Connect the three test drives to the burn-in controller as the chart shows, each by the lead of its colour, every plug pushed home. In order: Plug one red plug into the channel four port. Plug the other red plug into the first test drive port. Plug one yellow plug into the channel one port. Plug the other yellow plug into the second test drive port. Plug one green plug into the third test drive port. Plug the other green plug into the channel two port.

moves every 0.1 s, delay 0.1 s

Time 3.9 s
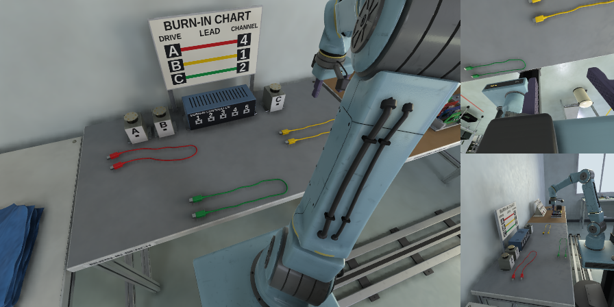C551 R561589380500600500595500533072e544515304

hold
R496502500
R490505501500499500500
R482510503
R476514504501498500500
R470516504501498501500
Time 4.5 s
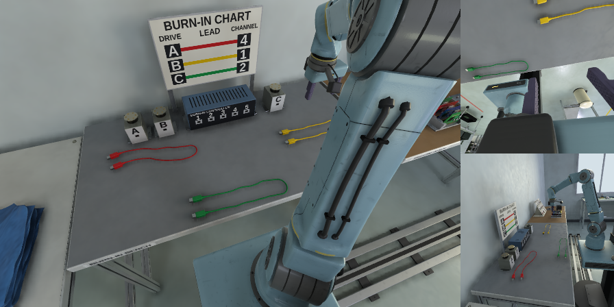C551 R555593381500600500594500534072e543515305

R465518503501497501500
R464519504501497500500
R464519504501498500500
R464519504501498501500
R464519505501497501500
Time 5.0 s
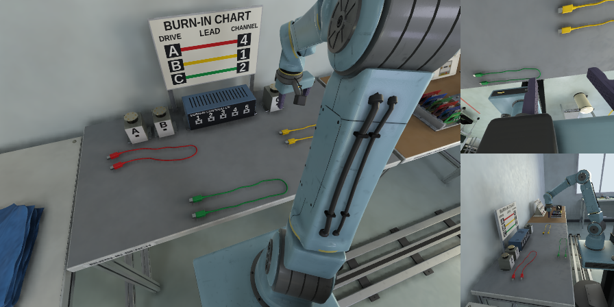C551 R536603383499600502592500538072e539516308

R465519505501497500500
R464519505502497500500
R464519504502497501500
R464519503501497501500
R463519504
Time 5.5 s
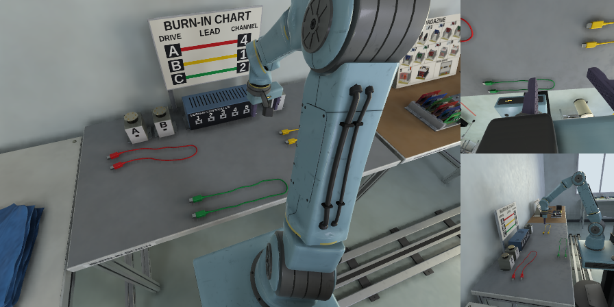C551 R517613386498600504590500544072e534518315

R463519504501498500500
R466518504501497501500
R470516503501497501500
R475513503
R481510502501499500500
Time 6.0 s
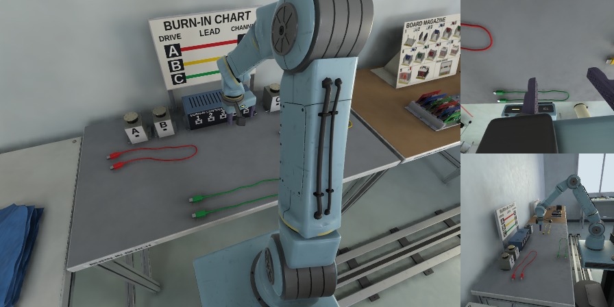C551 R498623387497600505588500548072e527523324

R489506501
hold
hold
R499500500500499500500
R493501499500497500500
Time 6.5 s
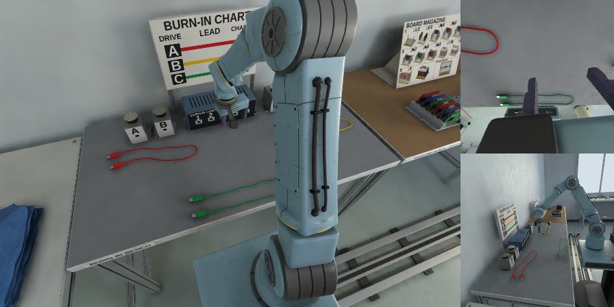C551 R494625388497600506588500548072e524525327

R486502498500496501500
R478504496500493501500
R471505495501491500500
R466505494501489500500
R462505494500488501500
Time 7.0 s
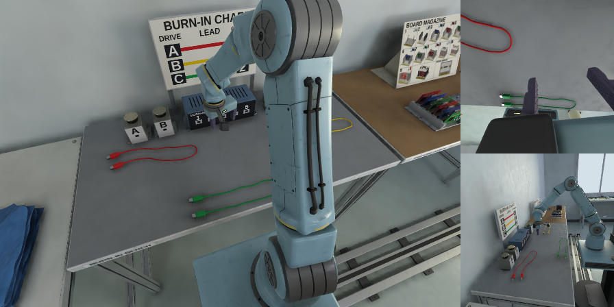C551 R483627386496600506581500559072e520526328

R461506494500488501500
R461506494501488501500
R460506493501488501500
R461506493501488501500
R462506493501488501500
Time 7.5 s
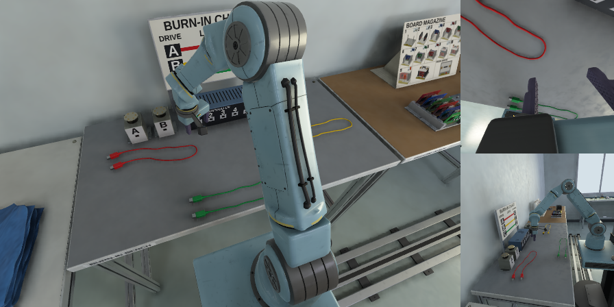C551 R461630382493600506565501576072e511530332

R461506492500488501500
R461506493500488501500
R461506494501488501500e482514509
R462506493501489501500
R462507493501489501500
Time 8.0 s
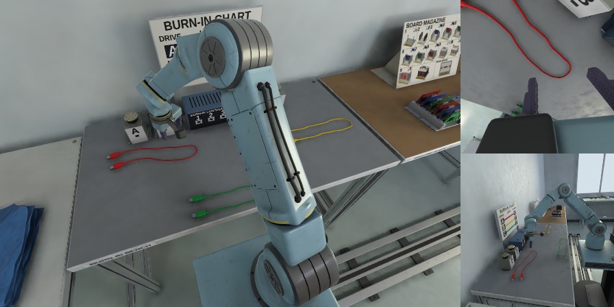C551 R439634378490599505546500589072e501537336

R464506494501489500500
R468504494500490500500
R476503495500492501500
R484503497500495501500
R492501499
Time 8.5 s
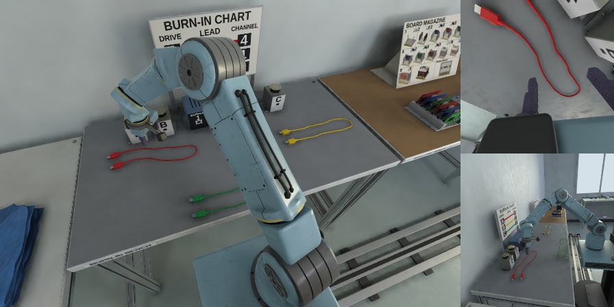C551 R423636375489599503529500596072e490545338

R497500499500499500500
hold
R500500500
R499500500500500500464
R495500499500498500500
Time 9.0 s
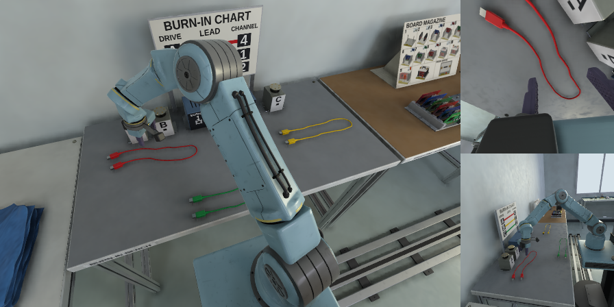C551 R421637375489599503527500596072e489546338

R489501497500495501500
R483501496501491501500
R479500495501489501500
R475501495500487501500
R474502496500486501500
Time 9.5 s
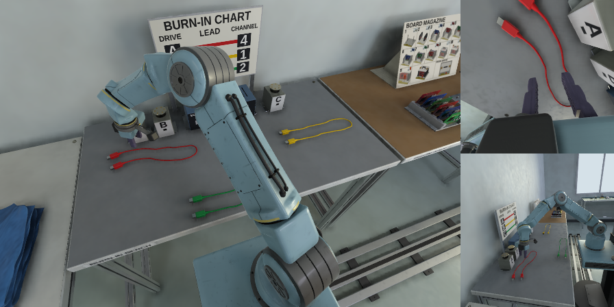C551 R413637373487599502513500599036e486549339

R475504498500485501500
R476504498500485501500
R477504499500486502500
R478505499500485502500
R481506500500485502500
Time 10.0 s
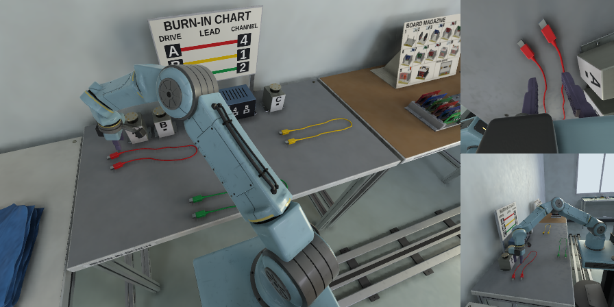C551 R400639372485599498485500599036e478558341

R482507501499486502500
R483509503499486502500
R485513505500486502500
R487517505500487502500
R489519506499488501500
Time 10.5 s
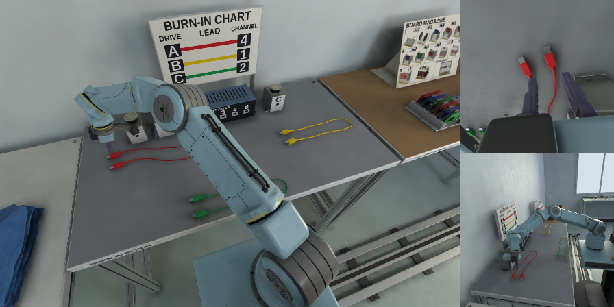C551 R390644373483598492458500591036e471571344

R492517505499491501500
R495513504500494501500
R498506503500497501500
R499502501
hold
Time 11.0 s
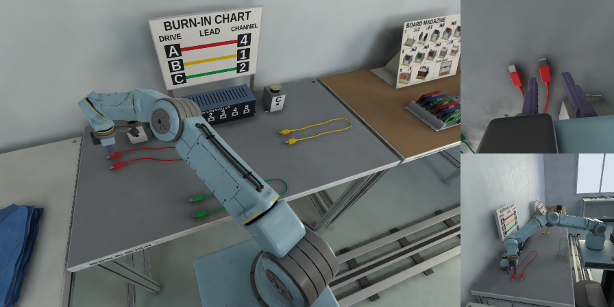C551 R387651375483598489447500585036e467581345

hold
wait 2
R500501500
R499504500
R499505501
R499505501
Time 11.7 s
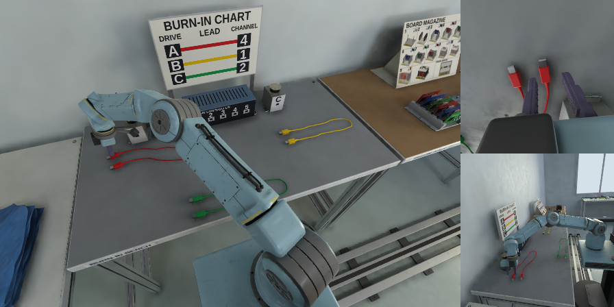C551 R387652375482598489447500585036e467582345

R500506501
R500506501
R500506501
R500506500
R499505500
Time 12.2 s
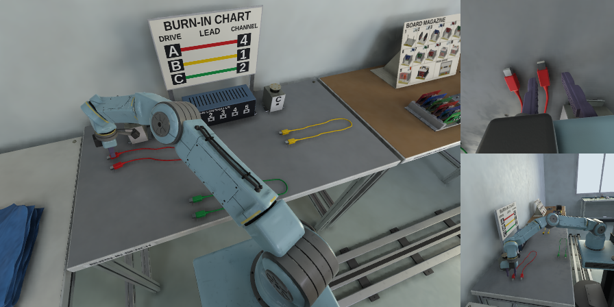C551 R387655376482598489447500585036e466584346

R499505501
R500506501
R500506501
R500505501
R499504501
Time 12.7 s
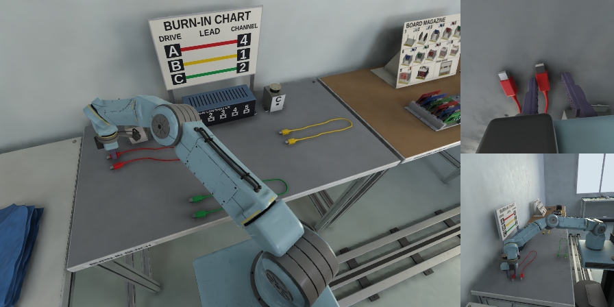C551 R386658376482598489447500585036e465586346

hold
R500501500
hold
hold
R500500500500500500464
hold
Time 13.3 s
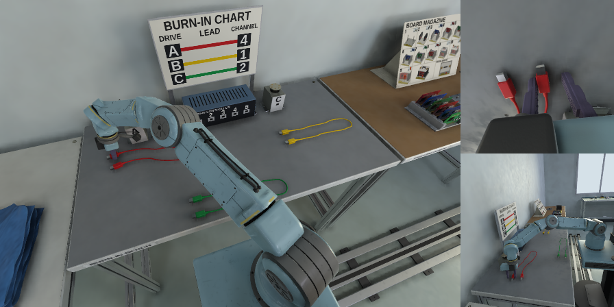C551 R386659376482598489447500585036e465587346

hold
hold
hold
hold
hold
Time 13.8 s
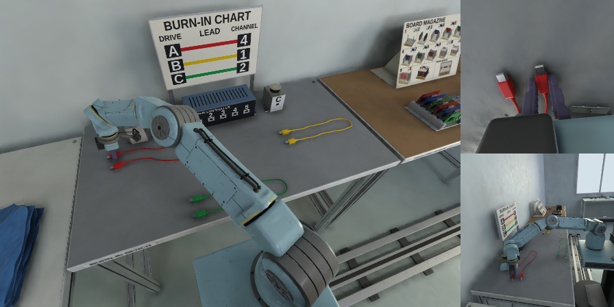C551 R386659376482598489447500585016e465587346

hold
R501495498
R501488495500501500500
R502480493500503500500
R503476491500504500500
R506474491500509500500
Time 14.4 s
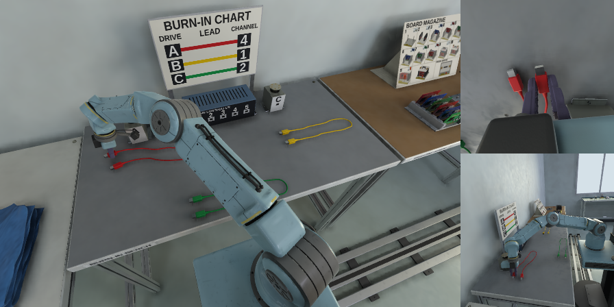C551 R387653374482598490449500586016e467582345

R509476491500513500500
R512480493500515500500e515473498
R513485496500516500500
R513489498499517500500
R514491499499516500500
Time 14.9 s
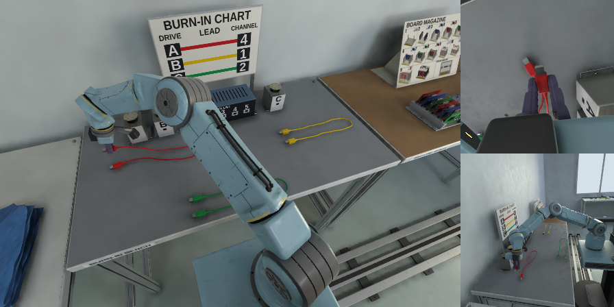C551 R393642370480598495474500596016e474566343

R515494501500516499500
R515495502500516499500
R514496503500516500500
R514498505500516500500
R515500506500516500500
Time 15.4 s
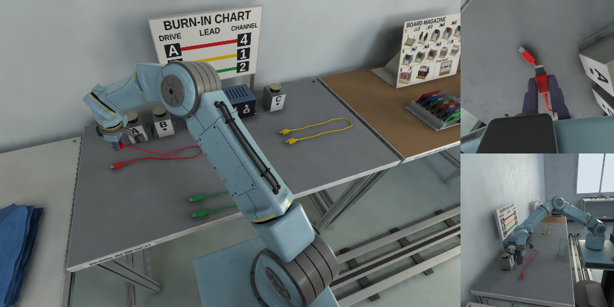C551 R400639371479598501505500600016e479557341

R515500506500516500500
R516500506500516500500
R516500506500516500500
R517500507500516499500
R517500507500516499500
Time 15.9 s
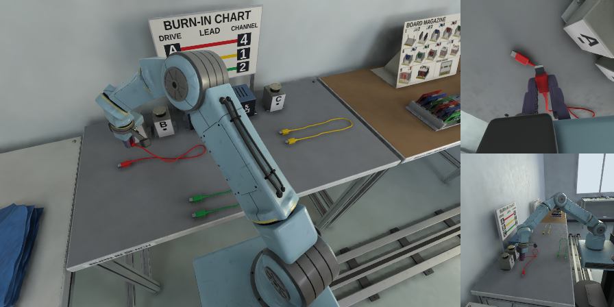C551 R409639375480598507535500594016e483550338

R518500506500516500500
R520500507501516500500
R521500508500516500500
R521500508500516500500
R524500509500516500500
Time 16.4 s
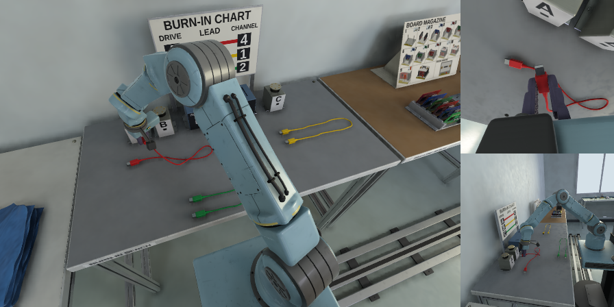C551 R420639379483598513562500578016e486545335

R527500510500516499500
R529500511500515499500
R532500512500515500500
R533500513500513500500
R534501513500511500500
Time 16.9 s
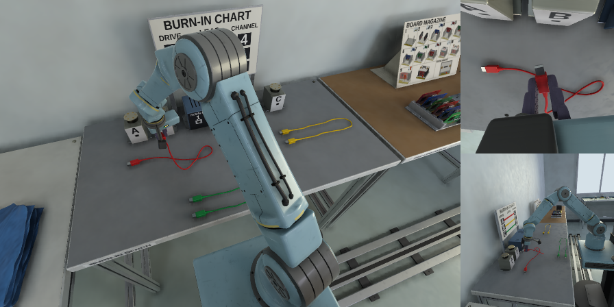C551 R436639385488598517582500557016e490540333

R533501514500509500500
R533502514500508500500
R533503514500507500500
R533504514500506500500
R533503514500506500500
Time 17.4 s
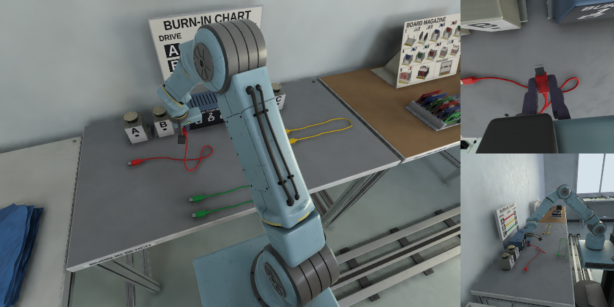C551 R454640393491598519590500543016e498538335

R532504515500505500500
R532504515500505499500
R533504515500504499500
R532504515500503500500
R532505516500502500500e521503512
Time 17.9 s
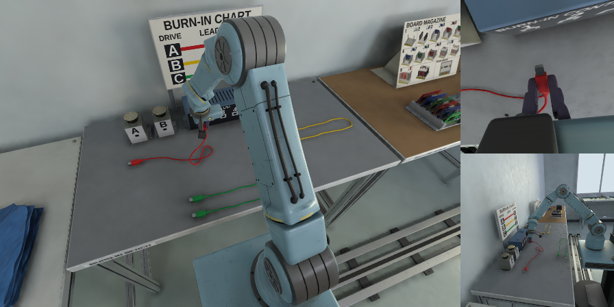C551 R472642401493598520594500534016e507537339

R531506516
R530507516500501500500
R530508516
R530509517
R527509516
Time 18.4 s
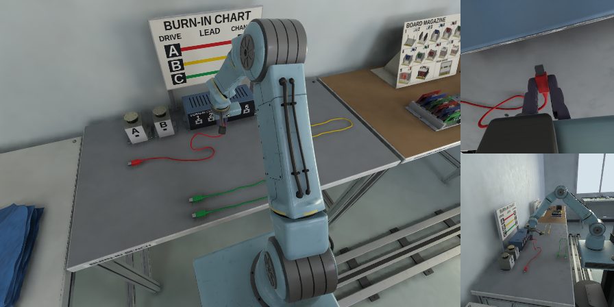C551 R489646410494598520595500532016e517540345

R523508515
R518506511
R513504507
R506502504
hold
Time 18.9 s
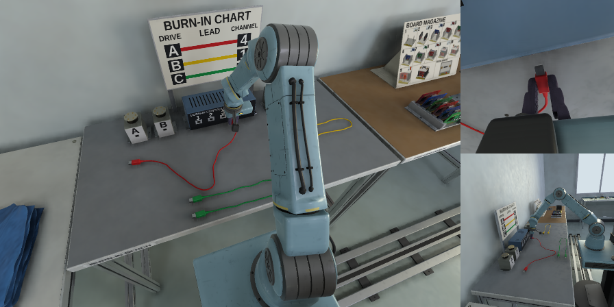C551 R500650416493598520595500532016e524544350

hold
hold
R502500501
R505501502
R507502503
R507502505
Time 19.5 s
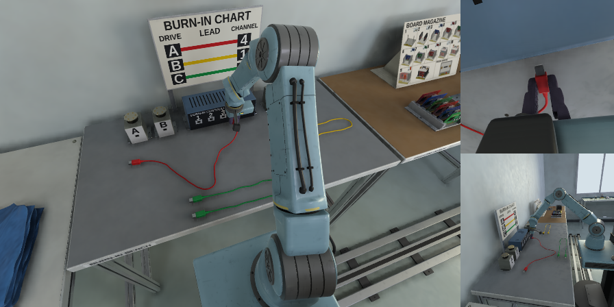C551 R501650417494598520595500532016e525545351

R508502507
R508502509
R505502510
R501501510
R499500508
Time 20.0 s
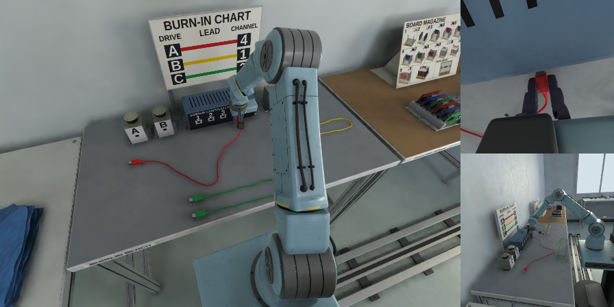C551 R504651421494598520595500532016e528547353

R499499506
R499500503
hold
hold
hold
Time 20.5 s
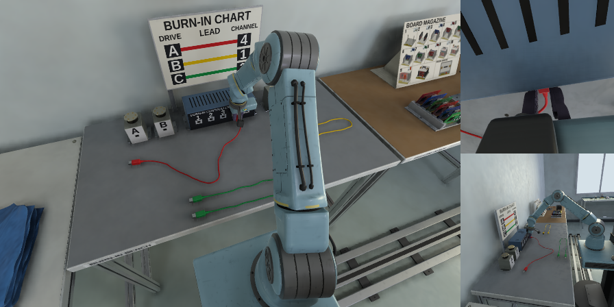C551 R504651424494598520595500532016e528549354

hold
R499499501
R499499502
R499500502
R499500502
R499501502
R499501503
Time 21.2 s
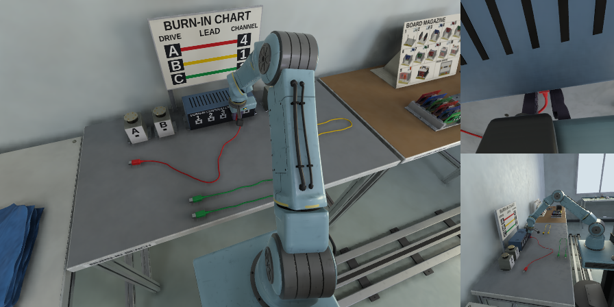C551 R503651425494598520595500532016e527549355

R499501503
R499501503
R499501503
R499501503
R498501504
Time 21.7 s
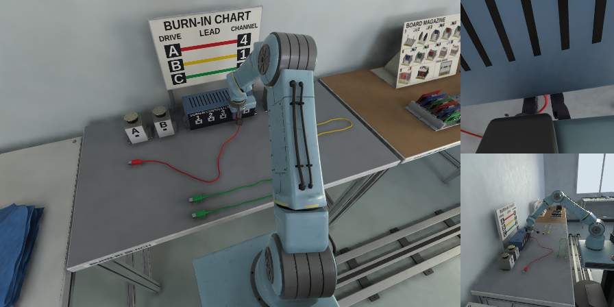C551 R503651426494598520595500532016e527550355

hold
R499501504
R499501504
hold
R499501505
R498501505
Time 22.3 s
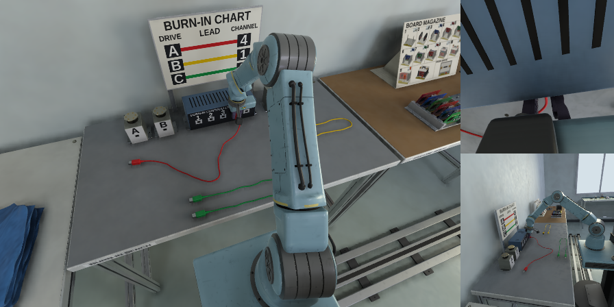C551 R503651426494598519595500532016e527550356

R498501505
R499501504
R499501504
R499501504
R499501504
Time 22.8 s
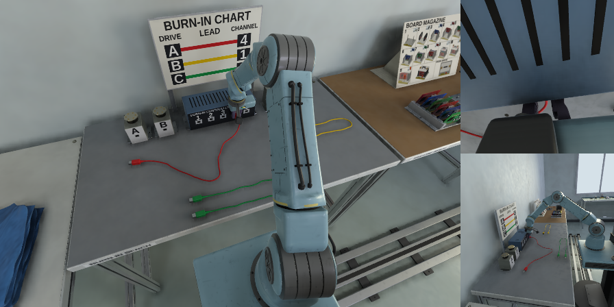C551 R503651427494598519595500532016e527551356

R499501504
R498501505
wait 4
R498501506
R498500506
hold
R498500507
hold
hold
R498500505
R499500504
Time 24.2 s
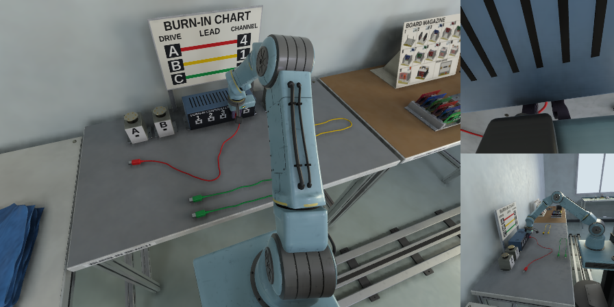C551 R503651427494598518595500532016e526551357

R499500503
R500500501
R500500500
hold
R500500499
hold
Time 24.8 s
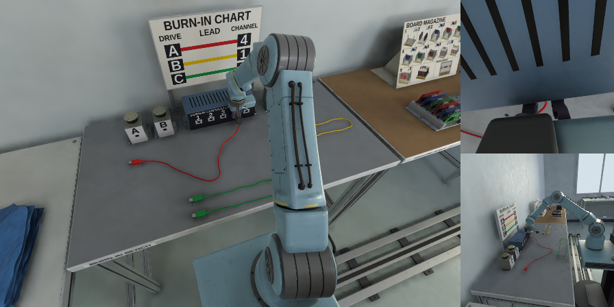C551 R503651427494598520595500532016e527551356

hold
hold
hold
R500500499500500500520
hold
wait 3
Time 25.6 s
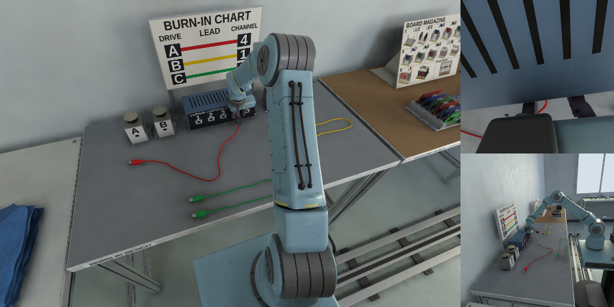C551 R503651427494598520595500532036e527551355

hold
R500500500
R498499500
R498495499
R499490498
R501487496
R501484495
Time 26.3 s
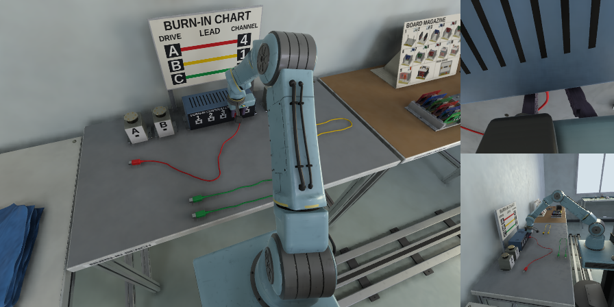C551 R502648426494598520595500532036e527549354

R501484495
R502486495
R502491496
R500496498
hold
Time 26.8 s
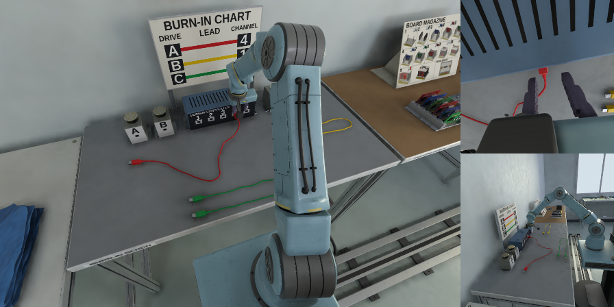C551 R503641423494598520595500532036e528544350

hold
hold
R494499496500498500500
R487498491500496500500
R479496485500495500500
R473495482500493500500
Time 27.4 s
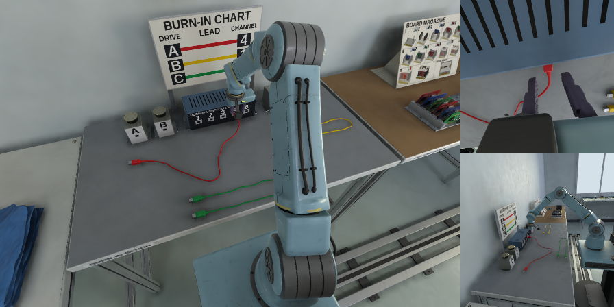C551 R500640421493598520594500535036e527543349

R468495478500491500500
R465495476500490500500
R464496475500489500500
R463496475500487500500
R463498475499486500500
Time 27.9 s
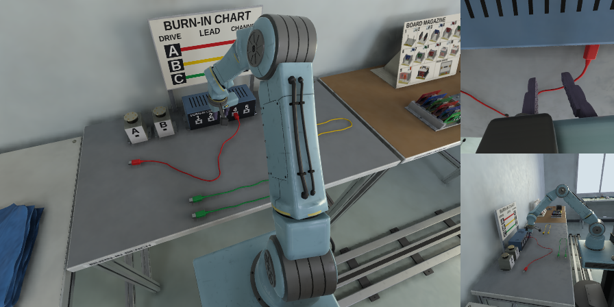C551 R483638409490598518586500551036e520538343

R463499476499486500500
R465500477500485500500
R466500478500484500500
R470501480500484500500e495502501
R474501482500484501500
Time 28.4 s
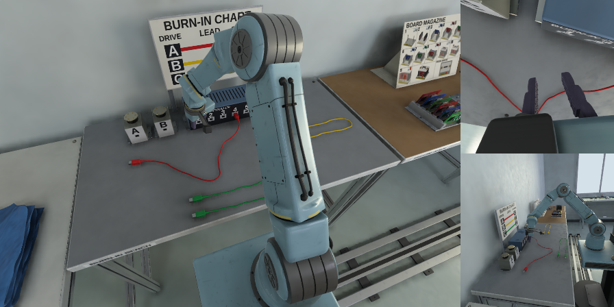C551 R463637396485598514568500573036e513537340

R476502483500484501500
R477502483500484500500
R477502484500483500500
R478502485500483500500
R478503485500484500500
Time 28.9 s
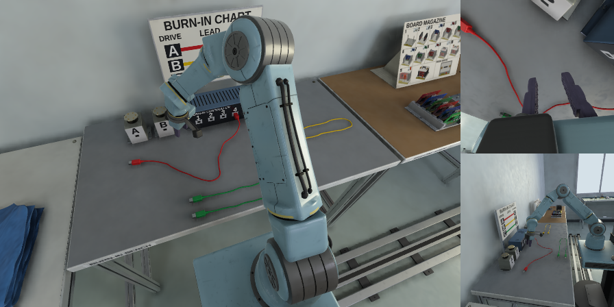C551 R449638387481598509542500591036e510539342

R477503485500484500500
R477503485500484500500
R474504484499483500500
R469505483499483500500
R465506484500484500500
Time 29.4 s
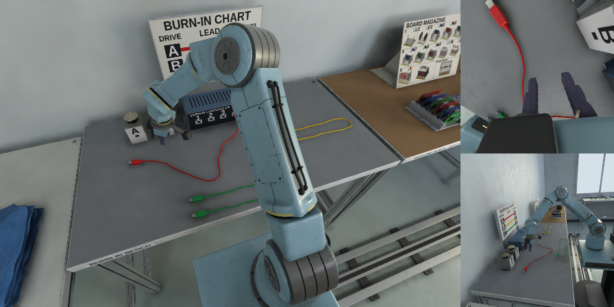C551 R436640378480598502512500599036e505543344

R463509484500487500500
R463513484500489501500
R466517486500491501500
R472517489500494500500
R478514492500496500500
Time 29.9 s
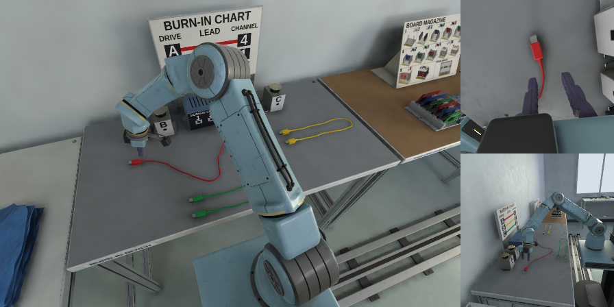C551 R417646369479598497487500599036e492552346

R484511494500497500500
R492506497
hold
hold
hold
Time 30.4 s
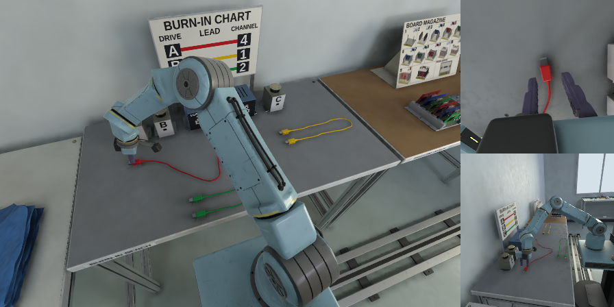C551 R410651367480598496483500599036e485557346

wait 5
R500501500
R500503501500499500500
R499505501
R499506502
R499506501
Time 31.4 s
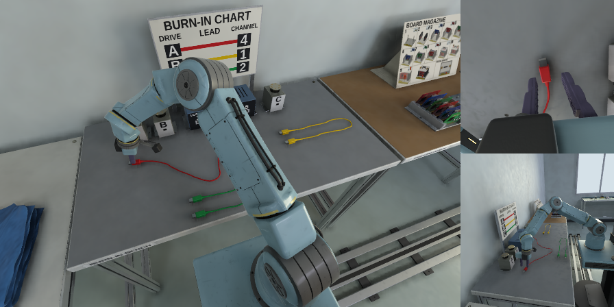C551 R409652367480598496482500598036e485558346

R500506501500499500500
R500506501
R500506501
R500505501
R500505501
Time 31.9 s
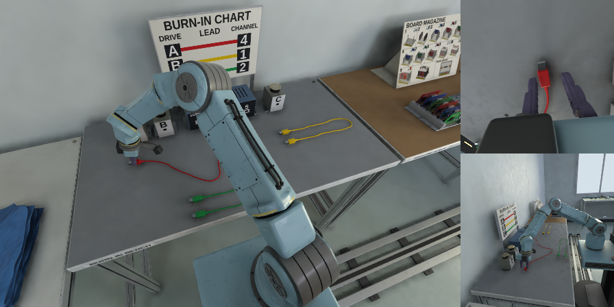C551 R409656367480598496481501598036e484561347

R499506501
R499506501
R500505501
R500505501
hold
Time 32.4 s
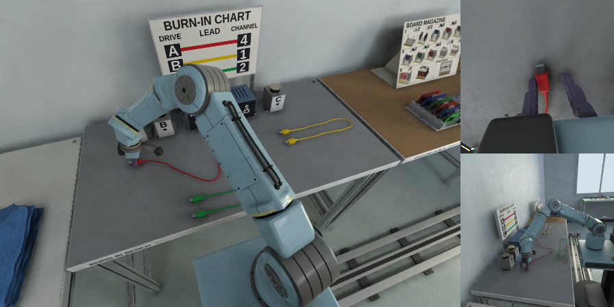C551 R409658368480598496481500598036e483562348

R500501500
hold
hold
R500500500500500500464
hold
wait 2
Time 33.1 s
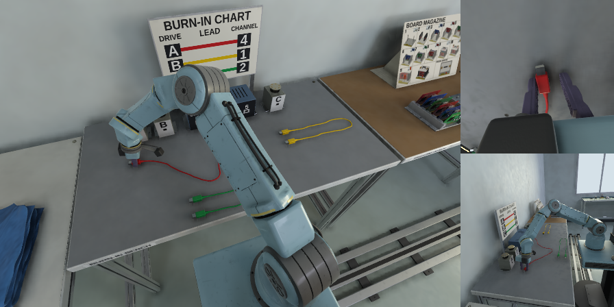C551 R409659368480598496481500598028e483563348

hold
hold
hold
hold
R500495500500501500500
R500490500500504500500
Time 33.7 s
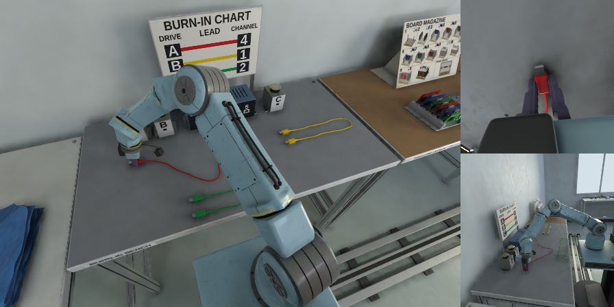C551 R409659368480598496481500598016e483563348

R500486501500507500500
R500484502500509500500
R499486502500512500500
R499490502500515500500
R500493503500516500500
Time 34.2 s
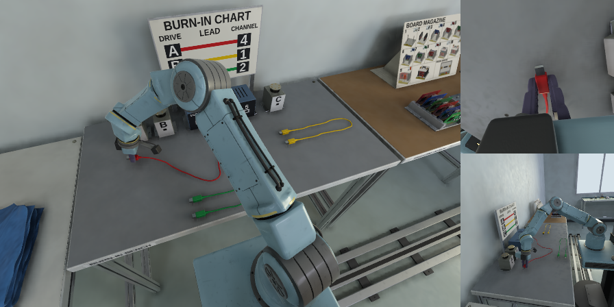C551 R409652369479598499496500600016e484558345

R500495503500516500500
R500495504501516500500
R500496504501516500500
R500497503500516500500
R499497504500516500500
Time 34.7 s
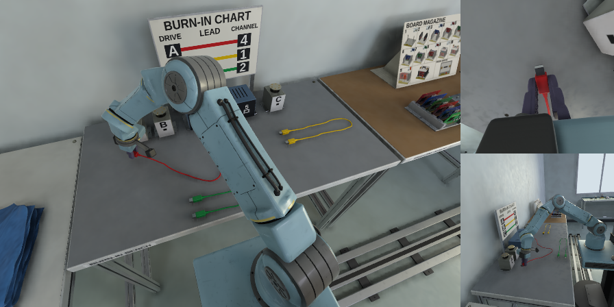C551 R409649371480598506527500596016e481554340

R499497504500516500500
R500498504500516500500
R500499505500515499500
R499499505500515500500
R499500506500516500500
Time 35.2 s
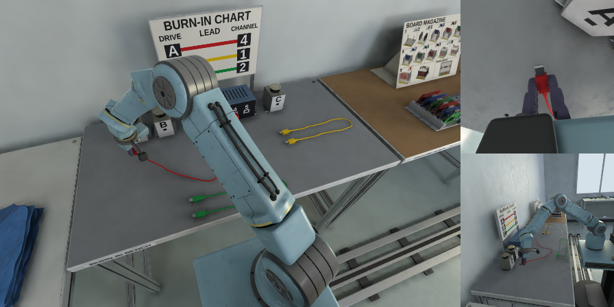C551 R409648373483598511554500584016e477552335

R500500506500516500500
R500501507500516500500
R500502507500516500500e494504498
R500502508500516500500
R500503509500516500500
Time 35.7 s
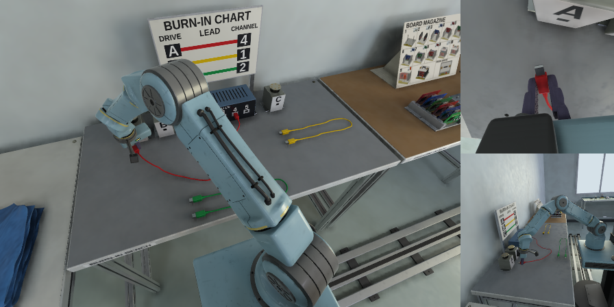C551 R409648377487598516577500563016e474553333

R499503511500516500500
R498504513500515500500
R496504516500513500500
R496504517500510500500
R496503515500507500500
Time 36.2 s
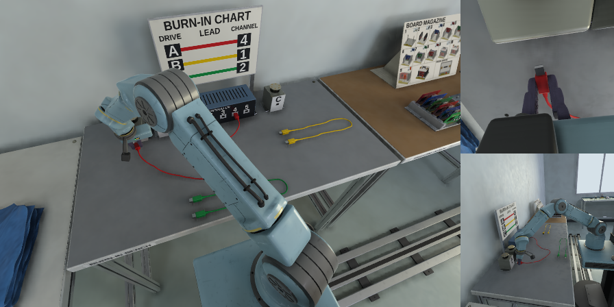C551 R408650383492598519592500538016e469558333

R496501511500504500500
R498500506
hold
hold
hold
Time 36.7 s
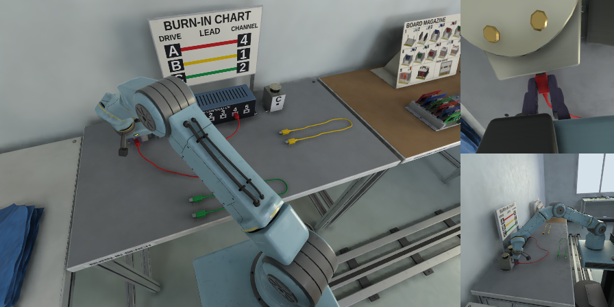C551 R406651388493598519595500532016e467563334

hold
R500500501
R500500503
R500500504
R500499503
R499499503
R499500503
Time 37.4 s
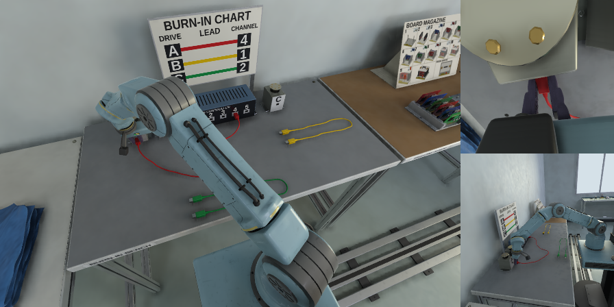C551 R406651389493598519595500532016e467563335

R499501503
R499500502
R499500503
R499499503
R499499503
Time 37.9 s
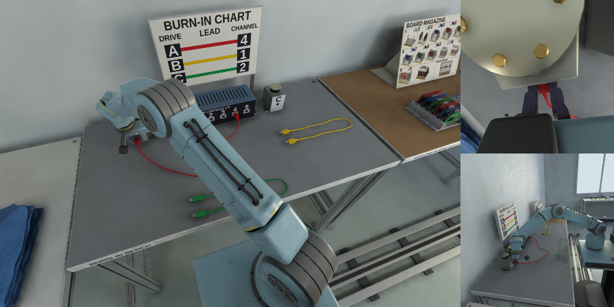C551 R406651391493598519595500532016e467565336

R499499504
R499499505
R499499504
R499499504
R499499504
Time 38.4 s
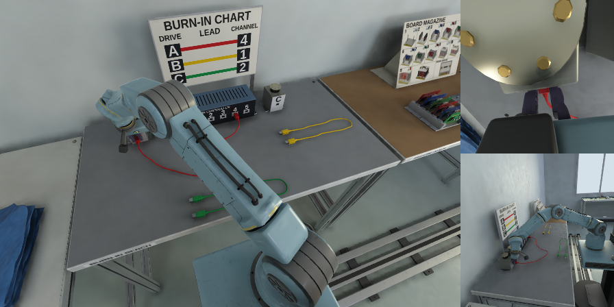C551 R405651392493598519595500532016e467566337

R499499504
R499499505
hold
R499499506
hold
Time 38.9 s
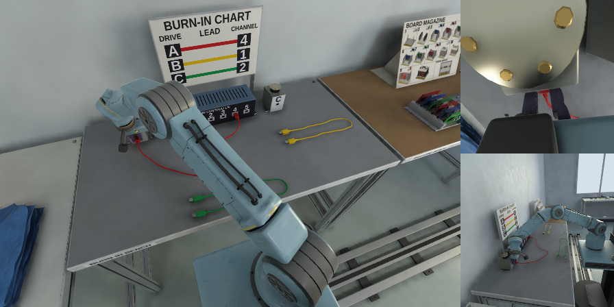C551 R405651392494598518595500532016e466567337

R499499506
R499499505
R499499505
R499499505
hold
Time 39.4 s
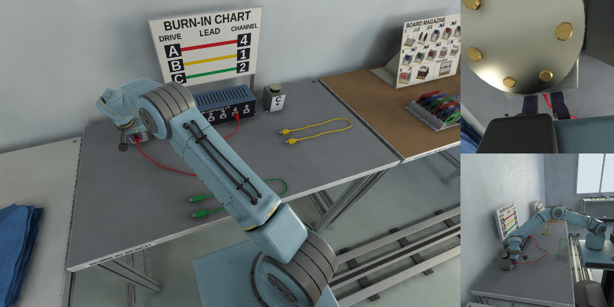C551 R405651393494598518595500532016e466568337

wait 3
R499499504
R499499503
R500499502
R500499501
hold
R501499500
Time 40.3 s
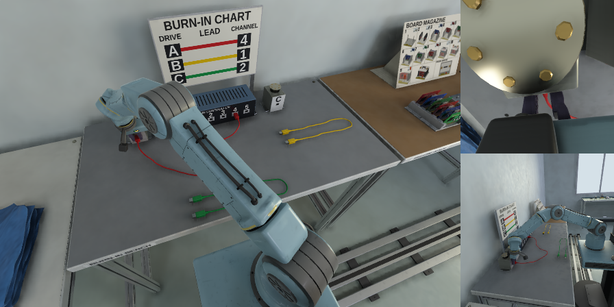C551 R405651393493598519595500532016e466567337

hold
hold
hold
hold
hold
R501499499
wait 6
R500500500500500500500
hold
hold
hold
R500500500500500500520
hold
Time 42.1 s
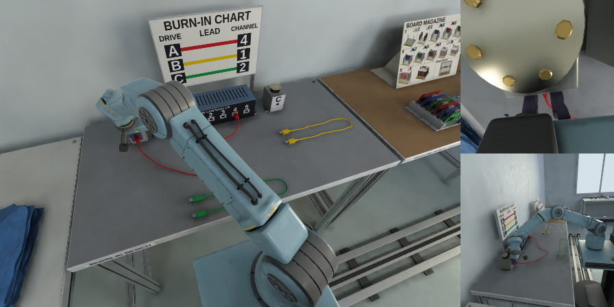C551 R405651393493598519595500532016e467567337

hold
hold
hold
hold
R500499500
R499498499
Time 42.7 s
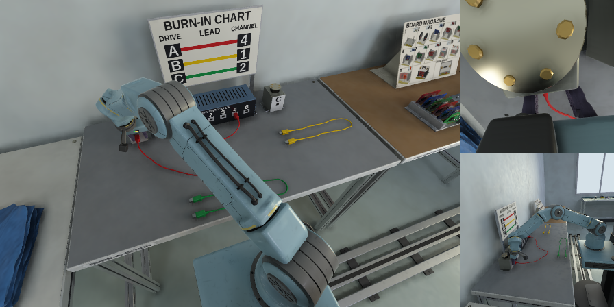C551 R405651393493598519595501532036e467567337

R499496498
R499492497
R500487496
R501483495
R501483495
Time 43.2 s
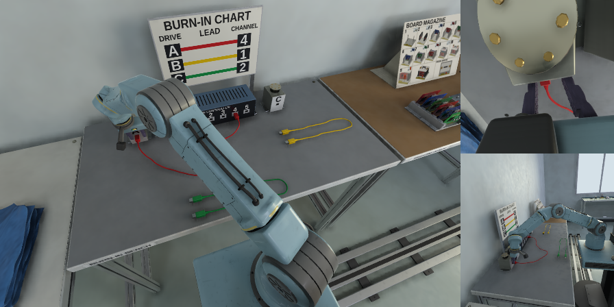C551 R405646391493598519595501532036e467565336

R502486495
R501490496
R501495498
hold
R500500500
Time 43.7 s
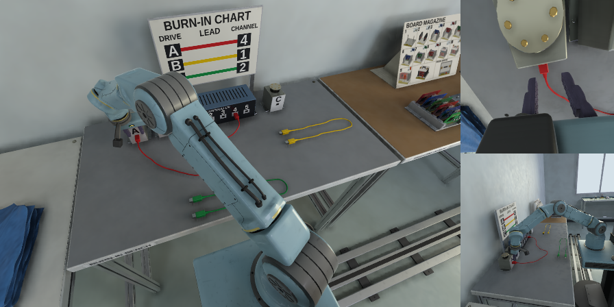C551 R405641390493598519595500532036e468560333

hold
R502499500
R509497499500499500500
R518495497500497500500
R527493496500495500500
R533491495500493500500
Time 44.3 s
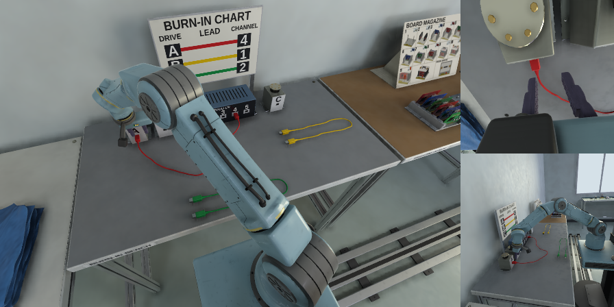C551 R411639389492598519594500535036e471556333

R539490495500492500500
R542491495500491500500
R543492497500491499500
R544494499500490499500
R543497500500489500500
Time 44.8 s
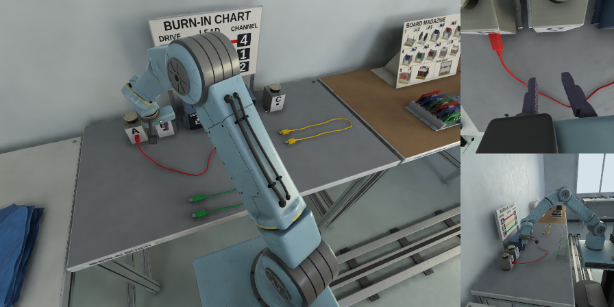C551 R433634387490598518587500550036e488541332

R545499503500489500500
R545499504499488500500
R544500505499487500500
R544500506500487500500
R543501506500487500500
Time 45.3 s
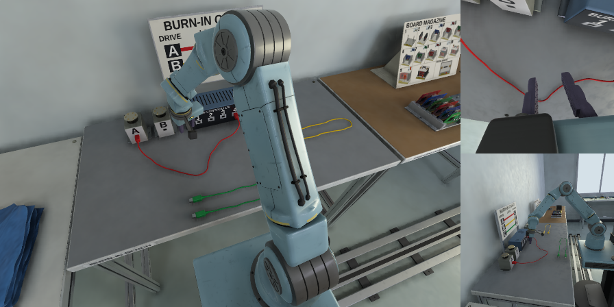C551 R457634389485598515573500569036e507534334

R543500507500486500500
R543500508500486500500
R544500508500485500500
R544501508500485500500
R544501508500485500500
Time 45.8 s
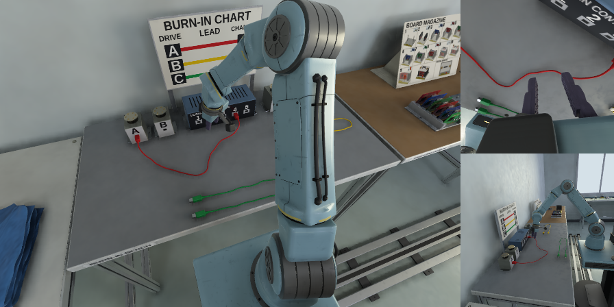C551 R481634393482598511551500586036e526532337

R543501508500485500500
R543501509500485500500
R544502509500485499500
R543502509499485500500e536510504
R542502509499485500500
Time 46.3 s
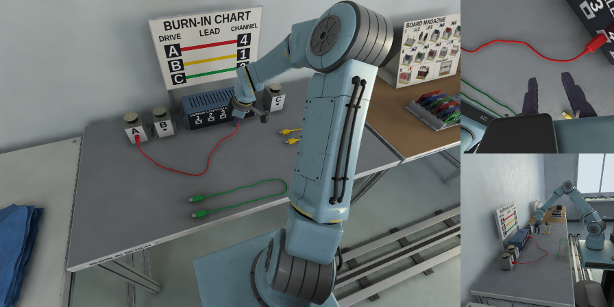C551 R505635398480598505524500597036e546534339

R544503509500485500500
R543502509501485500500
R543503508500486500500
R543503508500486500500
R544504508500486500500
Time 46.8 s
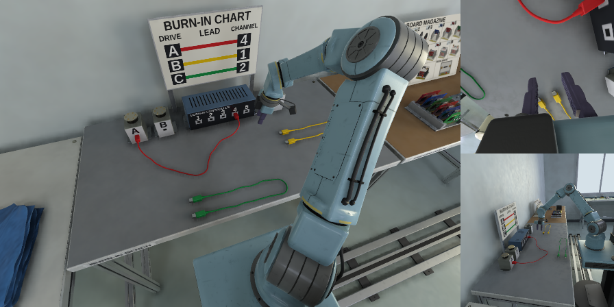C551 R529636403479598499497500600036e563540340

R543508507500487500500
R539517507500489500500
R536523506500490500500
R530525506500492500500
R524523505500494500500
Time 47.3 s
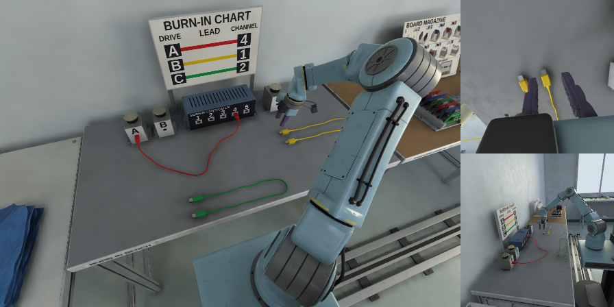C551 R551644406479598495474500597036e577549342

R518518503500495499500
R512511502500497499500
R505505501
hold
hold
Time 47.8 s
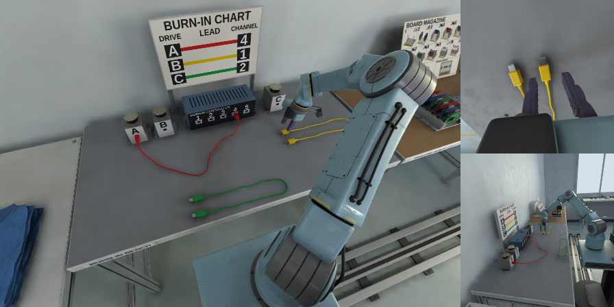C551 R558651408480598493469500595036e581556345

R500500500
R500502500
R500503500500499500500
R500505501
R500505501
R500506501
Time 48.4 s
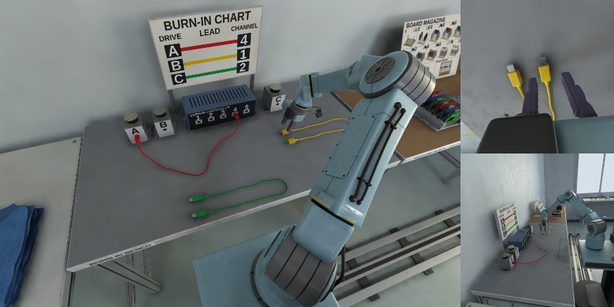C551 R558652408481598493468500595036e582557345

R500505500
R500505500
R500505501
R500506501
R500506501
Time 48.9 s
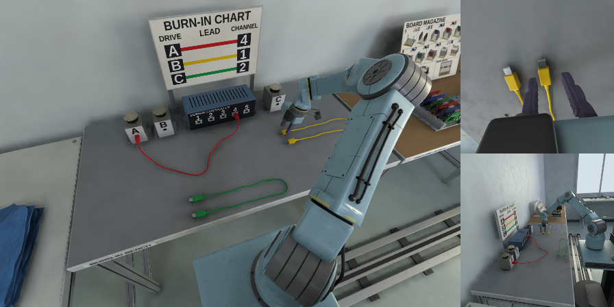C551 R558655408481598493468500595036e582559346

R500506501
R500505501
R500505500
R500504500
hold
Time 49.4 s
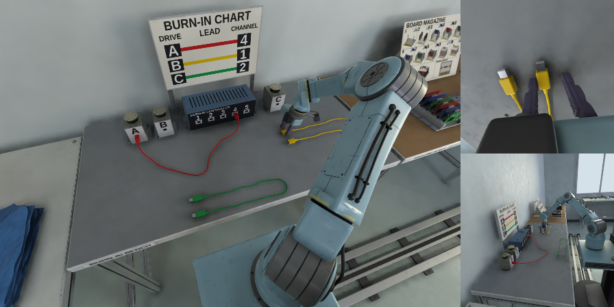C551 R558658409481598493468500595036e582561348

hold
hold
R500500500500500500464
hold
hold
hold
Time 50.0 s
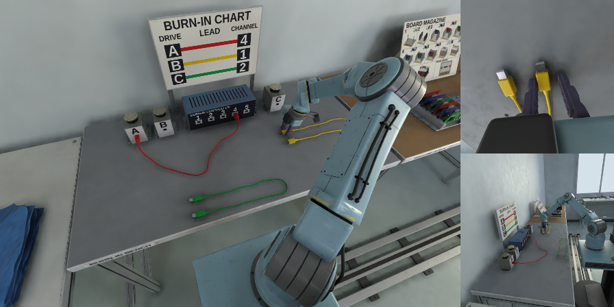C551 R558659409481598493468500595025e582561348

hold
hold
hold
hold
R498495500
R496489499e501494496
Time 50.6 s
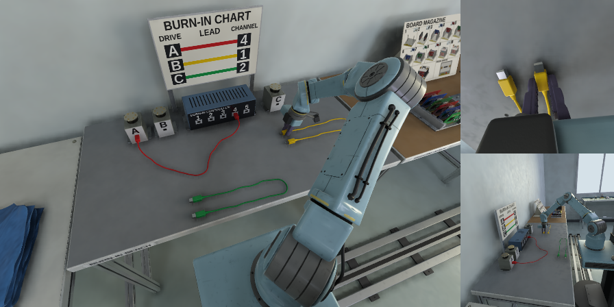C551 R558659409481598493468500595016e582561348

R493482497
R491478496500501500500
R484478494500503500500
R477481492500504500500
R473485491500506500500
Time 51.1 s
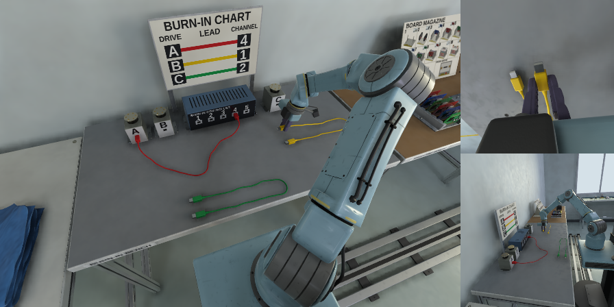C551 R553650407480598494470500595016e580554344

R471488490500508500500
R469490490500509501500
R469491490500510501500
R469493490500511500500
R469494490499511500500
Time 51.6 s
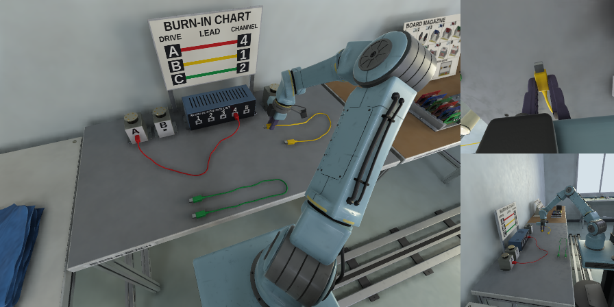C551 R537643402479598497485500599016e571545341

R468495490499512500500
R469496490500512500500
R468497489501513500500
R468498490500513500500
R468500491500514500500
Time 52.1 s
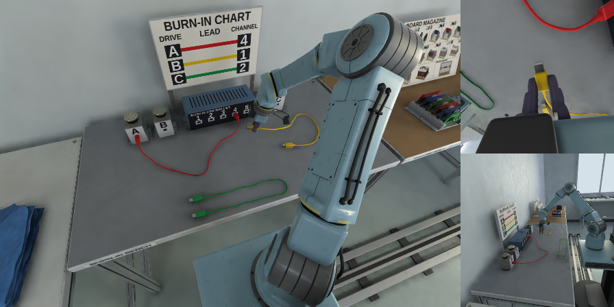C551 R519641396479598502508500600016e559538340

R468501491500515500500
R468501492500515500500
R468501494500515500500
R469502496500516500500
R469503496500517500500
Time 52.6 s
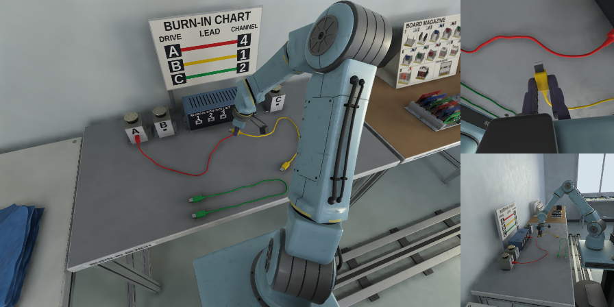C551 R502641391480598507536500593016e544534339

R470504498500516500500
R470504499500516500500
R472504500500517500500
R475504502500517499500
R477504504500517499500
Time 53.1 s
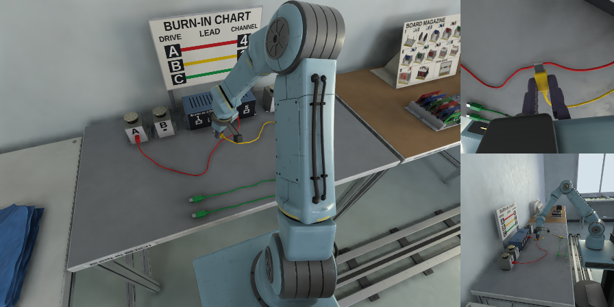C551 R485643390483598513563500577016e526533339

R479505506501517500500
R481506508501517500500
R482507512500516500500
R482509517500516500500
R483511522500516500500
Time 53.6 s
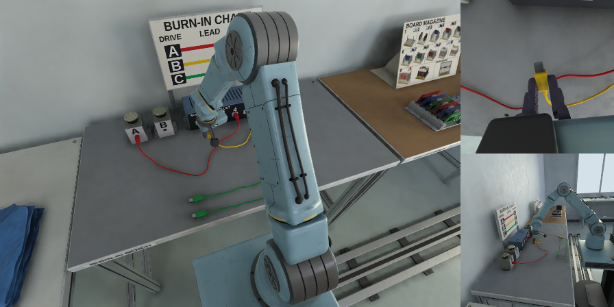C551 R474646394489598518585500553016e510536339

R486510524500513500500
R489507523500510500500
R493504519500507500500
R495502513500503500500
R498500507
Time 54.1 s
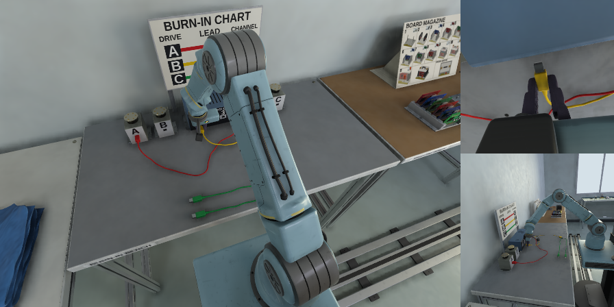C551 R467651406493598519594500533016e500545344

hold
hold
hold
R500500500500501500500
hold
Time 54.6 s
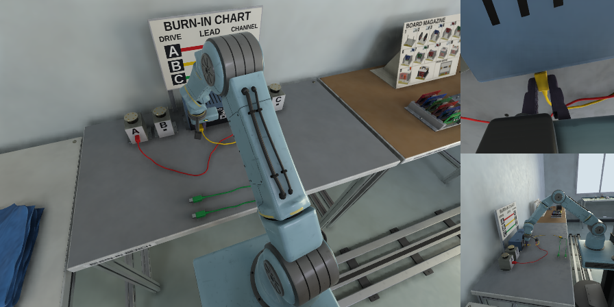C551 R466651408493598520595500532016e500546345

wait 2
R500500501
R500500502
R500500503
R500500503
R500500503
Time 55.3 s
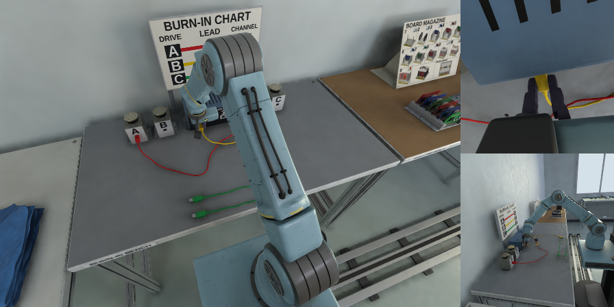C551 R466651408493598520595500532016e499547345

R499500503
R499500503
R499500503
R500500503
R499500503
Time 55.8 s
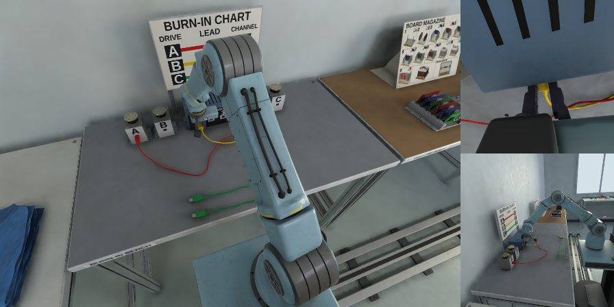C551 R466651410493598519595500532016e499548346

R499500503
R499500504
R499500504
R499500504
R499500504
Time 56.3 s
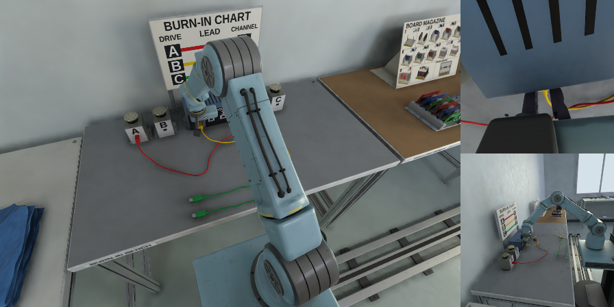C551 R465651411494598519595500532016e499549347

R499500504
R499500504
R499500505
hold
R499500505
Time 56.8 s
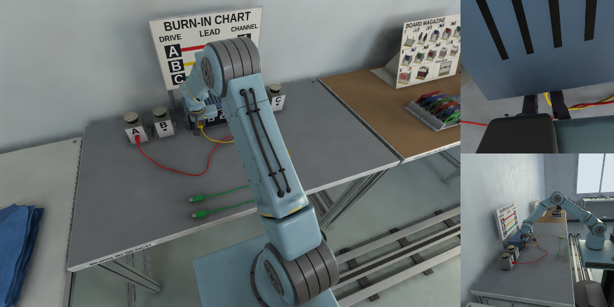C551 R465651412494598519595500531016e499549347

R499500506
R498500506
R499500505
R499500505
hold
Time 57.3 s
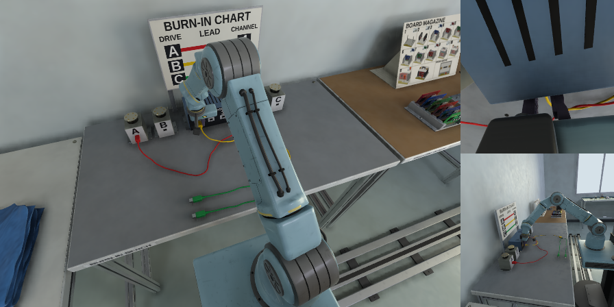C551 R465651413494598519595500531016e499550348

R499500505
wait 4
R499500504
R500500503
R500500501
R500500500
hold
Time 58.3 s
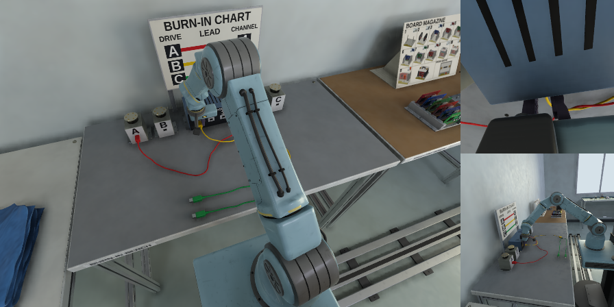C551 R465651413494598519595500532016e499550347

R501499499
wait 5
R500500500
hold
hold
hold
R500500500500500500520
hold
hold
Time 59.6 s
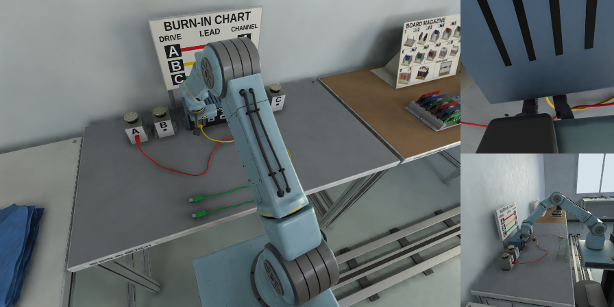C551 R465651413493598520595500532023e499550347

hold
R500499500
R500498499
R499496498
R499492497
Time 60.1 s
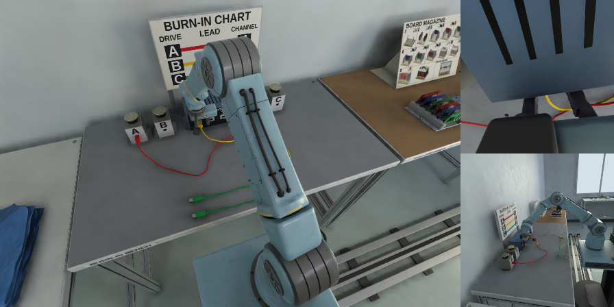C551 R465650412493598520595500532036e499549347

R500487497
R501484496
R501484495
R501486495
R502490495
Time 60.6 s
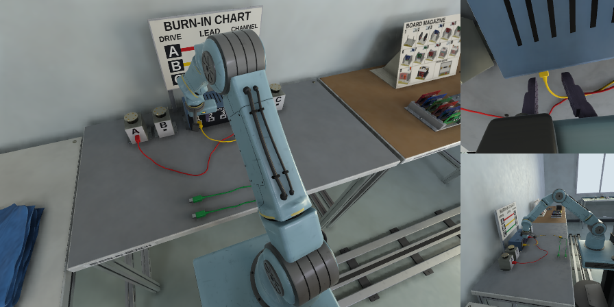C551 R465643410493598520595500532036e500545344

hold
hold
hold
hold
R505497497500497500500
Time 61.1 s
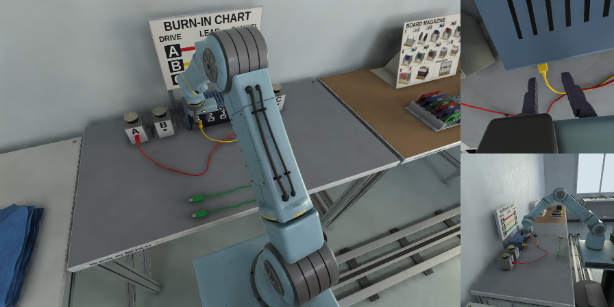C551 R465641409493598520595500532036e501543342

R511494493500494500500
R519489489500491500500
R523487486500488500500
R528487484500486500500
R530487483500485500500
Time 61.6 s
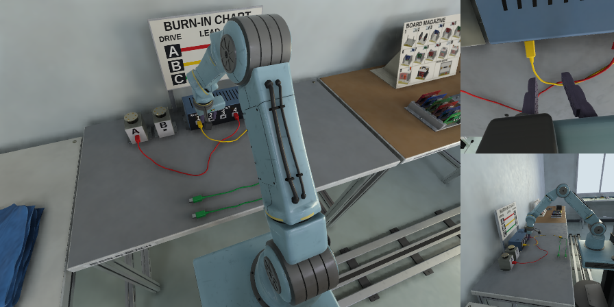C551 R474636404490598518589500546036e509537339

R532489483500484500500
R532492484500484500500
R531495485500485500500
R531497486499485500500
R531499487499484500500
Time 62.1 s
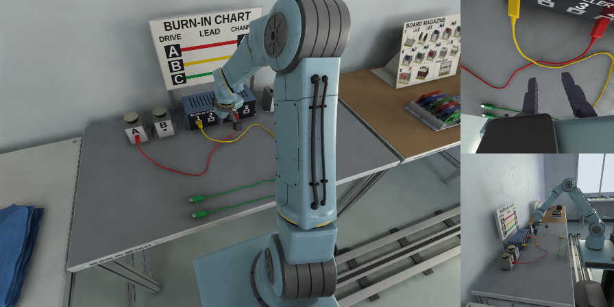C551 R492632395485598515571500570036e526529333

R531501487500484500500
R531500488500484500500
R531499488500484500500
R531500489500484500500
R530501489500485500500
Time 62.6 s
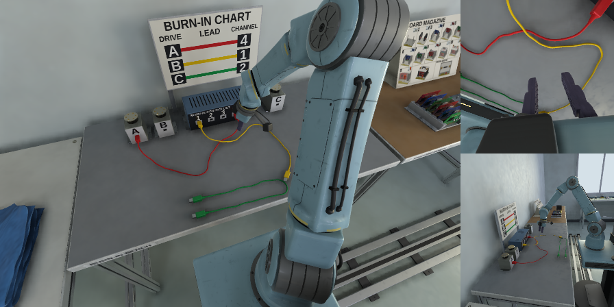C551 R509631388482598510546500589036e541526329

R530501490499484500500
R530500490499484500500
R527500491500486500500
R523500493500488500500
R519500495500490500500
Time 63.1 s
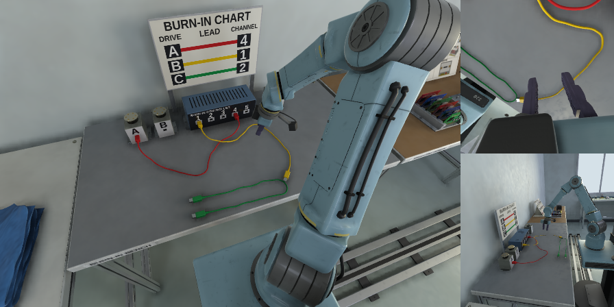C551 R525632383480598504519500598036e554526325

R513500497500493500500
R507500498
R502500500500499500500
R500500500
hold
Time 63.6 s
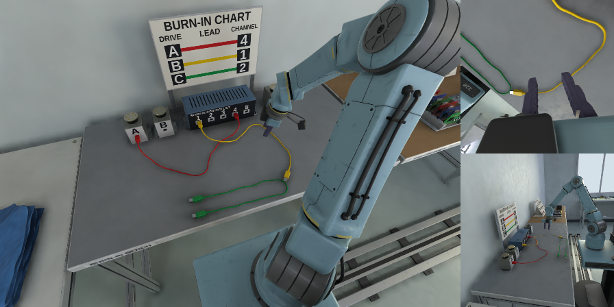C551 R530632382479598502510500599036e559526324

hold
R503500498500498500500
R507501495500494500500
R512501493500491500500
R515501491499489500500
R516502489500487500500
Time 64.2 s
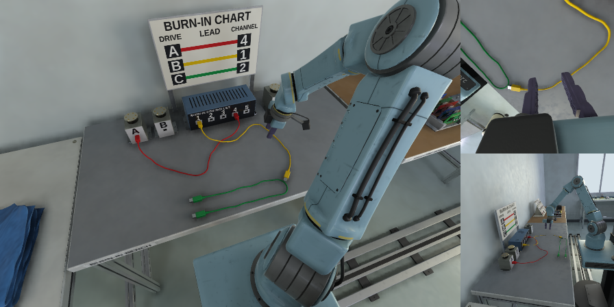C551 R533632380479598500500500600036e561526323

R517503488500485500500
R516503489500484500500
R515504489500484500500
R515505489500485500500
R514505489500485500500
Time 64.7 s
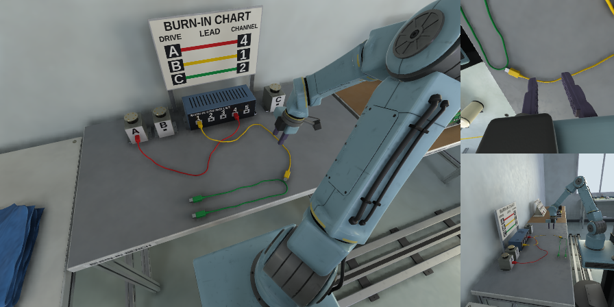C551 R542634373480598494471500596036e568527320

R513505489499485500500
R512506488499485500500
R511507488500484500500
R509507489500485500500
R507507489500485500500
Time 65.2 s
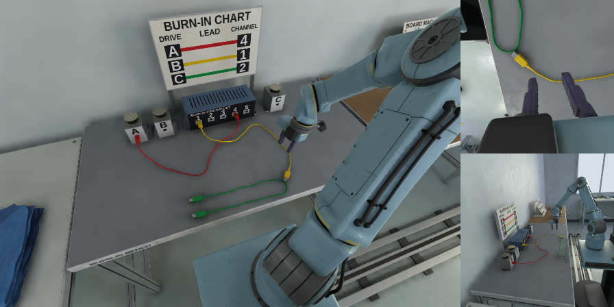C551 R549637367483598489444500583036e574529318

R506508489500485500500
R505509488500485500500
R504511489500484500500
R504514490500484500500
R504516490500485500500
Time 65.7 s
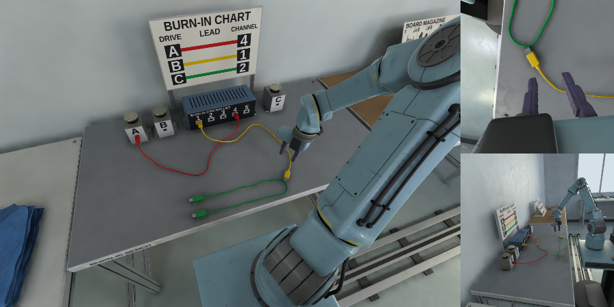C551 R552642361487598484422500563036e577531318

R504516491500486500500
R503515491500488500500
R503512494500491500500
R502509496500493500500
hold
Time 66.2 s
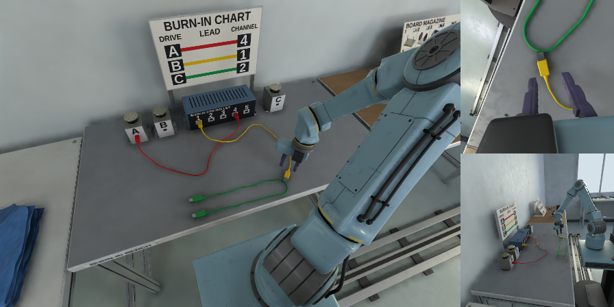C551 R554650357491598481410500544036e580535322

hold
hold
R500500500
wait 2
R500501500
R499503499
R499504499500499500500
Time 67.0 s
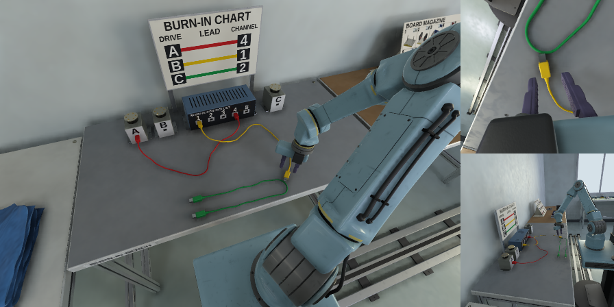C551 R554651356491598481410500543036e581535322

R499505499
R498505499
R498505499
R499505499
R499506499
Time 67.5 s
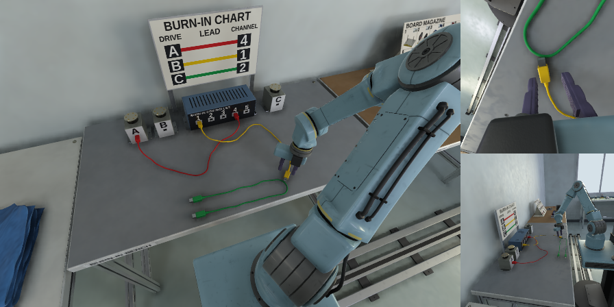C551 R553654356491598481409500542036e581537324

R499506499
R499505499
R499505500
R499506500
R499506500
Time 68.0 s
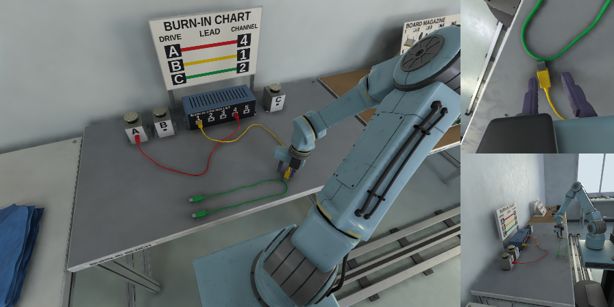C551 R552657355491598481409500542036e581538327

R499505500
R499504501
R500503501
hold
hold
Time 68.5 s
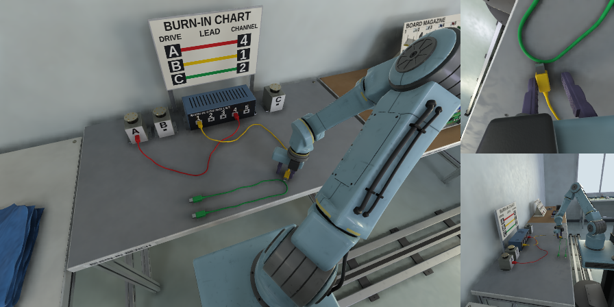C551 R552659355491598481409500542036e581540329

R500500500500500500464
hold
hold
hold
hold
hold
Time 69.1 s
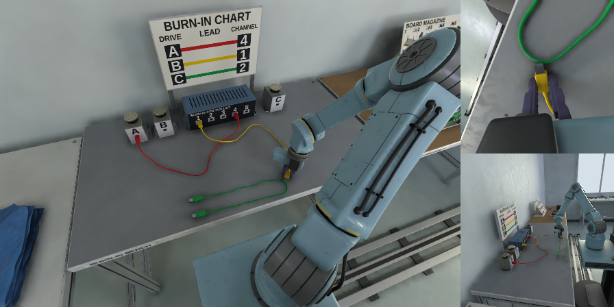C551 R552659355491598481409500542016e581540329

hold
hold
R500494500
R499487501500502500500
R498481502500504500500
R497477503500506500500
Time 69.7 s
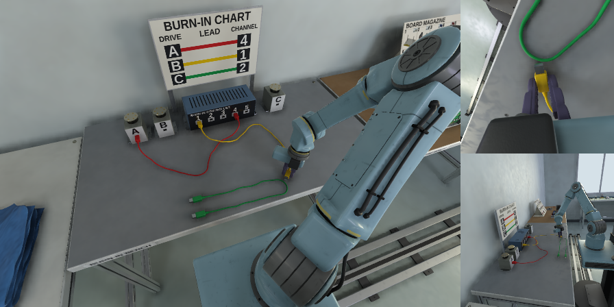C551 R552656356491598482410500543016e580538327

R490477505500510500500
R483481507500514500500
R477485507499516500500
R472488504500517500500e486493500
R469491503500517500500
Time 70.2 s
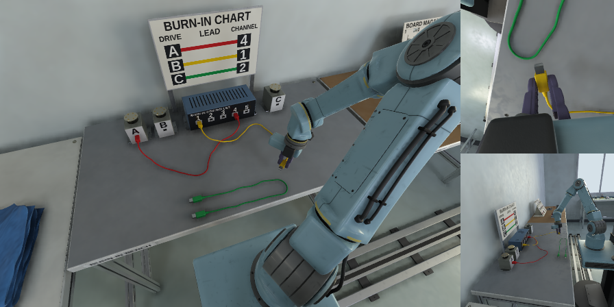C551 R545645358487598483421500561016e575532322

R467493503500517500500
R466494503500516500500
R467495502500516500500
R467496502500517500500
R466497503500517501500
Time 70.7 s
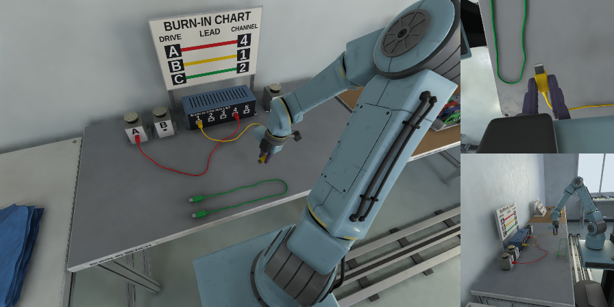C551 R527642360483598488444500583016e564528324

R466498503500516500500
R467498503500516500500
R466499504501517500500
R467500505501517500500
R467500504500516500500
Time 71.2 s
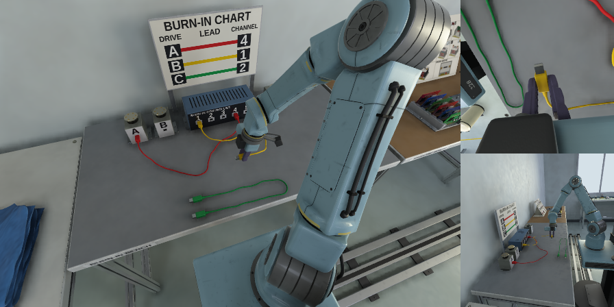C551 R508641362480598494473500596016e551526326

R467501503500515500500
R467501503500515500500
R466501504500515500500
R466500504500515500500
R467500503500515500500
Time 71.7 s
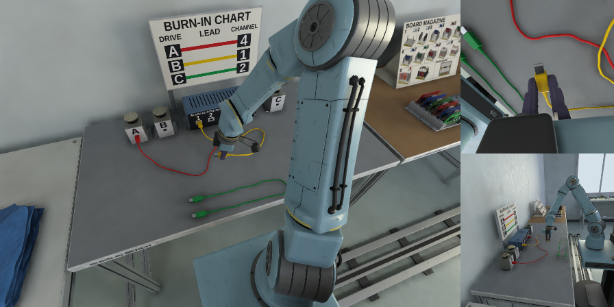C551 R490641364479598500503500600016e535526329

R467501504501515500500
R466501505501515500500
R466501505500515500500
R467501506500515500500
R467502507500516500500
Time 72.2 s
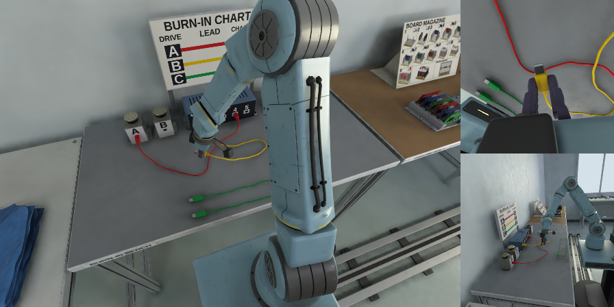C551 R471641366480598506531500595016e518527329

R468502509500517500500
R471502510500517500500
R473503511501517500500
R475504512501516500500
R476504514500516500500
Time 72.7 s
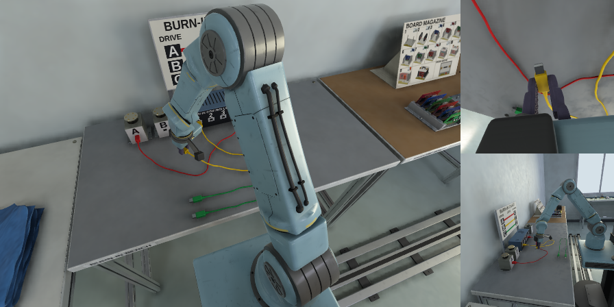C551 R455643371483598512560500580016e501531327

R478505515500517500500
R478507516500517500500
R479509517500517500500
R480509520500517500500
R482509523500516500500
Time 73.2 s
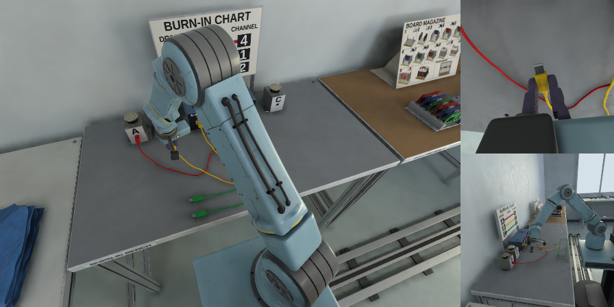C551 R442646379488598517582500557016e486539327

R484509526501515500500
R487507527501512500500
R490504525500508500500
R494503520500505500500
R496502514500503500500
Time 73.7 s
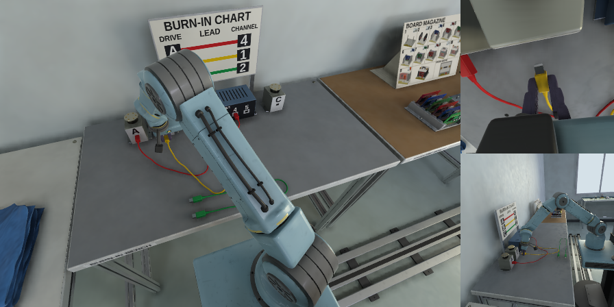C551 R434650393493598519594500535016e476550332

R498500507
hold
hold
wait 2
R499500501
R499501502
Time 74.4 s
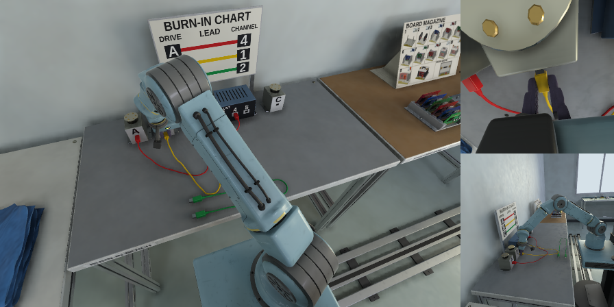C551 R433651397493598520595500532016e475553334

R499501502
R499501502
R499500502
R499500503
R499500503
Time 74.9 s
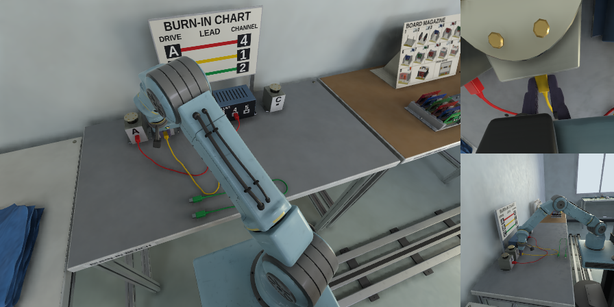C551 R432651398493598520595500532016e475554335

R499500503
R499499502
R498499502
R498500503
R498500504
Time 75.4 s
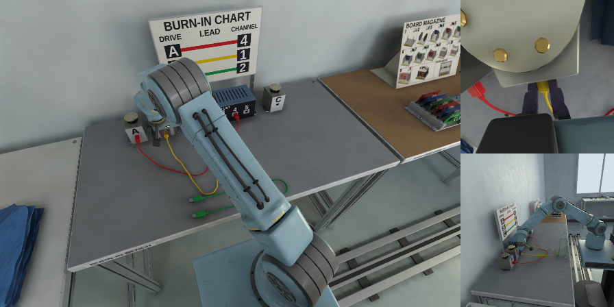C551 R432651399494598519595500532016e475555335

R498500504
R498500503
R498500503
R498500503
R498500503
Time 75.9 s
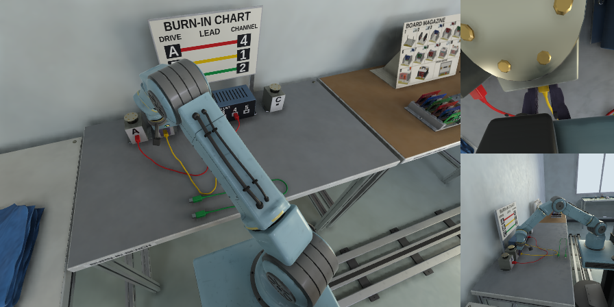C551 R431651400494598519595500532016e475556336

R498500504
hold
R498500505
hold
R497500505
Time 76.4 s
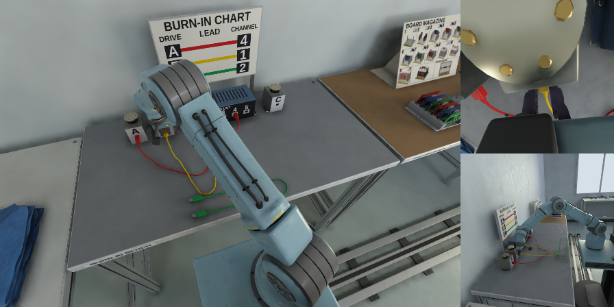C551 R431651401494598519595500532016e475556337

R497500505
hold
R498500504501500501500
R498500504
R498500504
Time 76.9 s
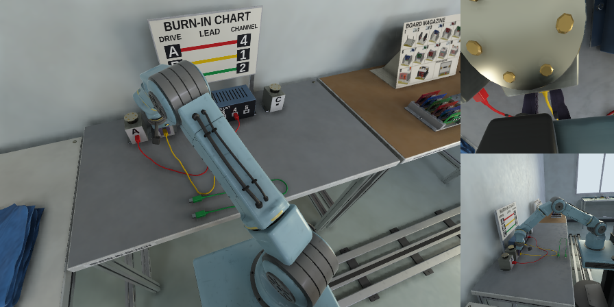C551 R431651402494598519595500532016e474557337

hold
R498500504
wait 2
R498500503
R499500501
R499500500
R499500499
R500500499
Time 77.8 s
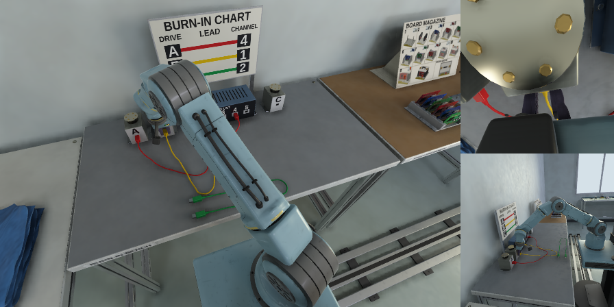C551 R431651402493598520595500532016e475556337

R500500498
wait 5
R500500500500500500500
hold
hold
hold
R500500500500500500514
R500500500500500500509
hold
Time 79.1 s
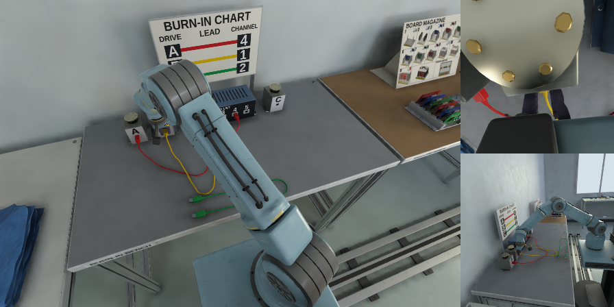C551 R431651402493598520595500532018e475556337

hold
R500499499
R499498498
R498496497
R498492497
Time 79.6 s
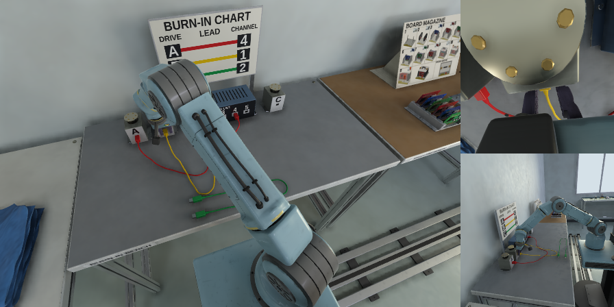C551 R431650401493598520595500532025e475556336

R500487497
R501484496
R501483495
R502486495
R502490496
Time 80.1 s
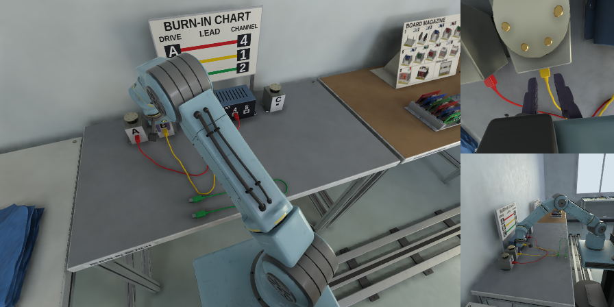C551 R431643399493598520595500532025e476551333

R501495498
hold
hold
R503499495500497500500
R507497490500494500500
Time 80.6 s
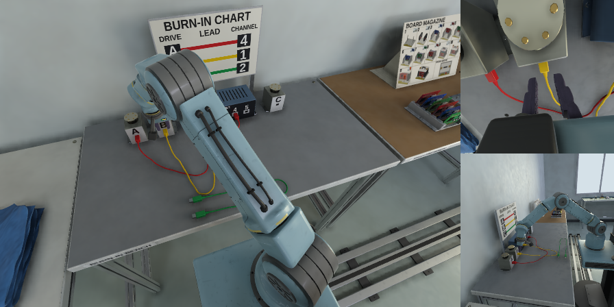C551 R431641398493598520595500532025e477549332

R510495485500491500500
R513495481500488500500
R515494477500486500500
R516493474499484500500
R516494473499484499500
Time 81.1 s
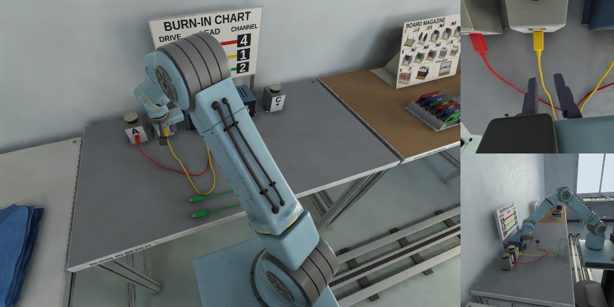C551 R438638388489598518585500552025e484541328

R516496474500484499500
R516498474500484500500
R517499474500484500500
R517500475500484500500
R517501474500484500500
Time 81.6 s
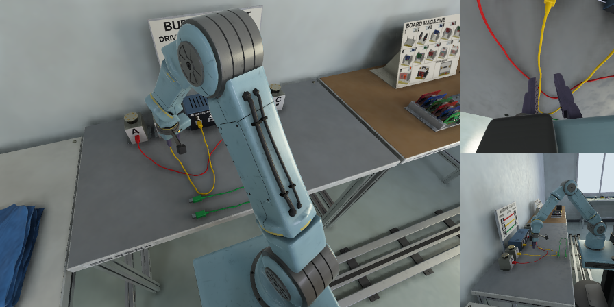C551 R447637373484598514566500576025e495531324

R518501475499484500500
R518501475499484500500
R518502475500484500500
R517502475500484500500
R516502475500484500500
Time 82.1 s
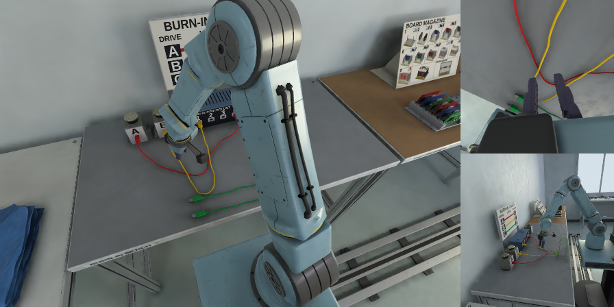C551 R457637359481598509540500592025e506525321

R516502475500484500500
R515503475500484500500
R514503475499484500500
R513504475499484500500
R512505475500484500500
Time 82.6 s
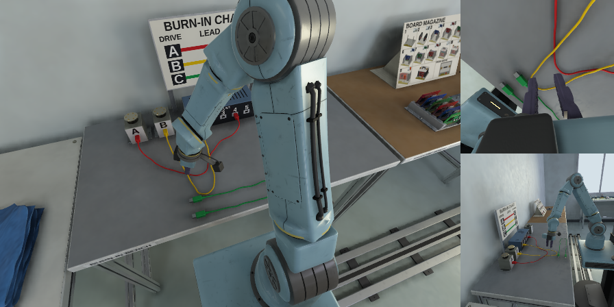C551 R465639345479598502509500600025e514522319

R510506476500484500500
R509509476500485500500
R507517479500487500500
R506524482499488500500
R504523487499491500500
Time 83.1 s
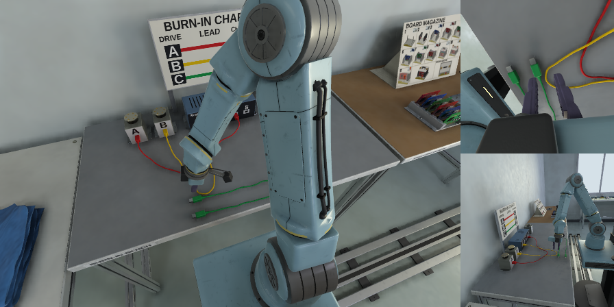C551 R470645333479598496481500598025e516522320

R503516491500494500500
R502508495
R501503499500499500500
R500500500
hold
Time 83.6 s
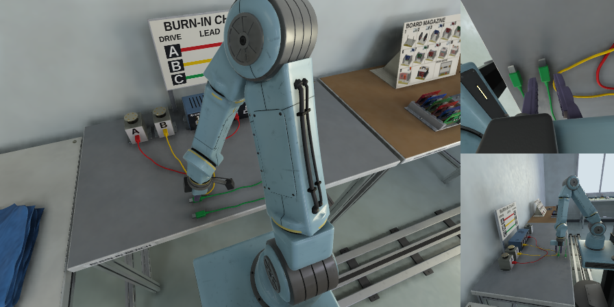C551 R471651329480598494473500596025e512526325

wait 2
R500501500
R499503500
R499505500500499500500
R499505500
R499505500
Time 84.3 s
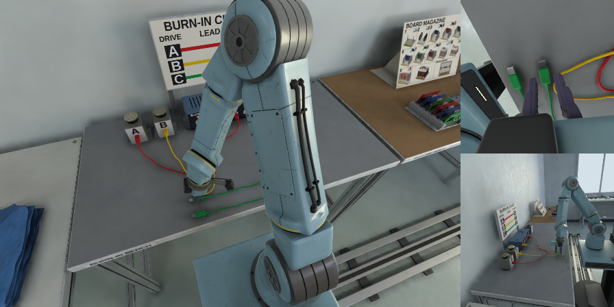C551 R471653329480598494472500596025e511527326

R499505500500499500500
R499505501
R499506501
R499506500
R500505500
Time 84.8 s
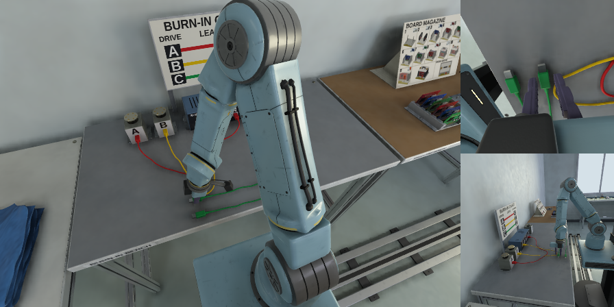C551 R471656329480598494471500596025e508529328

R500505500
R500506501
R500506501
R500504501
R500503500
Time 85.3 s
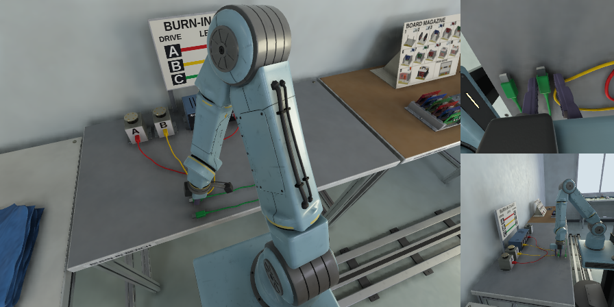C551 R470659330480598494471500596025e505531330

hold
hold
hold
R500500500500500500475
hold
hold
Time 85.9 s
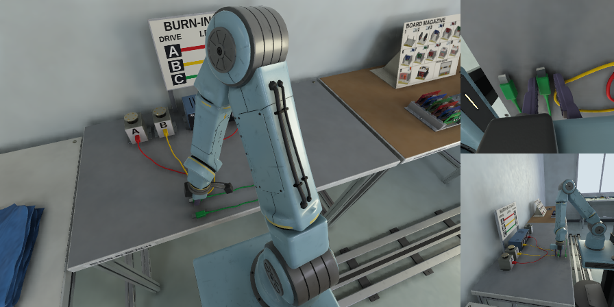C551 R470659330480598494472500596021e505531330

hold
hold
hold
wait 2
R499494500
R499487501500501500500
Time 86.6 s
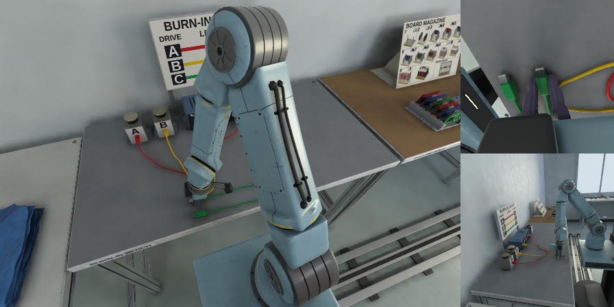C551 R470659330480598494472500596016e505531330

R499479504500503500500
R498475507500505500500
R497474515500508500500
R497477523500511500500
R497481530500513500500
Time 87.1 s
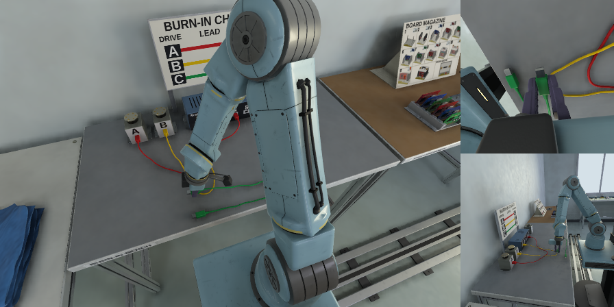C551 R469648334479598496479500598016e514525324

R498486533500514500500
R499489535500514500500
R501492536500514500500
R502494536500514500500
R502495536500514500500
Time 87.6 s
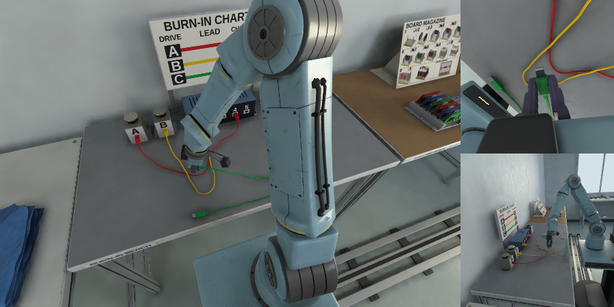C551 R469640351479598501505500600016e518524324

R504495535500513500500
R506496535500513500500
R508497535500513500500
R509497534501512499500
R511497534501512499500
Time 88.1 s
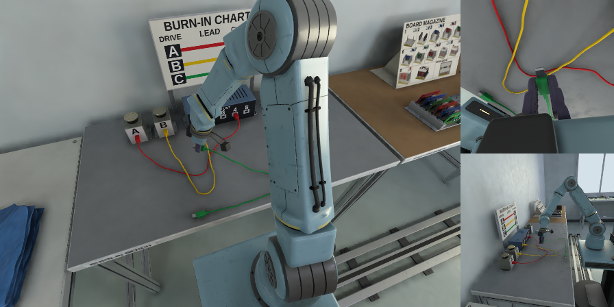C551 R471638371480598506530501595016e519527329

R513498533500512500500
R516499532500513500500
R519499531501514500500
R520500530500515500500
R522500528500515500500
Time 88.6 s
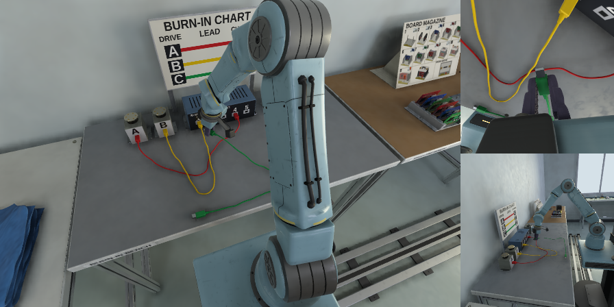C551 R479637389482598511553500585016e520530334

R525500527500514500500
R526500525500514500500
R528500524500514500500
R529500522501513500500
R531500520501513500500
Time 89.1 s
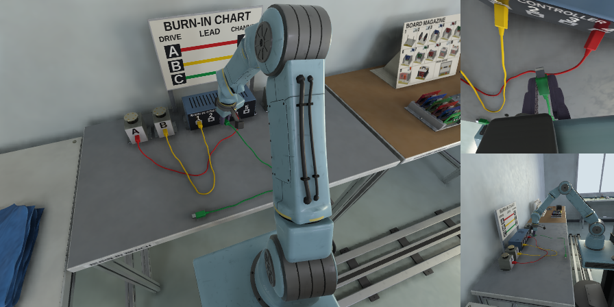C551 R493637404486598515574500567016e523534339

R532500518500513500500
R532500515500512500500
R534501513500512500500
R534503512500512499500
R533504512500512499500
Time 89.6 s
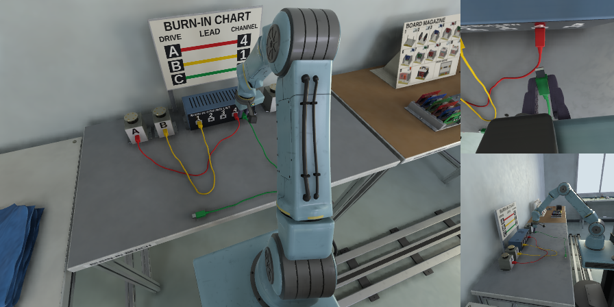C551 R511637413490598518588500548016e529536342

R534505512500511500500
R535506512500510500500
R534507511500508500500
R533508511500507500500
R533507512
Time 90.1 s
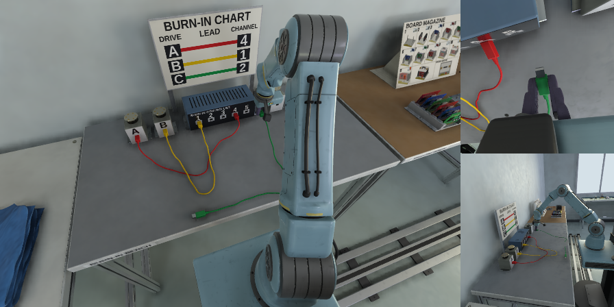C551 R529640420494598520596500529016e535539346

R533507513
R532509513
R531511514
R529512515501499500500
R527513517500497500500
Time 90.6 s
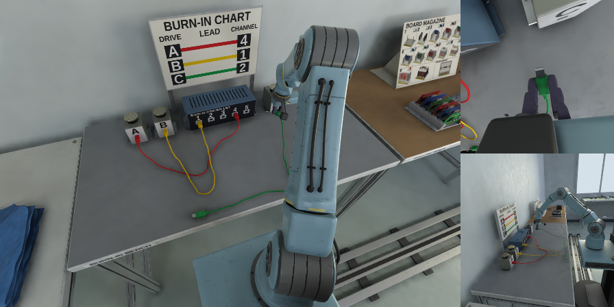C551 R547645427495598520597500526016e545546352

R516512520500497500500
R504510522500497500500
R497506520
R496502515501498500500
R497500508
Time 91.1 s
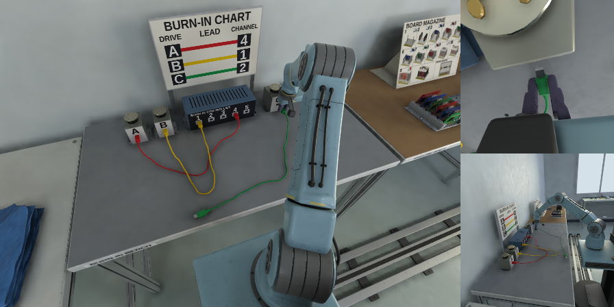C551 R554651438493598519595500531016e550558359

hold
hold
hold
hold
R499500501
R498501502
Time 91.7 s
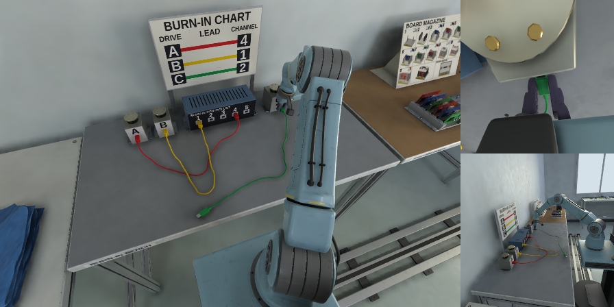C551 R553651440493598520595500532016e550559360

R498501502
R499500503
R499500503
R499500503
R499500503
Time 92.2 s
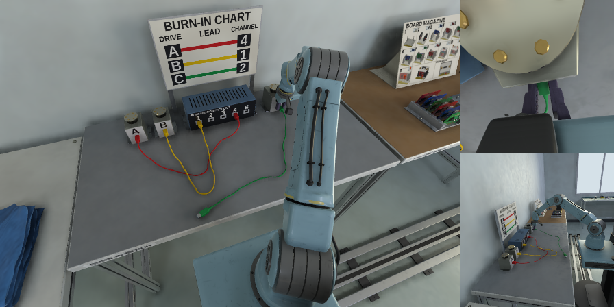C551 R552651441493598520595500532016e549560361

R500500503
R500500502
R499500502
R499500503
R498500504
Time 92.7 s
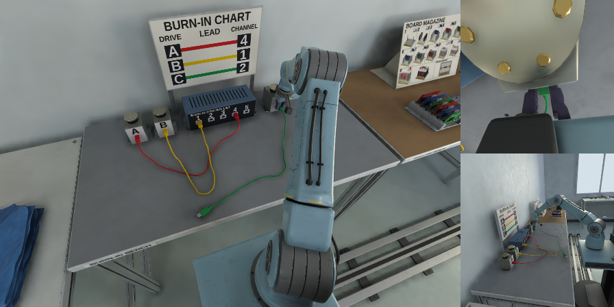C551 R552651442493598520595500532016e549561361

R498500504
R499500504
R499500504
R498500504
R498500504
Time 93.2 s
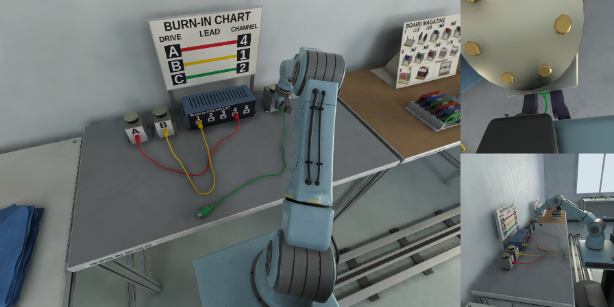C551 R551651443493598519595500532016e548562362

R498500504
R498500505
hold
R498500505
R498500505
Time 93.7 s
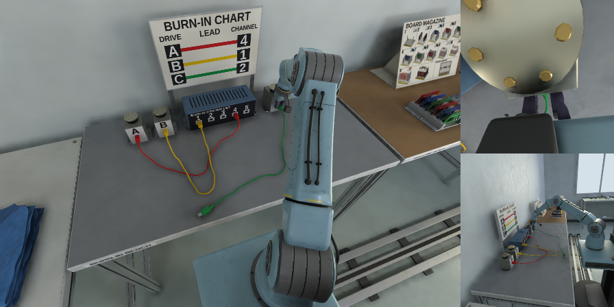C551 R551651444493598519595500532016e548563363

R498500505
hold
R498500504
R498500505
hold
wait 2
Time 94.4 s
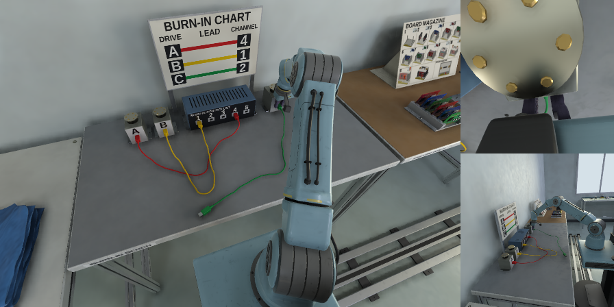C551 R551651445493598519595500532016e548564363

hold
R498500504
R499500502
R499500501
R500500500
R500500499500500500500
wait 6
R500500499500500500516
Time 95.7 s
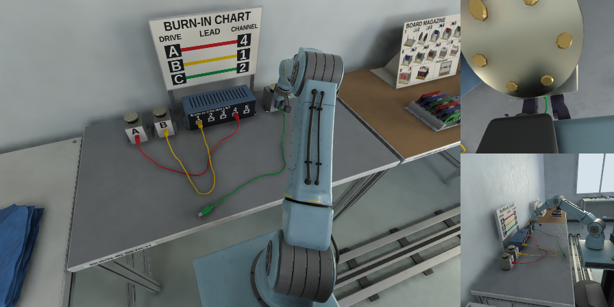C551 R551651444493598520595500532016e548563362

hold
hold
hold
R500499499
R498498499
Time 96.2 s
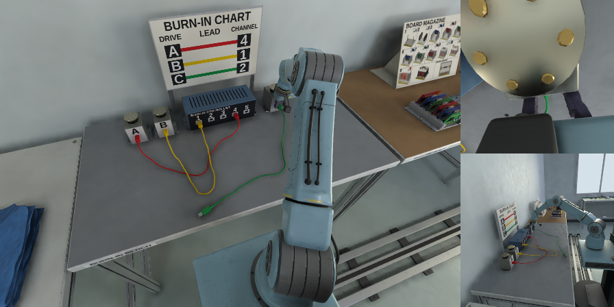C551 R551651444493598520595500532032e548563362

R498495499
R498491498
R500486496
R501484496
R502484495
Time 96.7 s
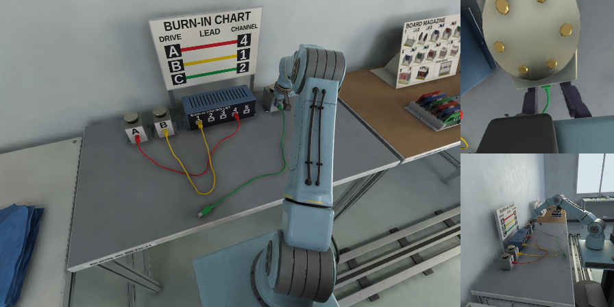C551 R550647443493598520595500532032e548560361

R502487495
R501491496
R501496498
hold
hold
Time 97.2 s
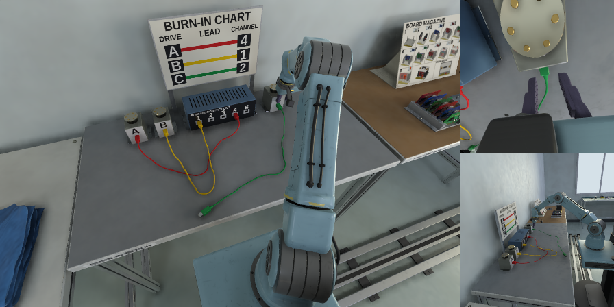C551 R551641441493598520595500532032e548555358

hold
R497497494500498500500
R494493486500496500500
R491489479500494500500
R488487473500492500500
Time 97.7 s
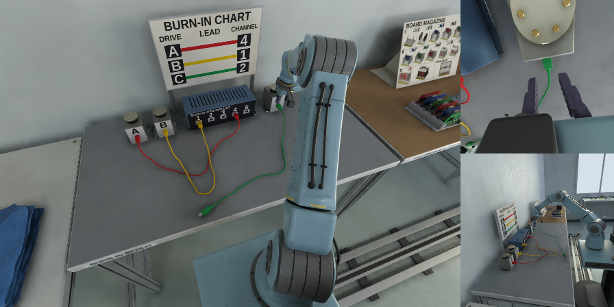C551 R550639437493598520593500536032e548552356

R486485467500490500500
R485483463500489500500
R483485463500488500500
R481486463499487500500
R480488463499487500500
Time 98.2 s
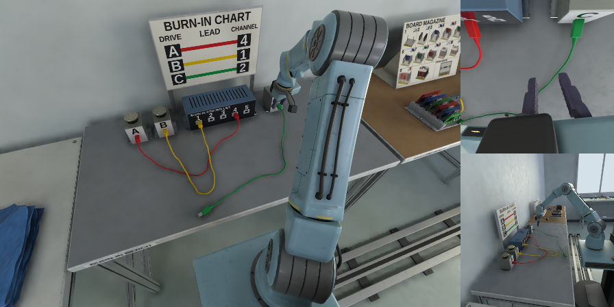C551 R541631418489598518584500554032e547537342

R479490463500486500500
R477491463500485500500
R476492465499484500500
R475493466499483500500
R476493467500483500500
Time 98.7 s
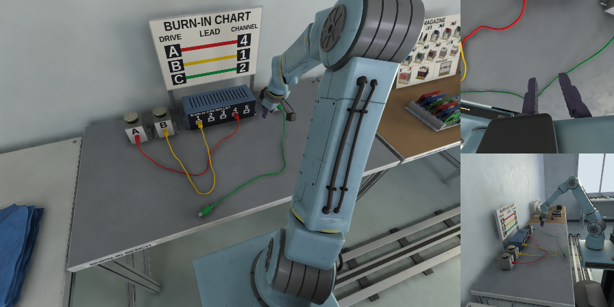C551 R529626398485598514565500576032e546526328

R476493469500484500500
R475494470499484500500
R475495470499484501500
R475495471500484501500
R475495472500483500500
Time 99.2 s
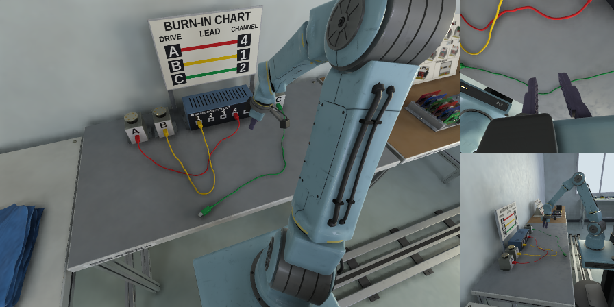C551 R515623381481598508539500592032e543520318

R475496472500483500500
R476496472500484500500
R477496471499484500500
R477497471499484500500
R478497471500483500500
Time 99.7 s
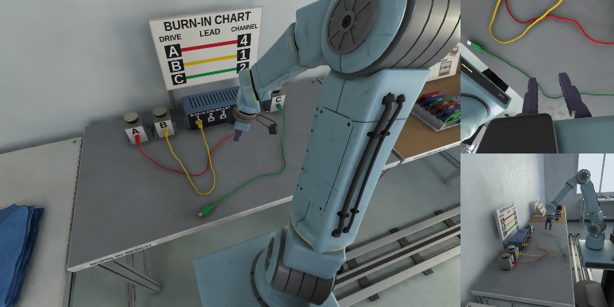C551 R502620365480598502508500600032e539516309

R479498470500483500500
R480498469500484500500
R481498468499484501500
R483498468499484501500
R485499468500484500500
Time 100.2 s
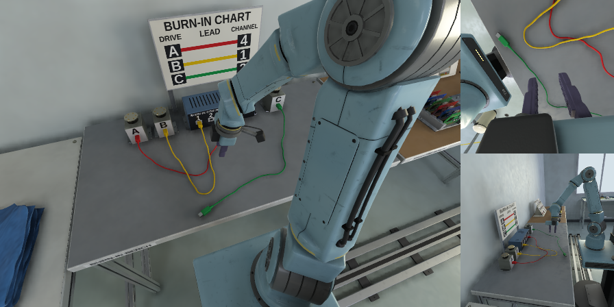C551 R491619347480598495477500597032e535513301

R486499467500484500500
R486499465500483500500
R487499464499484500500
R489500467499485500500
R491500471500487500500
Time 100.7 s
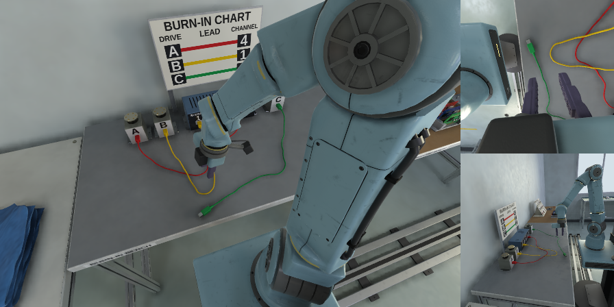C551 R484619329483598489448500585032e530511291

R493500476500490500500
R495499483500493500500
R498500492499496500500
hold
hold
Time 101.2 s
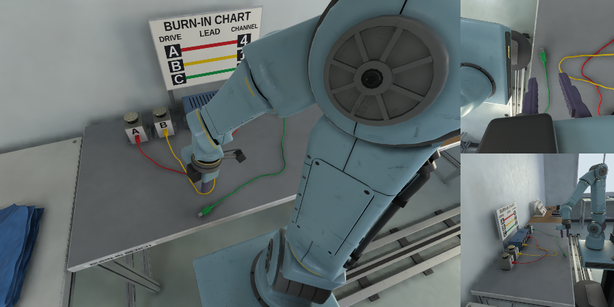C551 R481619319485598487436500577032e527510284

hold
hold
R500503500e500504498
R500510500e500510498
R500517500e499517498
R500523500e500521502
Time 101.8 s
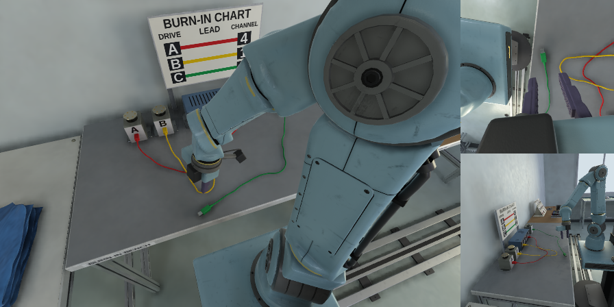C551 R481619319484598486436500577032e528509284

R500527500e502522508
R500525501e502521507
R500522500e501520501
R500520499e500520498
R500519500e500520497
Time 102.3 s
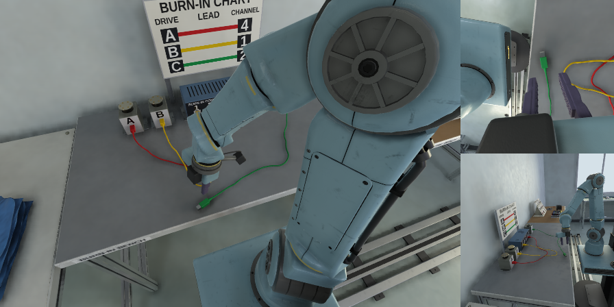C551 R481620319484598486436501577032e528509286

R500520501e500520499
R500521500e500520500
R500521500e501520500
R500520500e500521499
R500518500e499520495
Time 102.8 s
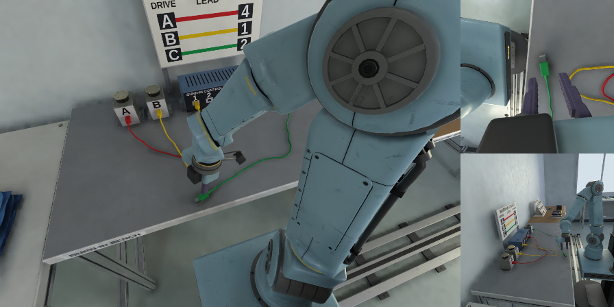C551 R481620319484598486436501577032e528509286

R499513500e498518489
R500506500
hold
hold
hold
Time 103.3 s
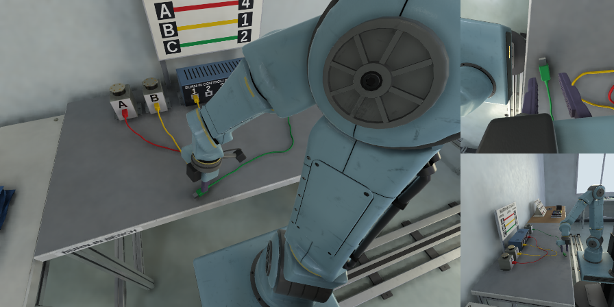C551 R481618319484598486436500577032e527510283

hold
R500501500
R499502500
R499504500
R500505500
R500505500
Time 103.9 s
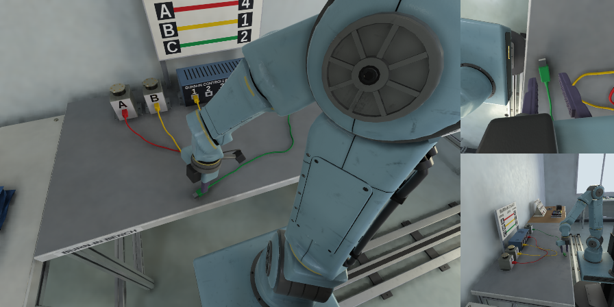C551 R481619319484598486436501577032e527510285

R499505500
R499506500
R500506500
R500506500e504502510
R500506500
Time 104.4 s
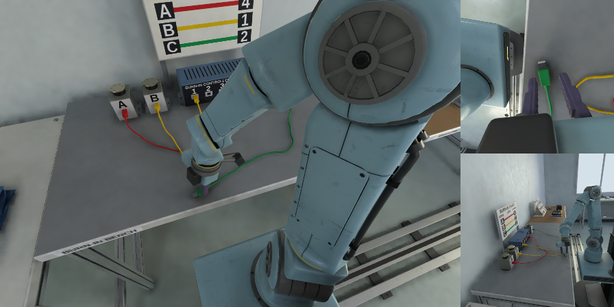C551 R481622319484598486436501577032e528511289

R500505501
R499505500
R499506501
R499506501
R500505500
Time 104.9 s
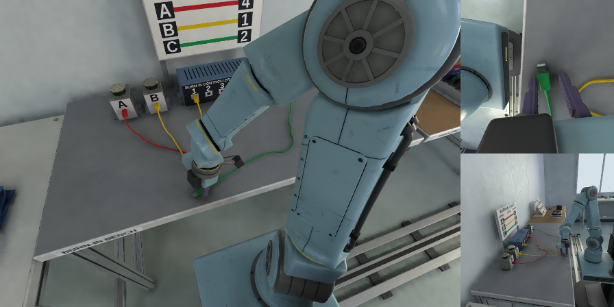C551 R480625319484598486436501577032e529512295

R500504500
hold
hold
R500500500500500500468
hold
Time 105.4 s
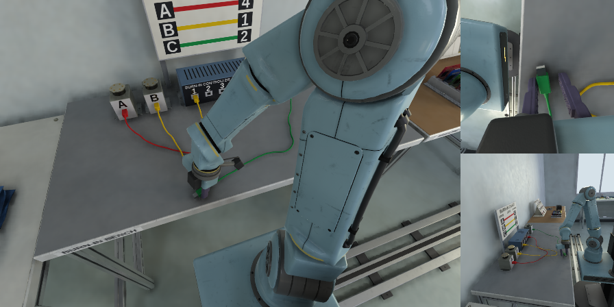C551 R480627320484598486436500577032e529512297

hold
hold
hold
hold
R500495501500501500500
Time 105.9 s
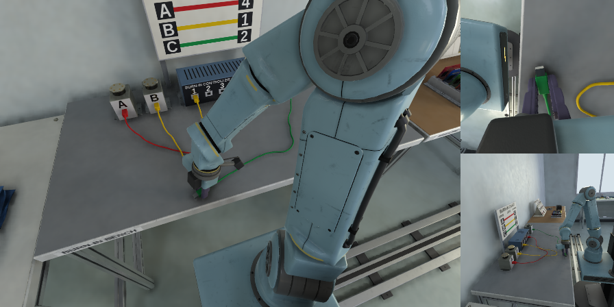C551 R480627320484598486436501577016e529512297

R499489502500502500500
R498482502500503500500
R497477505500505500500
R497476511500510500500
R496477518500514500500
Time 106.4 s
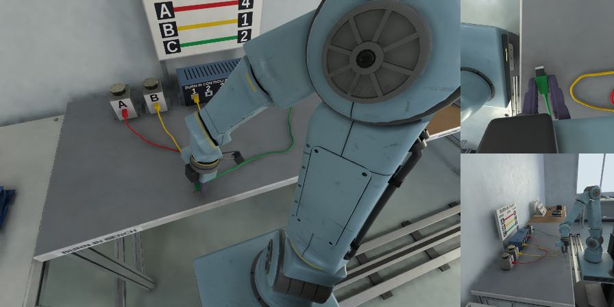C551 R479619321484598488440500580016e528511288

R496481523500515500500
R497485526500515500500
R497488529500516500500
R497490529500516500500
R497492529500516500500
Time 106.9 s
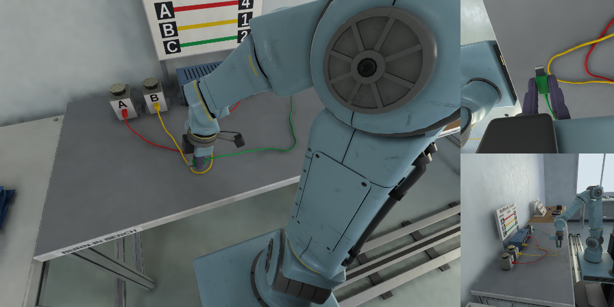C551 R477609334481598493466500594016e529511287

R498494529500516500500
R499496528501516500500
R499498527501516500500
R500499527500516500500
R501501528500516500500
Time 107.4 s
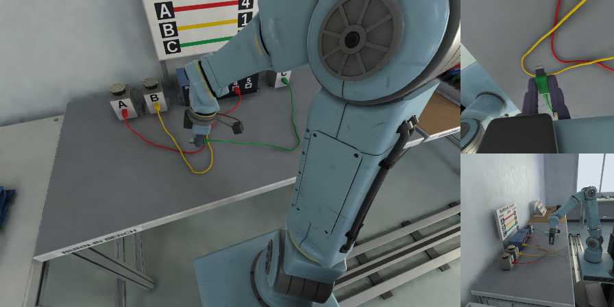C551 R476606349479598499496500600016e531512297

R503501527500516500500
R504500528500516500500
R505500528501516500500
R505500527501516500500
R505500527500516500500
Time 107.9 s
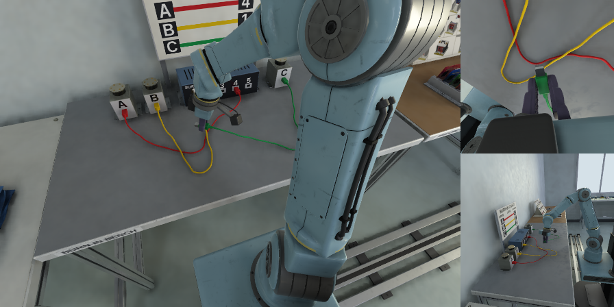C551 R478607365480598505527500596016e531515306

R505500527500516500500
R505500526500516500500
R504500525500516500500
R504500525500516500500
R504501523500516500500
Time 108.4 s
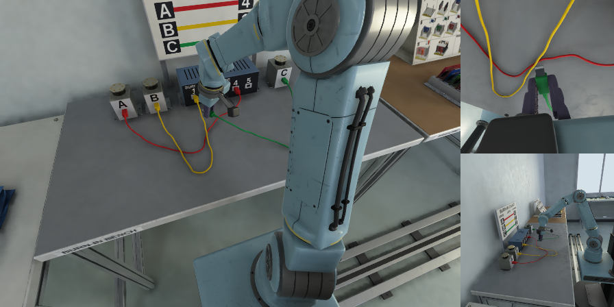C551 R481607380482598511555501584016e530518314

R505504521500516500500
R505506521501516499500
R505509520501516499500
R504511520500516500500
R502513521500516500500
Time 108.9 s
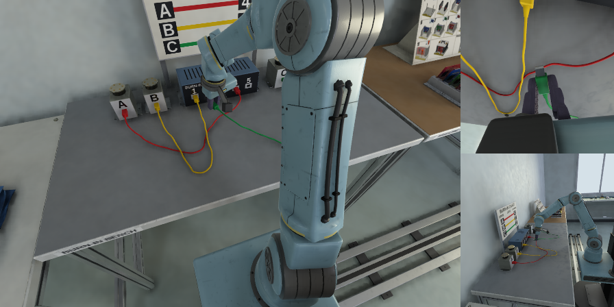C551 R483609392487598516578500563016e527521321

R500514523500516500500
R495514525500515500500
R492513526500513500500
R491510525501509500500
R492507523501506500500
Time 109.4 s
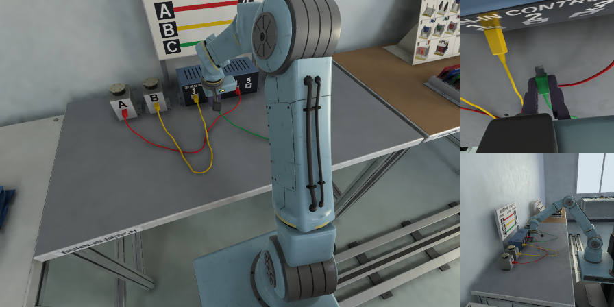C551 R482616405492598519592500539016e520528332

R494504519500504500500e496512516
R495502514500502500500
R498500507
R499500502
hold
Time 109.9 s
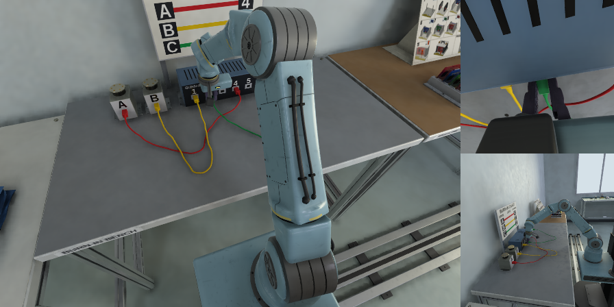C551 R479619413493598520595500532016e518534339

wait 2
R499500500
R499500501
R499500503
R499500503
R499500503
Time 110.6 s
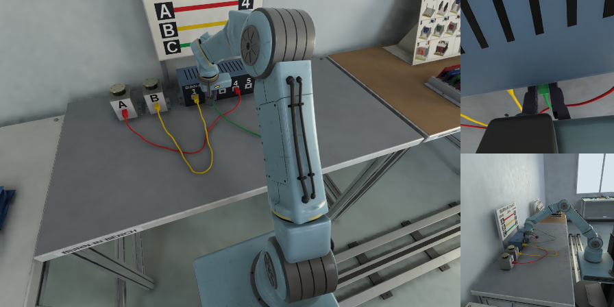C551 R478619414493598520595500532016e517535339

R499500502
R499500502
R499499503
R499500503
R499500503
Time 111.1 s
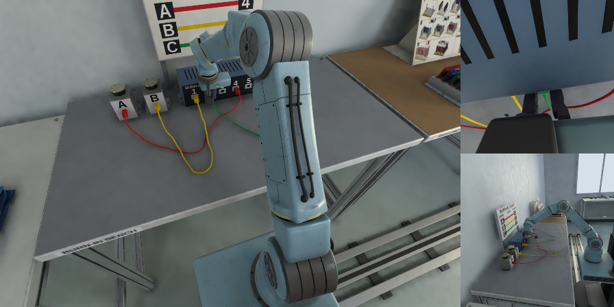C551 R478619416493598519595500532016e517536340

R499500503
R499500504
R499500504
R499500504
R499500504
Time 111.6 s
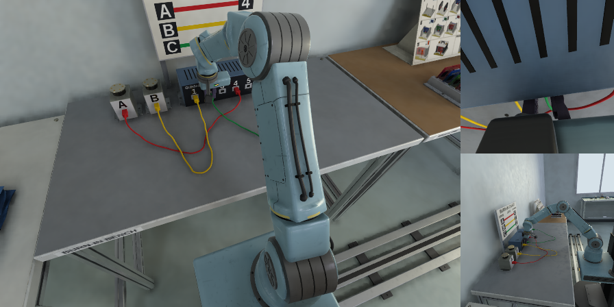C551 R477619417494598519595500532016e516537341

R498500504
hold
hold
R498500504
R498500505
hold
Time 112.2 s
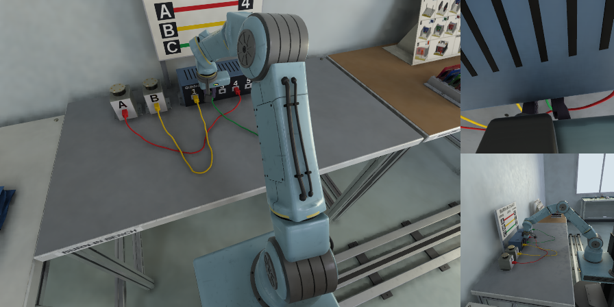C551 R477619418494598519595500532016e516537342

R498500504
R498500504
R498500504
R498500504
R498500505
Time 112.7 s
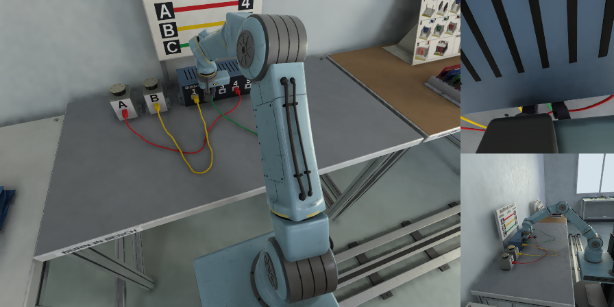C551 R477619418494598519595500532016e516538342

hold
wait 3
R499500503
R499500502
R499500500
R500500499
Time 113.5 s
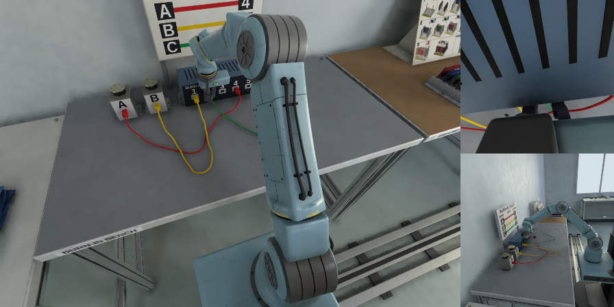C551 R477619418494598519595500532016e516538342

hold
R500499498
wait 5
R500500500
hold
hold
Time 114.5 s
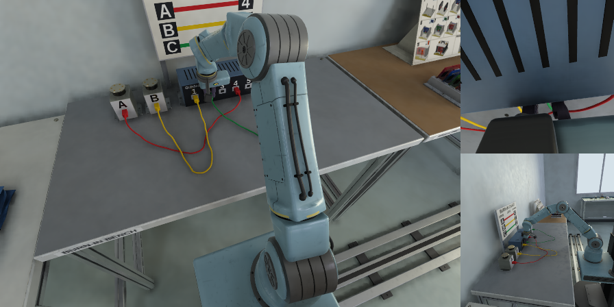C551 R477619418493598520595500532016e516537342

hold
R500500500500500500520
hold
hold
hold
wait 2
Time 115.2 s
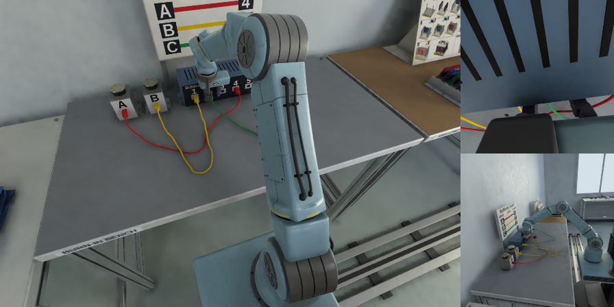C551 R477619418493598520595500532036e516537342

R500499499
R499498498
R498496497
R498491497
R500487496
R501484496
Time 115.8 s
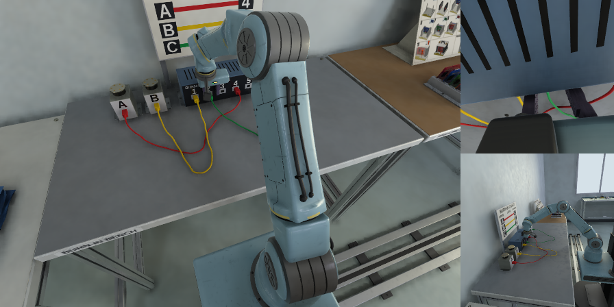C551 R476616417493598520595500532036e516536340

R502484495
R502485495
R502490496
R501496498
hold
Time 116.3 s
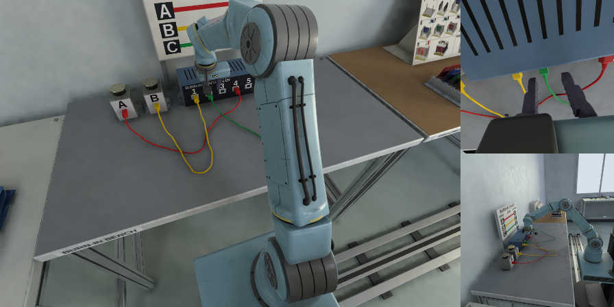C551 R477609415493598520595500532036e517533337

hold
R501495495500500500536
R504489489499499500500
R506483482499498500500
R508480478499497499500
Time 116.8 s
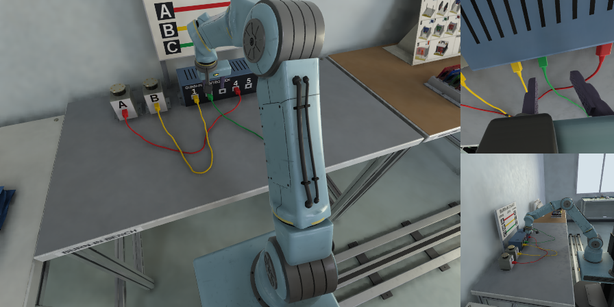C551 R478606411493598519594500533055e518531334

R510478472498497499500
R512478469497496499500
R513479466497495499500
R512481465497494499500
R512484467496494498500
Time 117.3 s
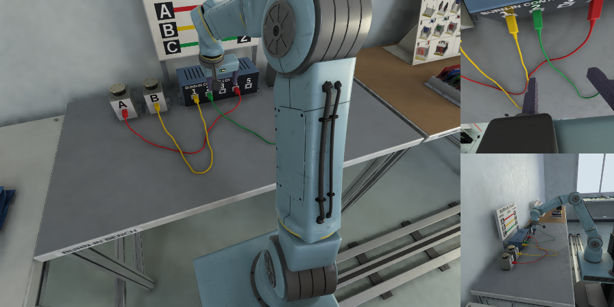C551 R485594395493599515591500540072e523521320

R511487471496494498500
R509491476497495499500
R506495483498496499500
R503498492
hold
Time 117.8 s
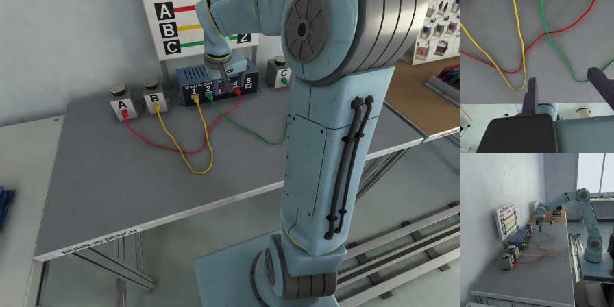C551 R489589382495599510587500549072e527515307

R500500500
hold
hold
hold
hold
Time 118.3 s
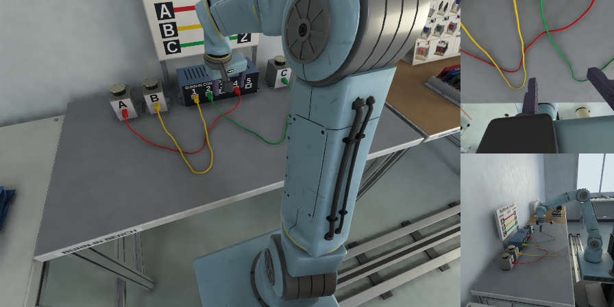C551 R489588382495599509587500549072e527515306

hold
hold
hold
hold
hold
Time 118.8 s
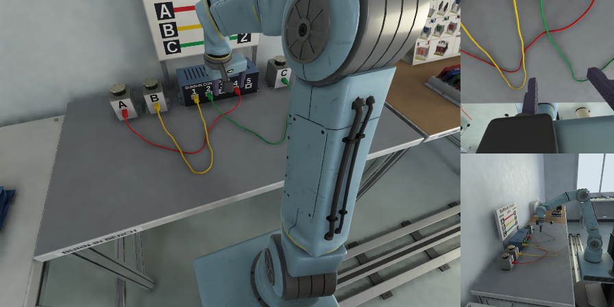C551 R489588382495599509587500549072e527515306

done
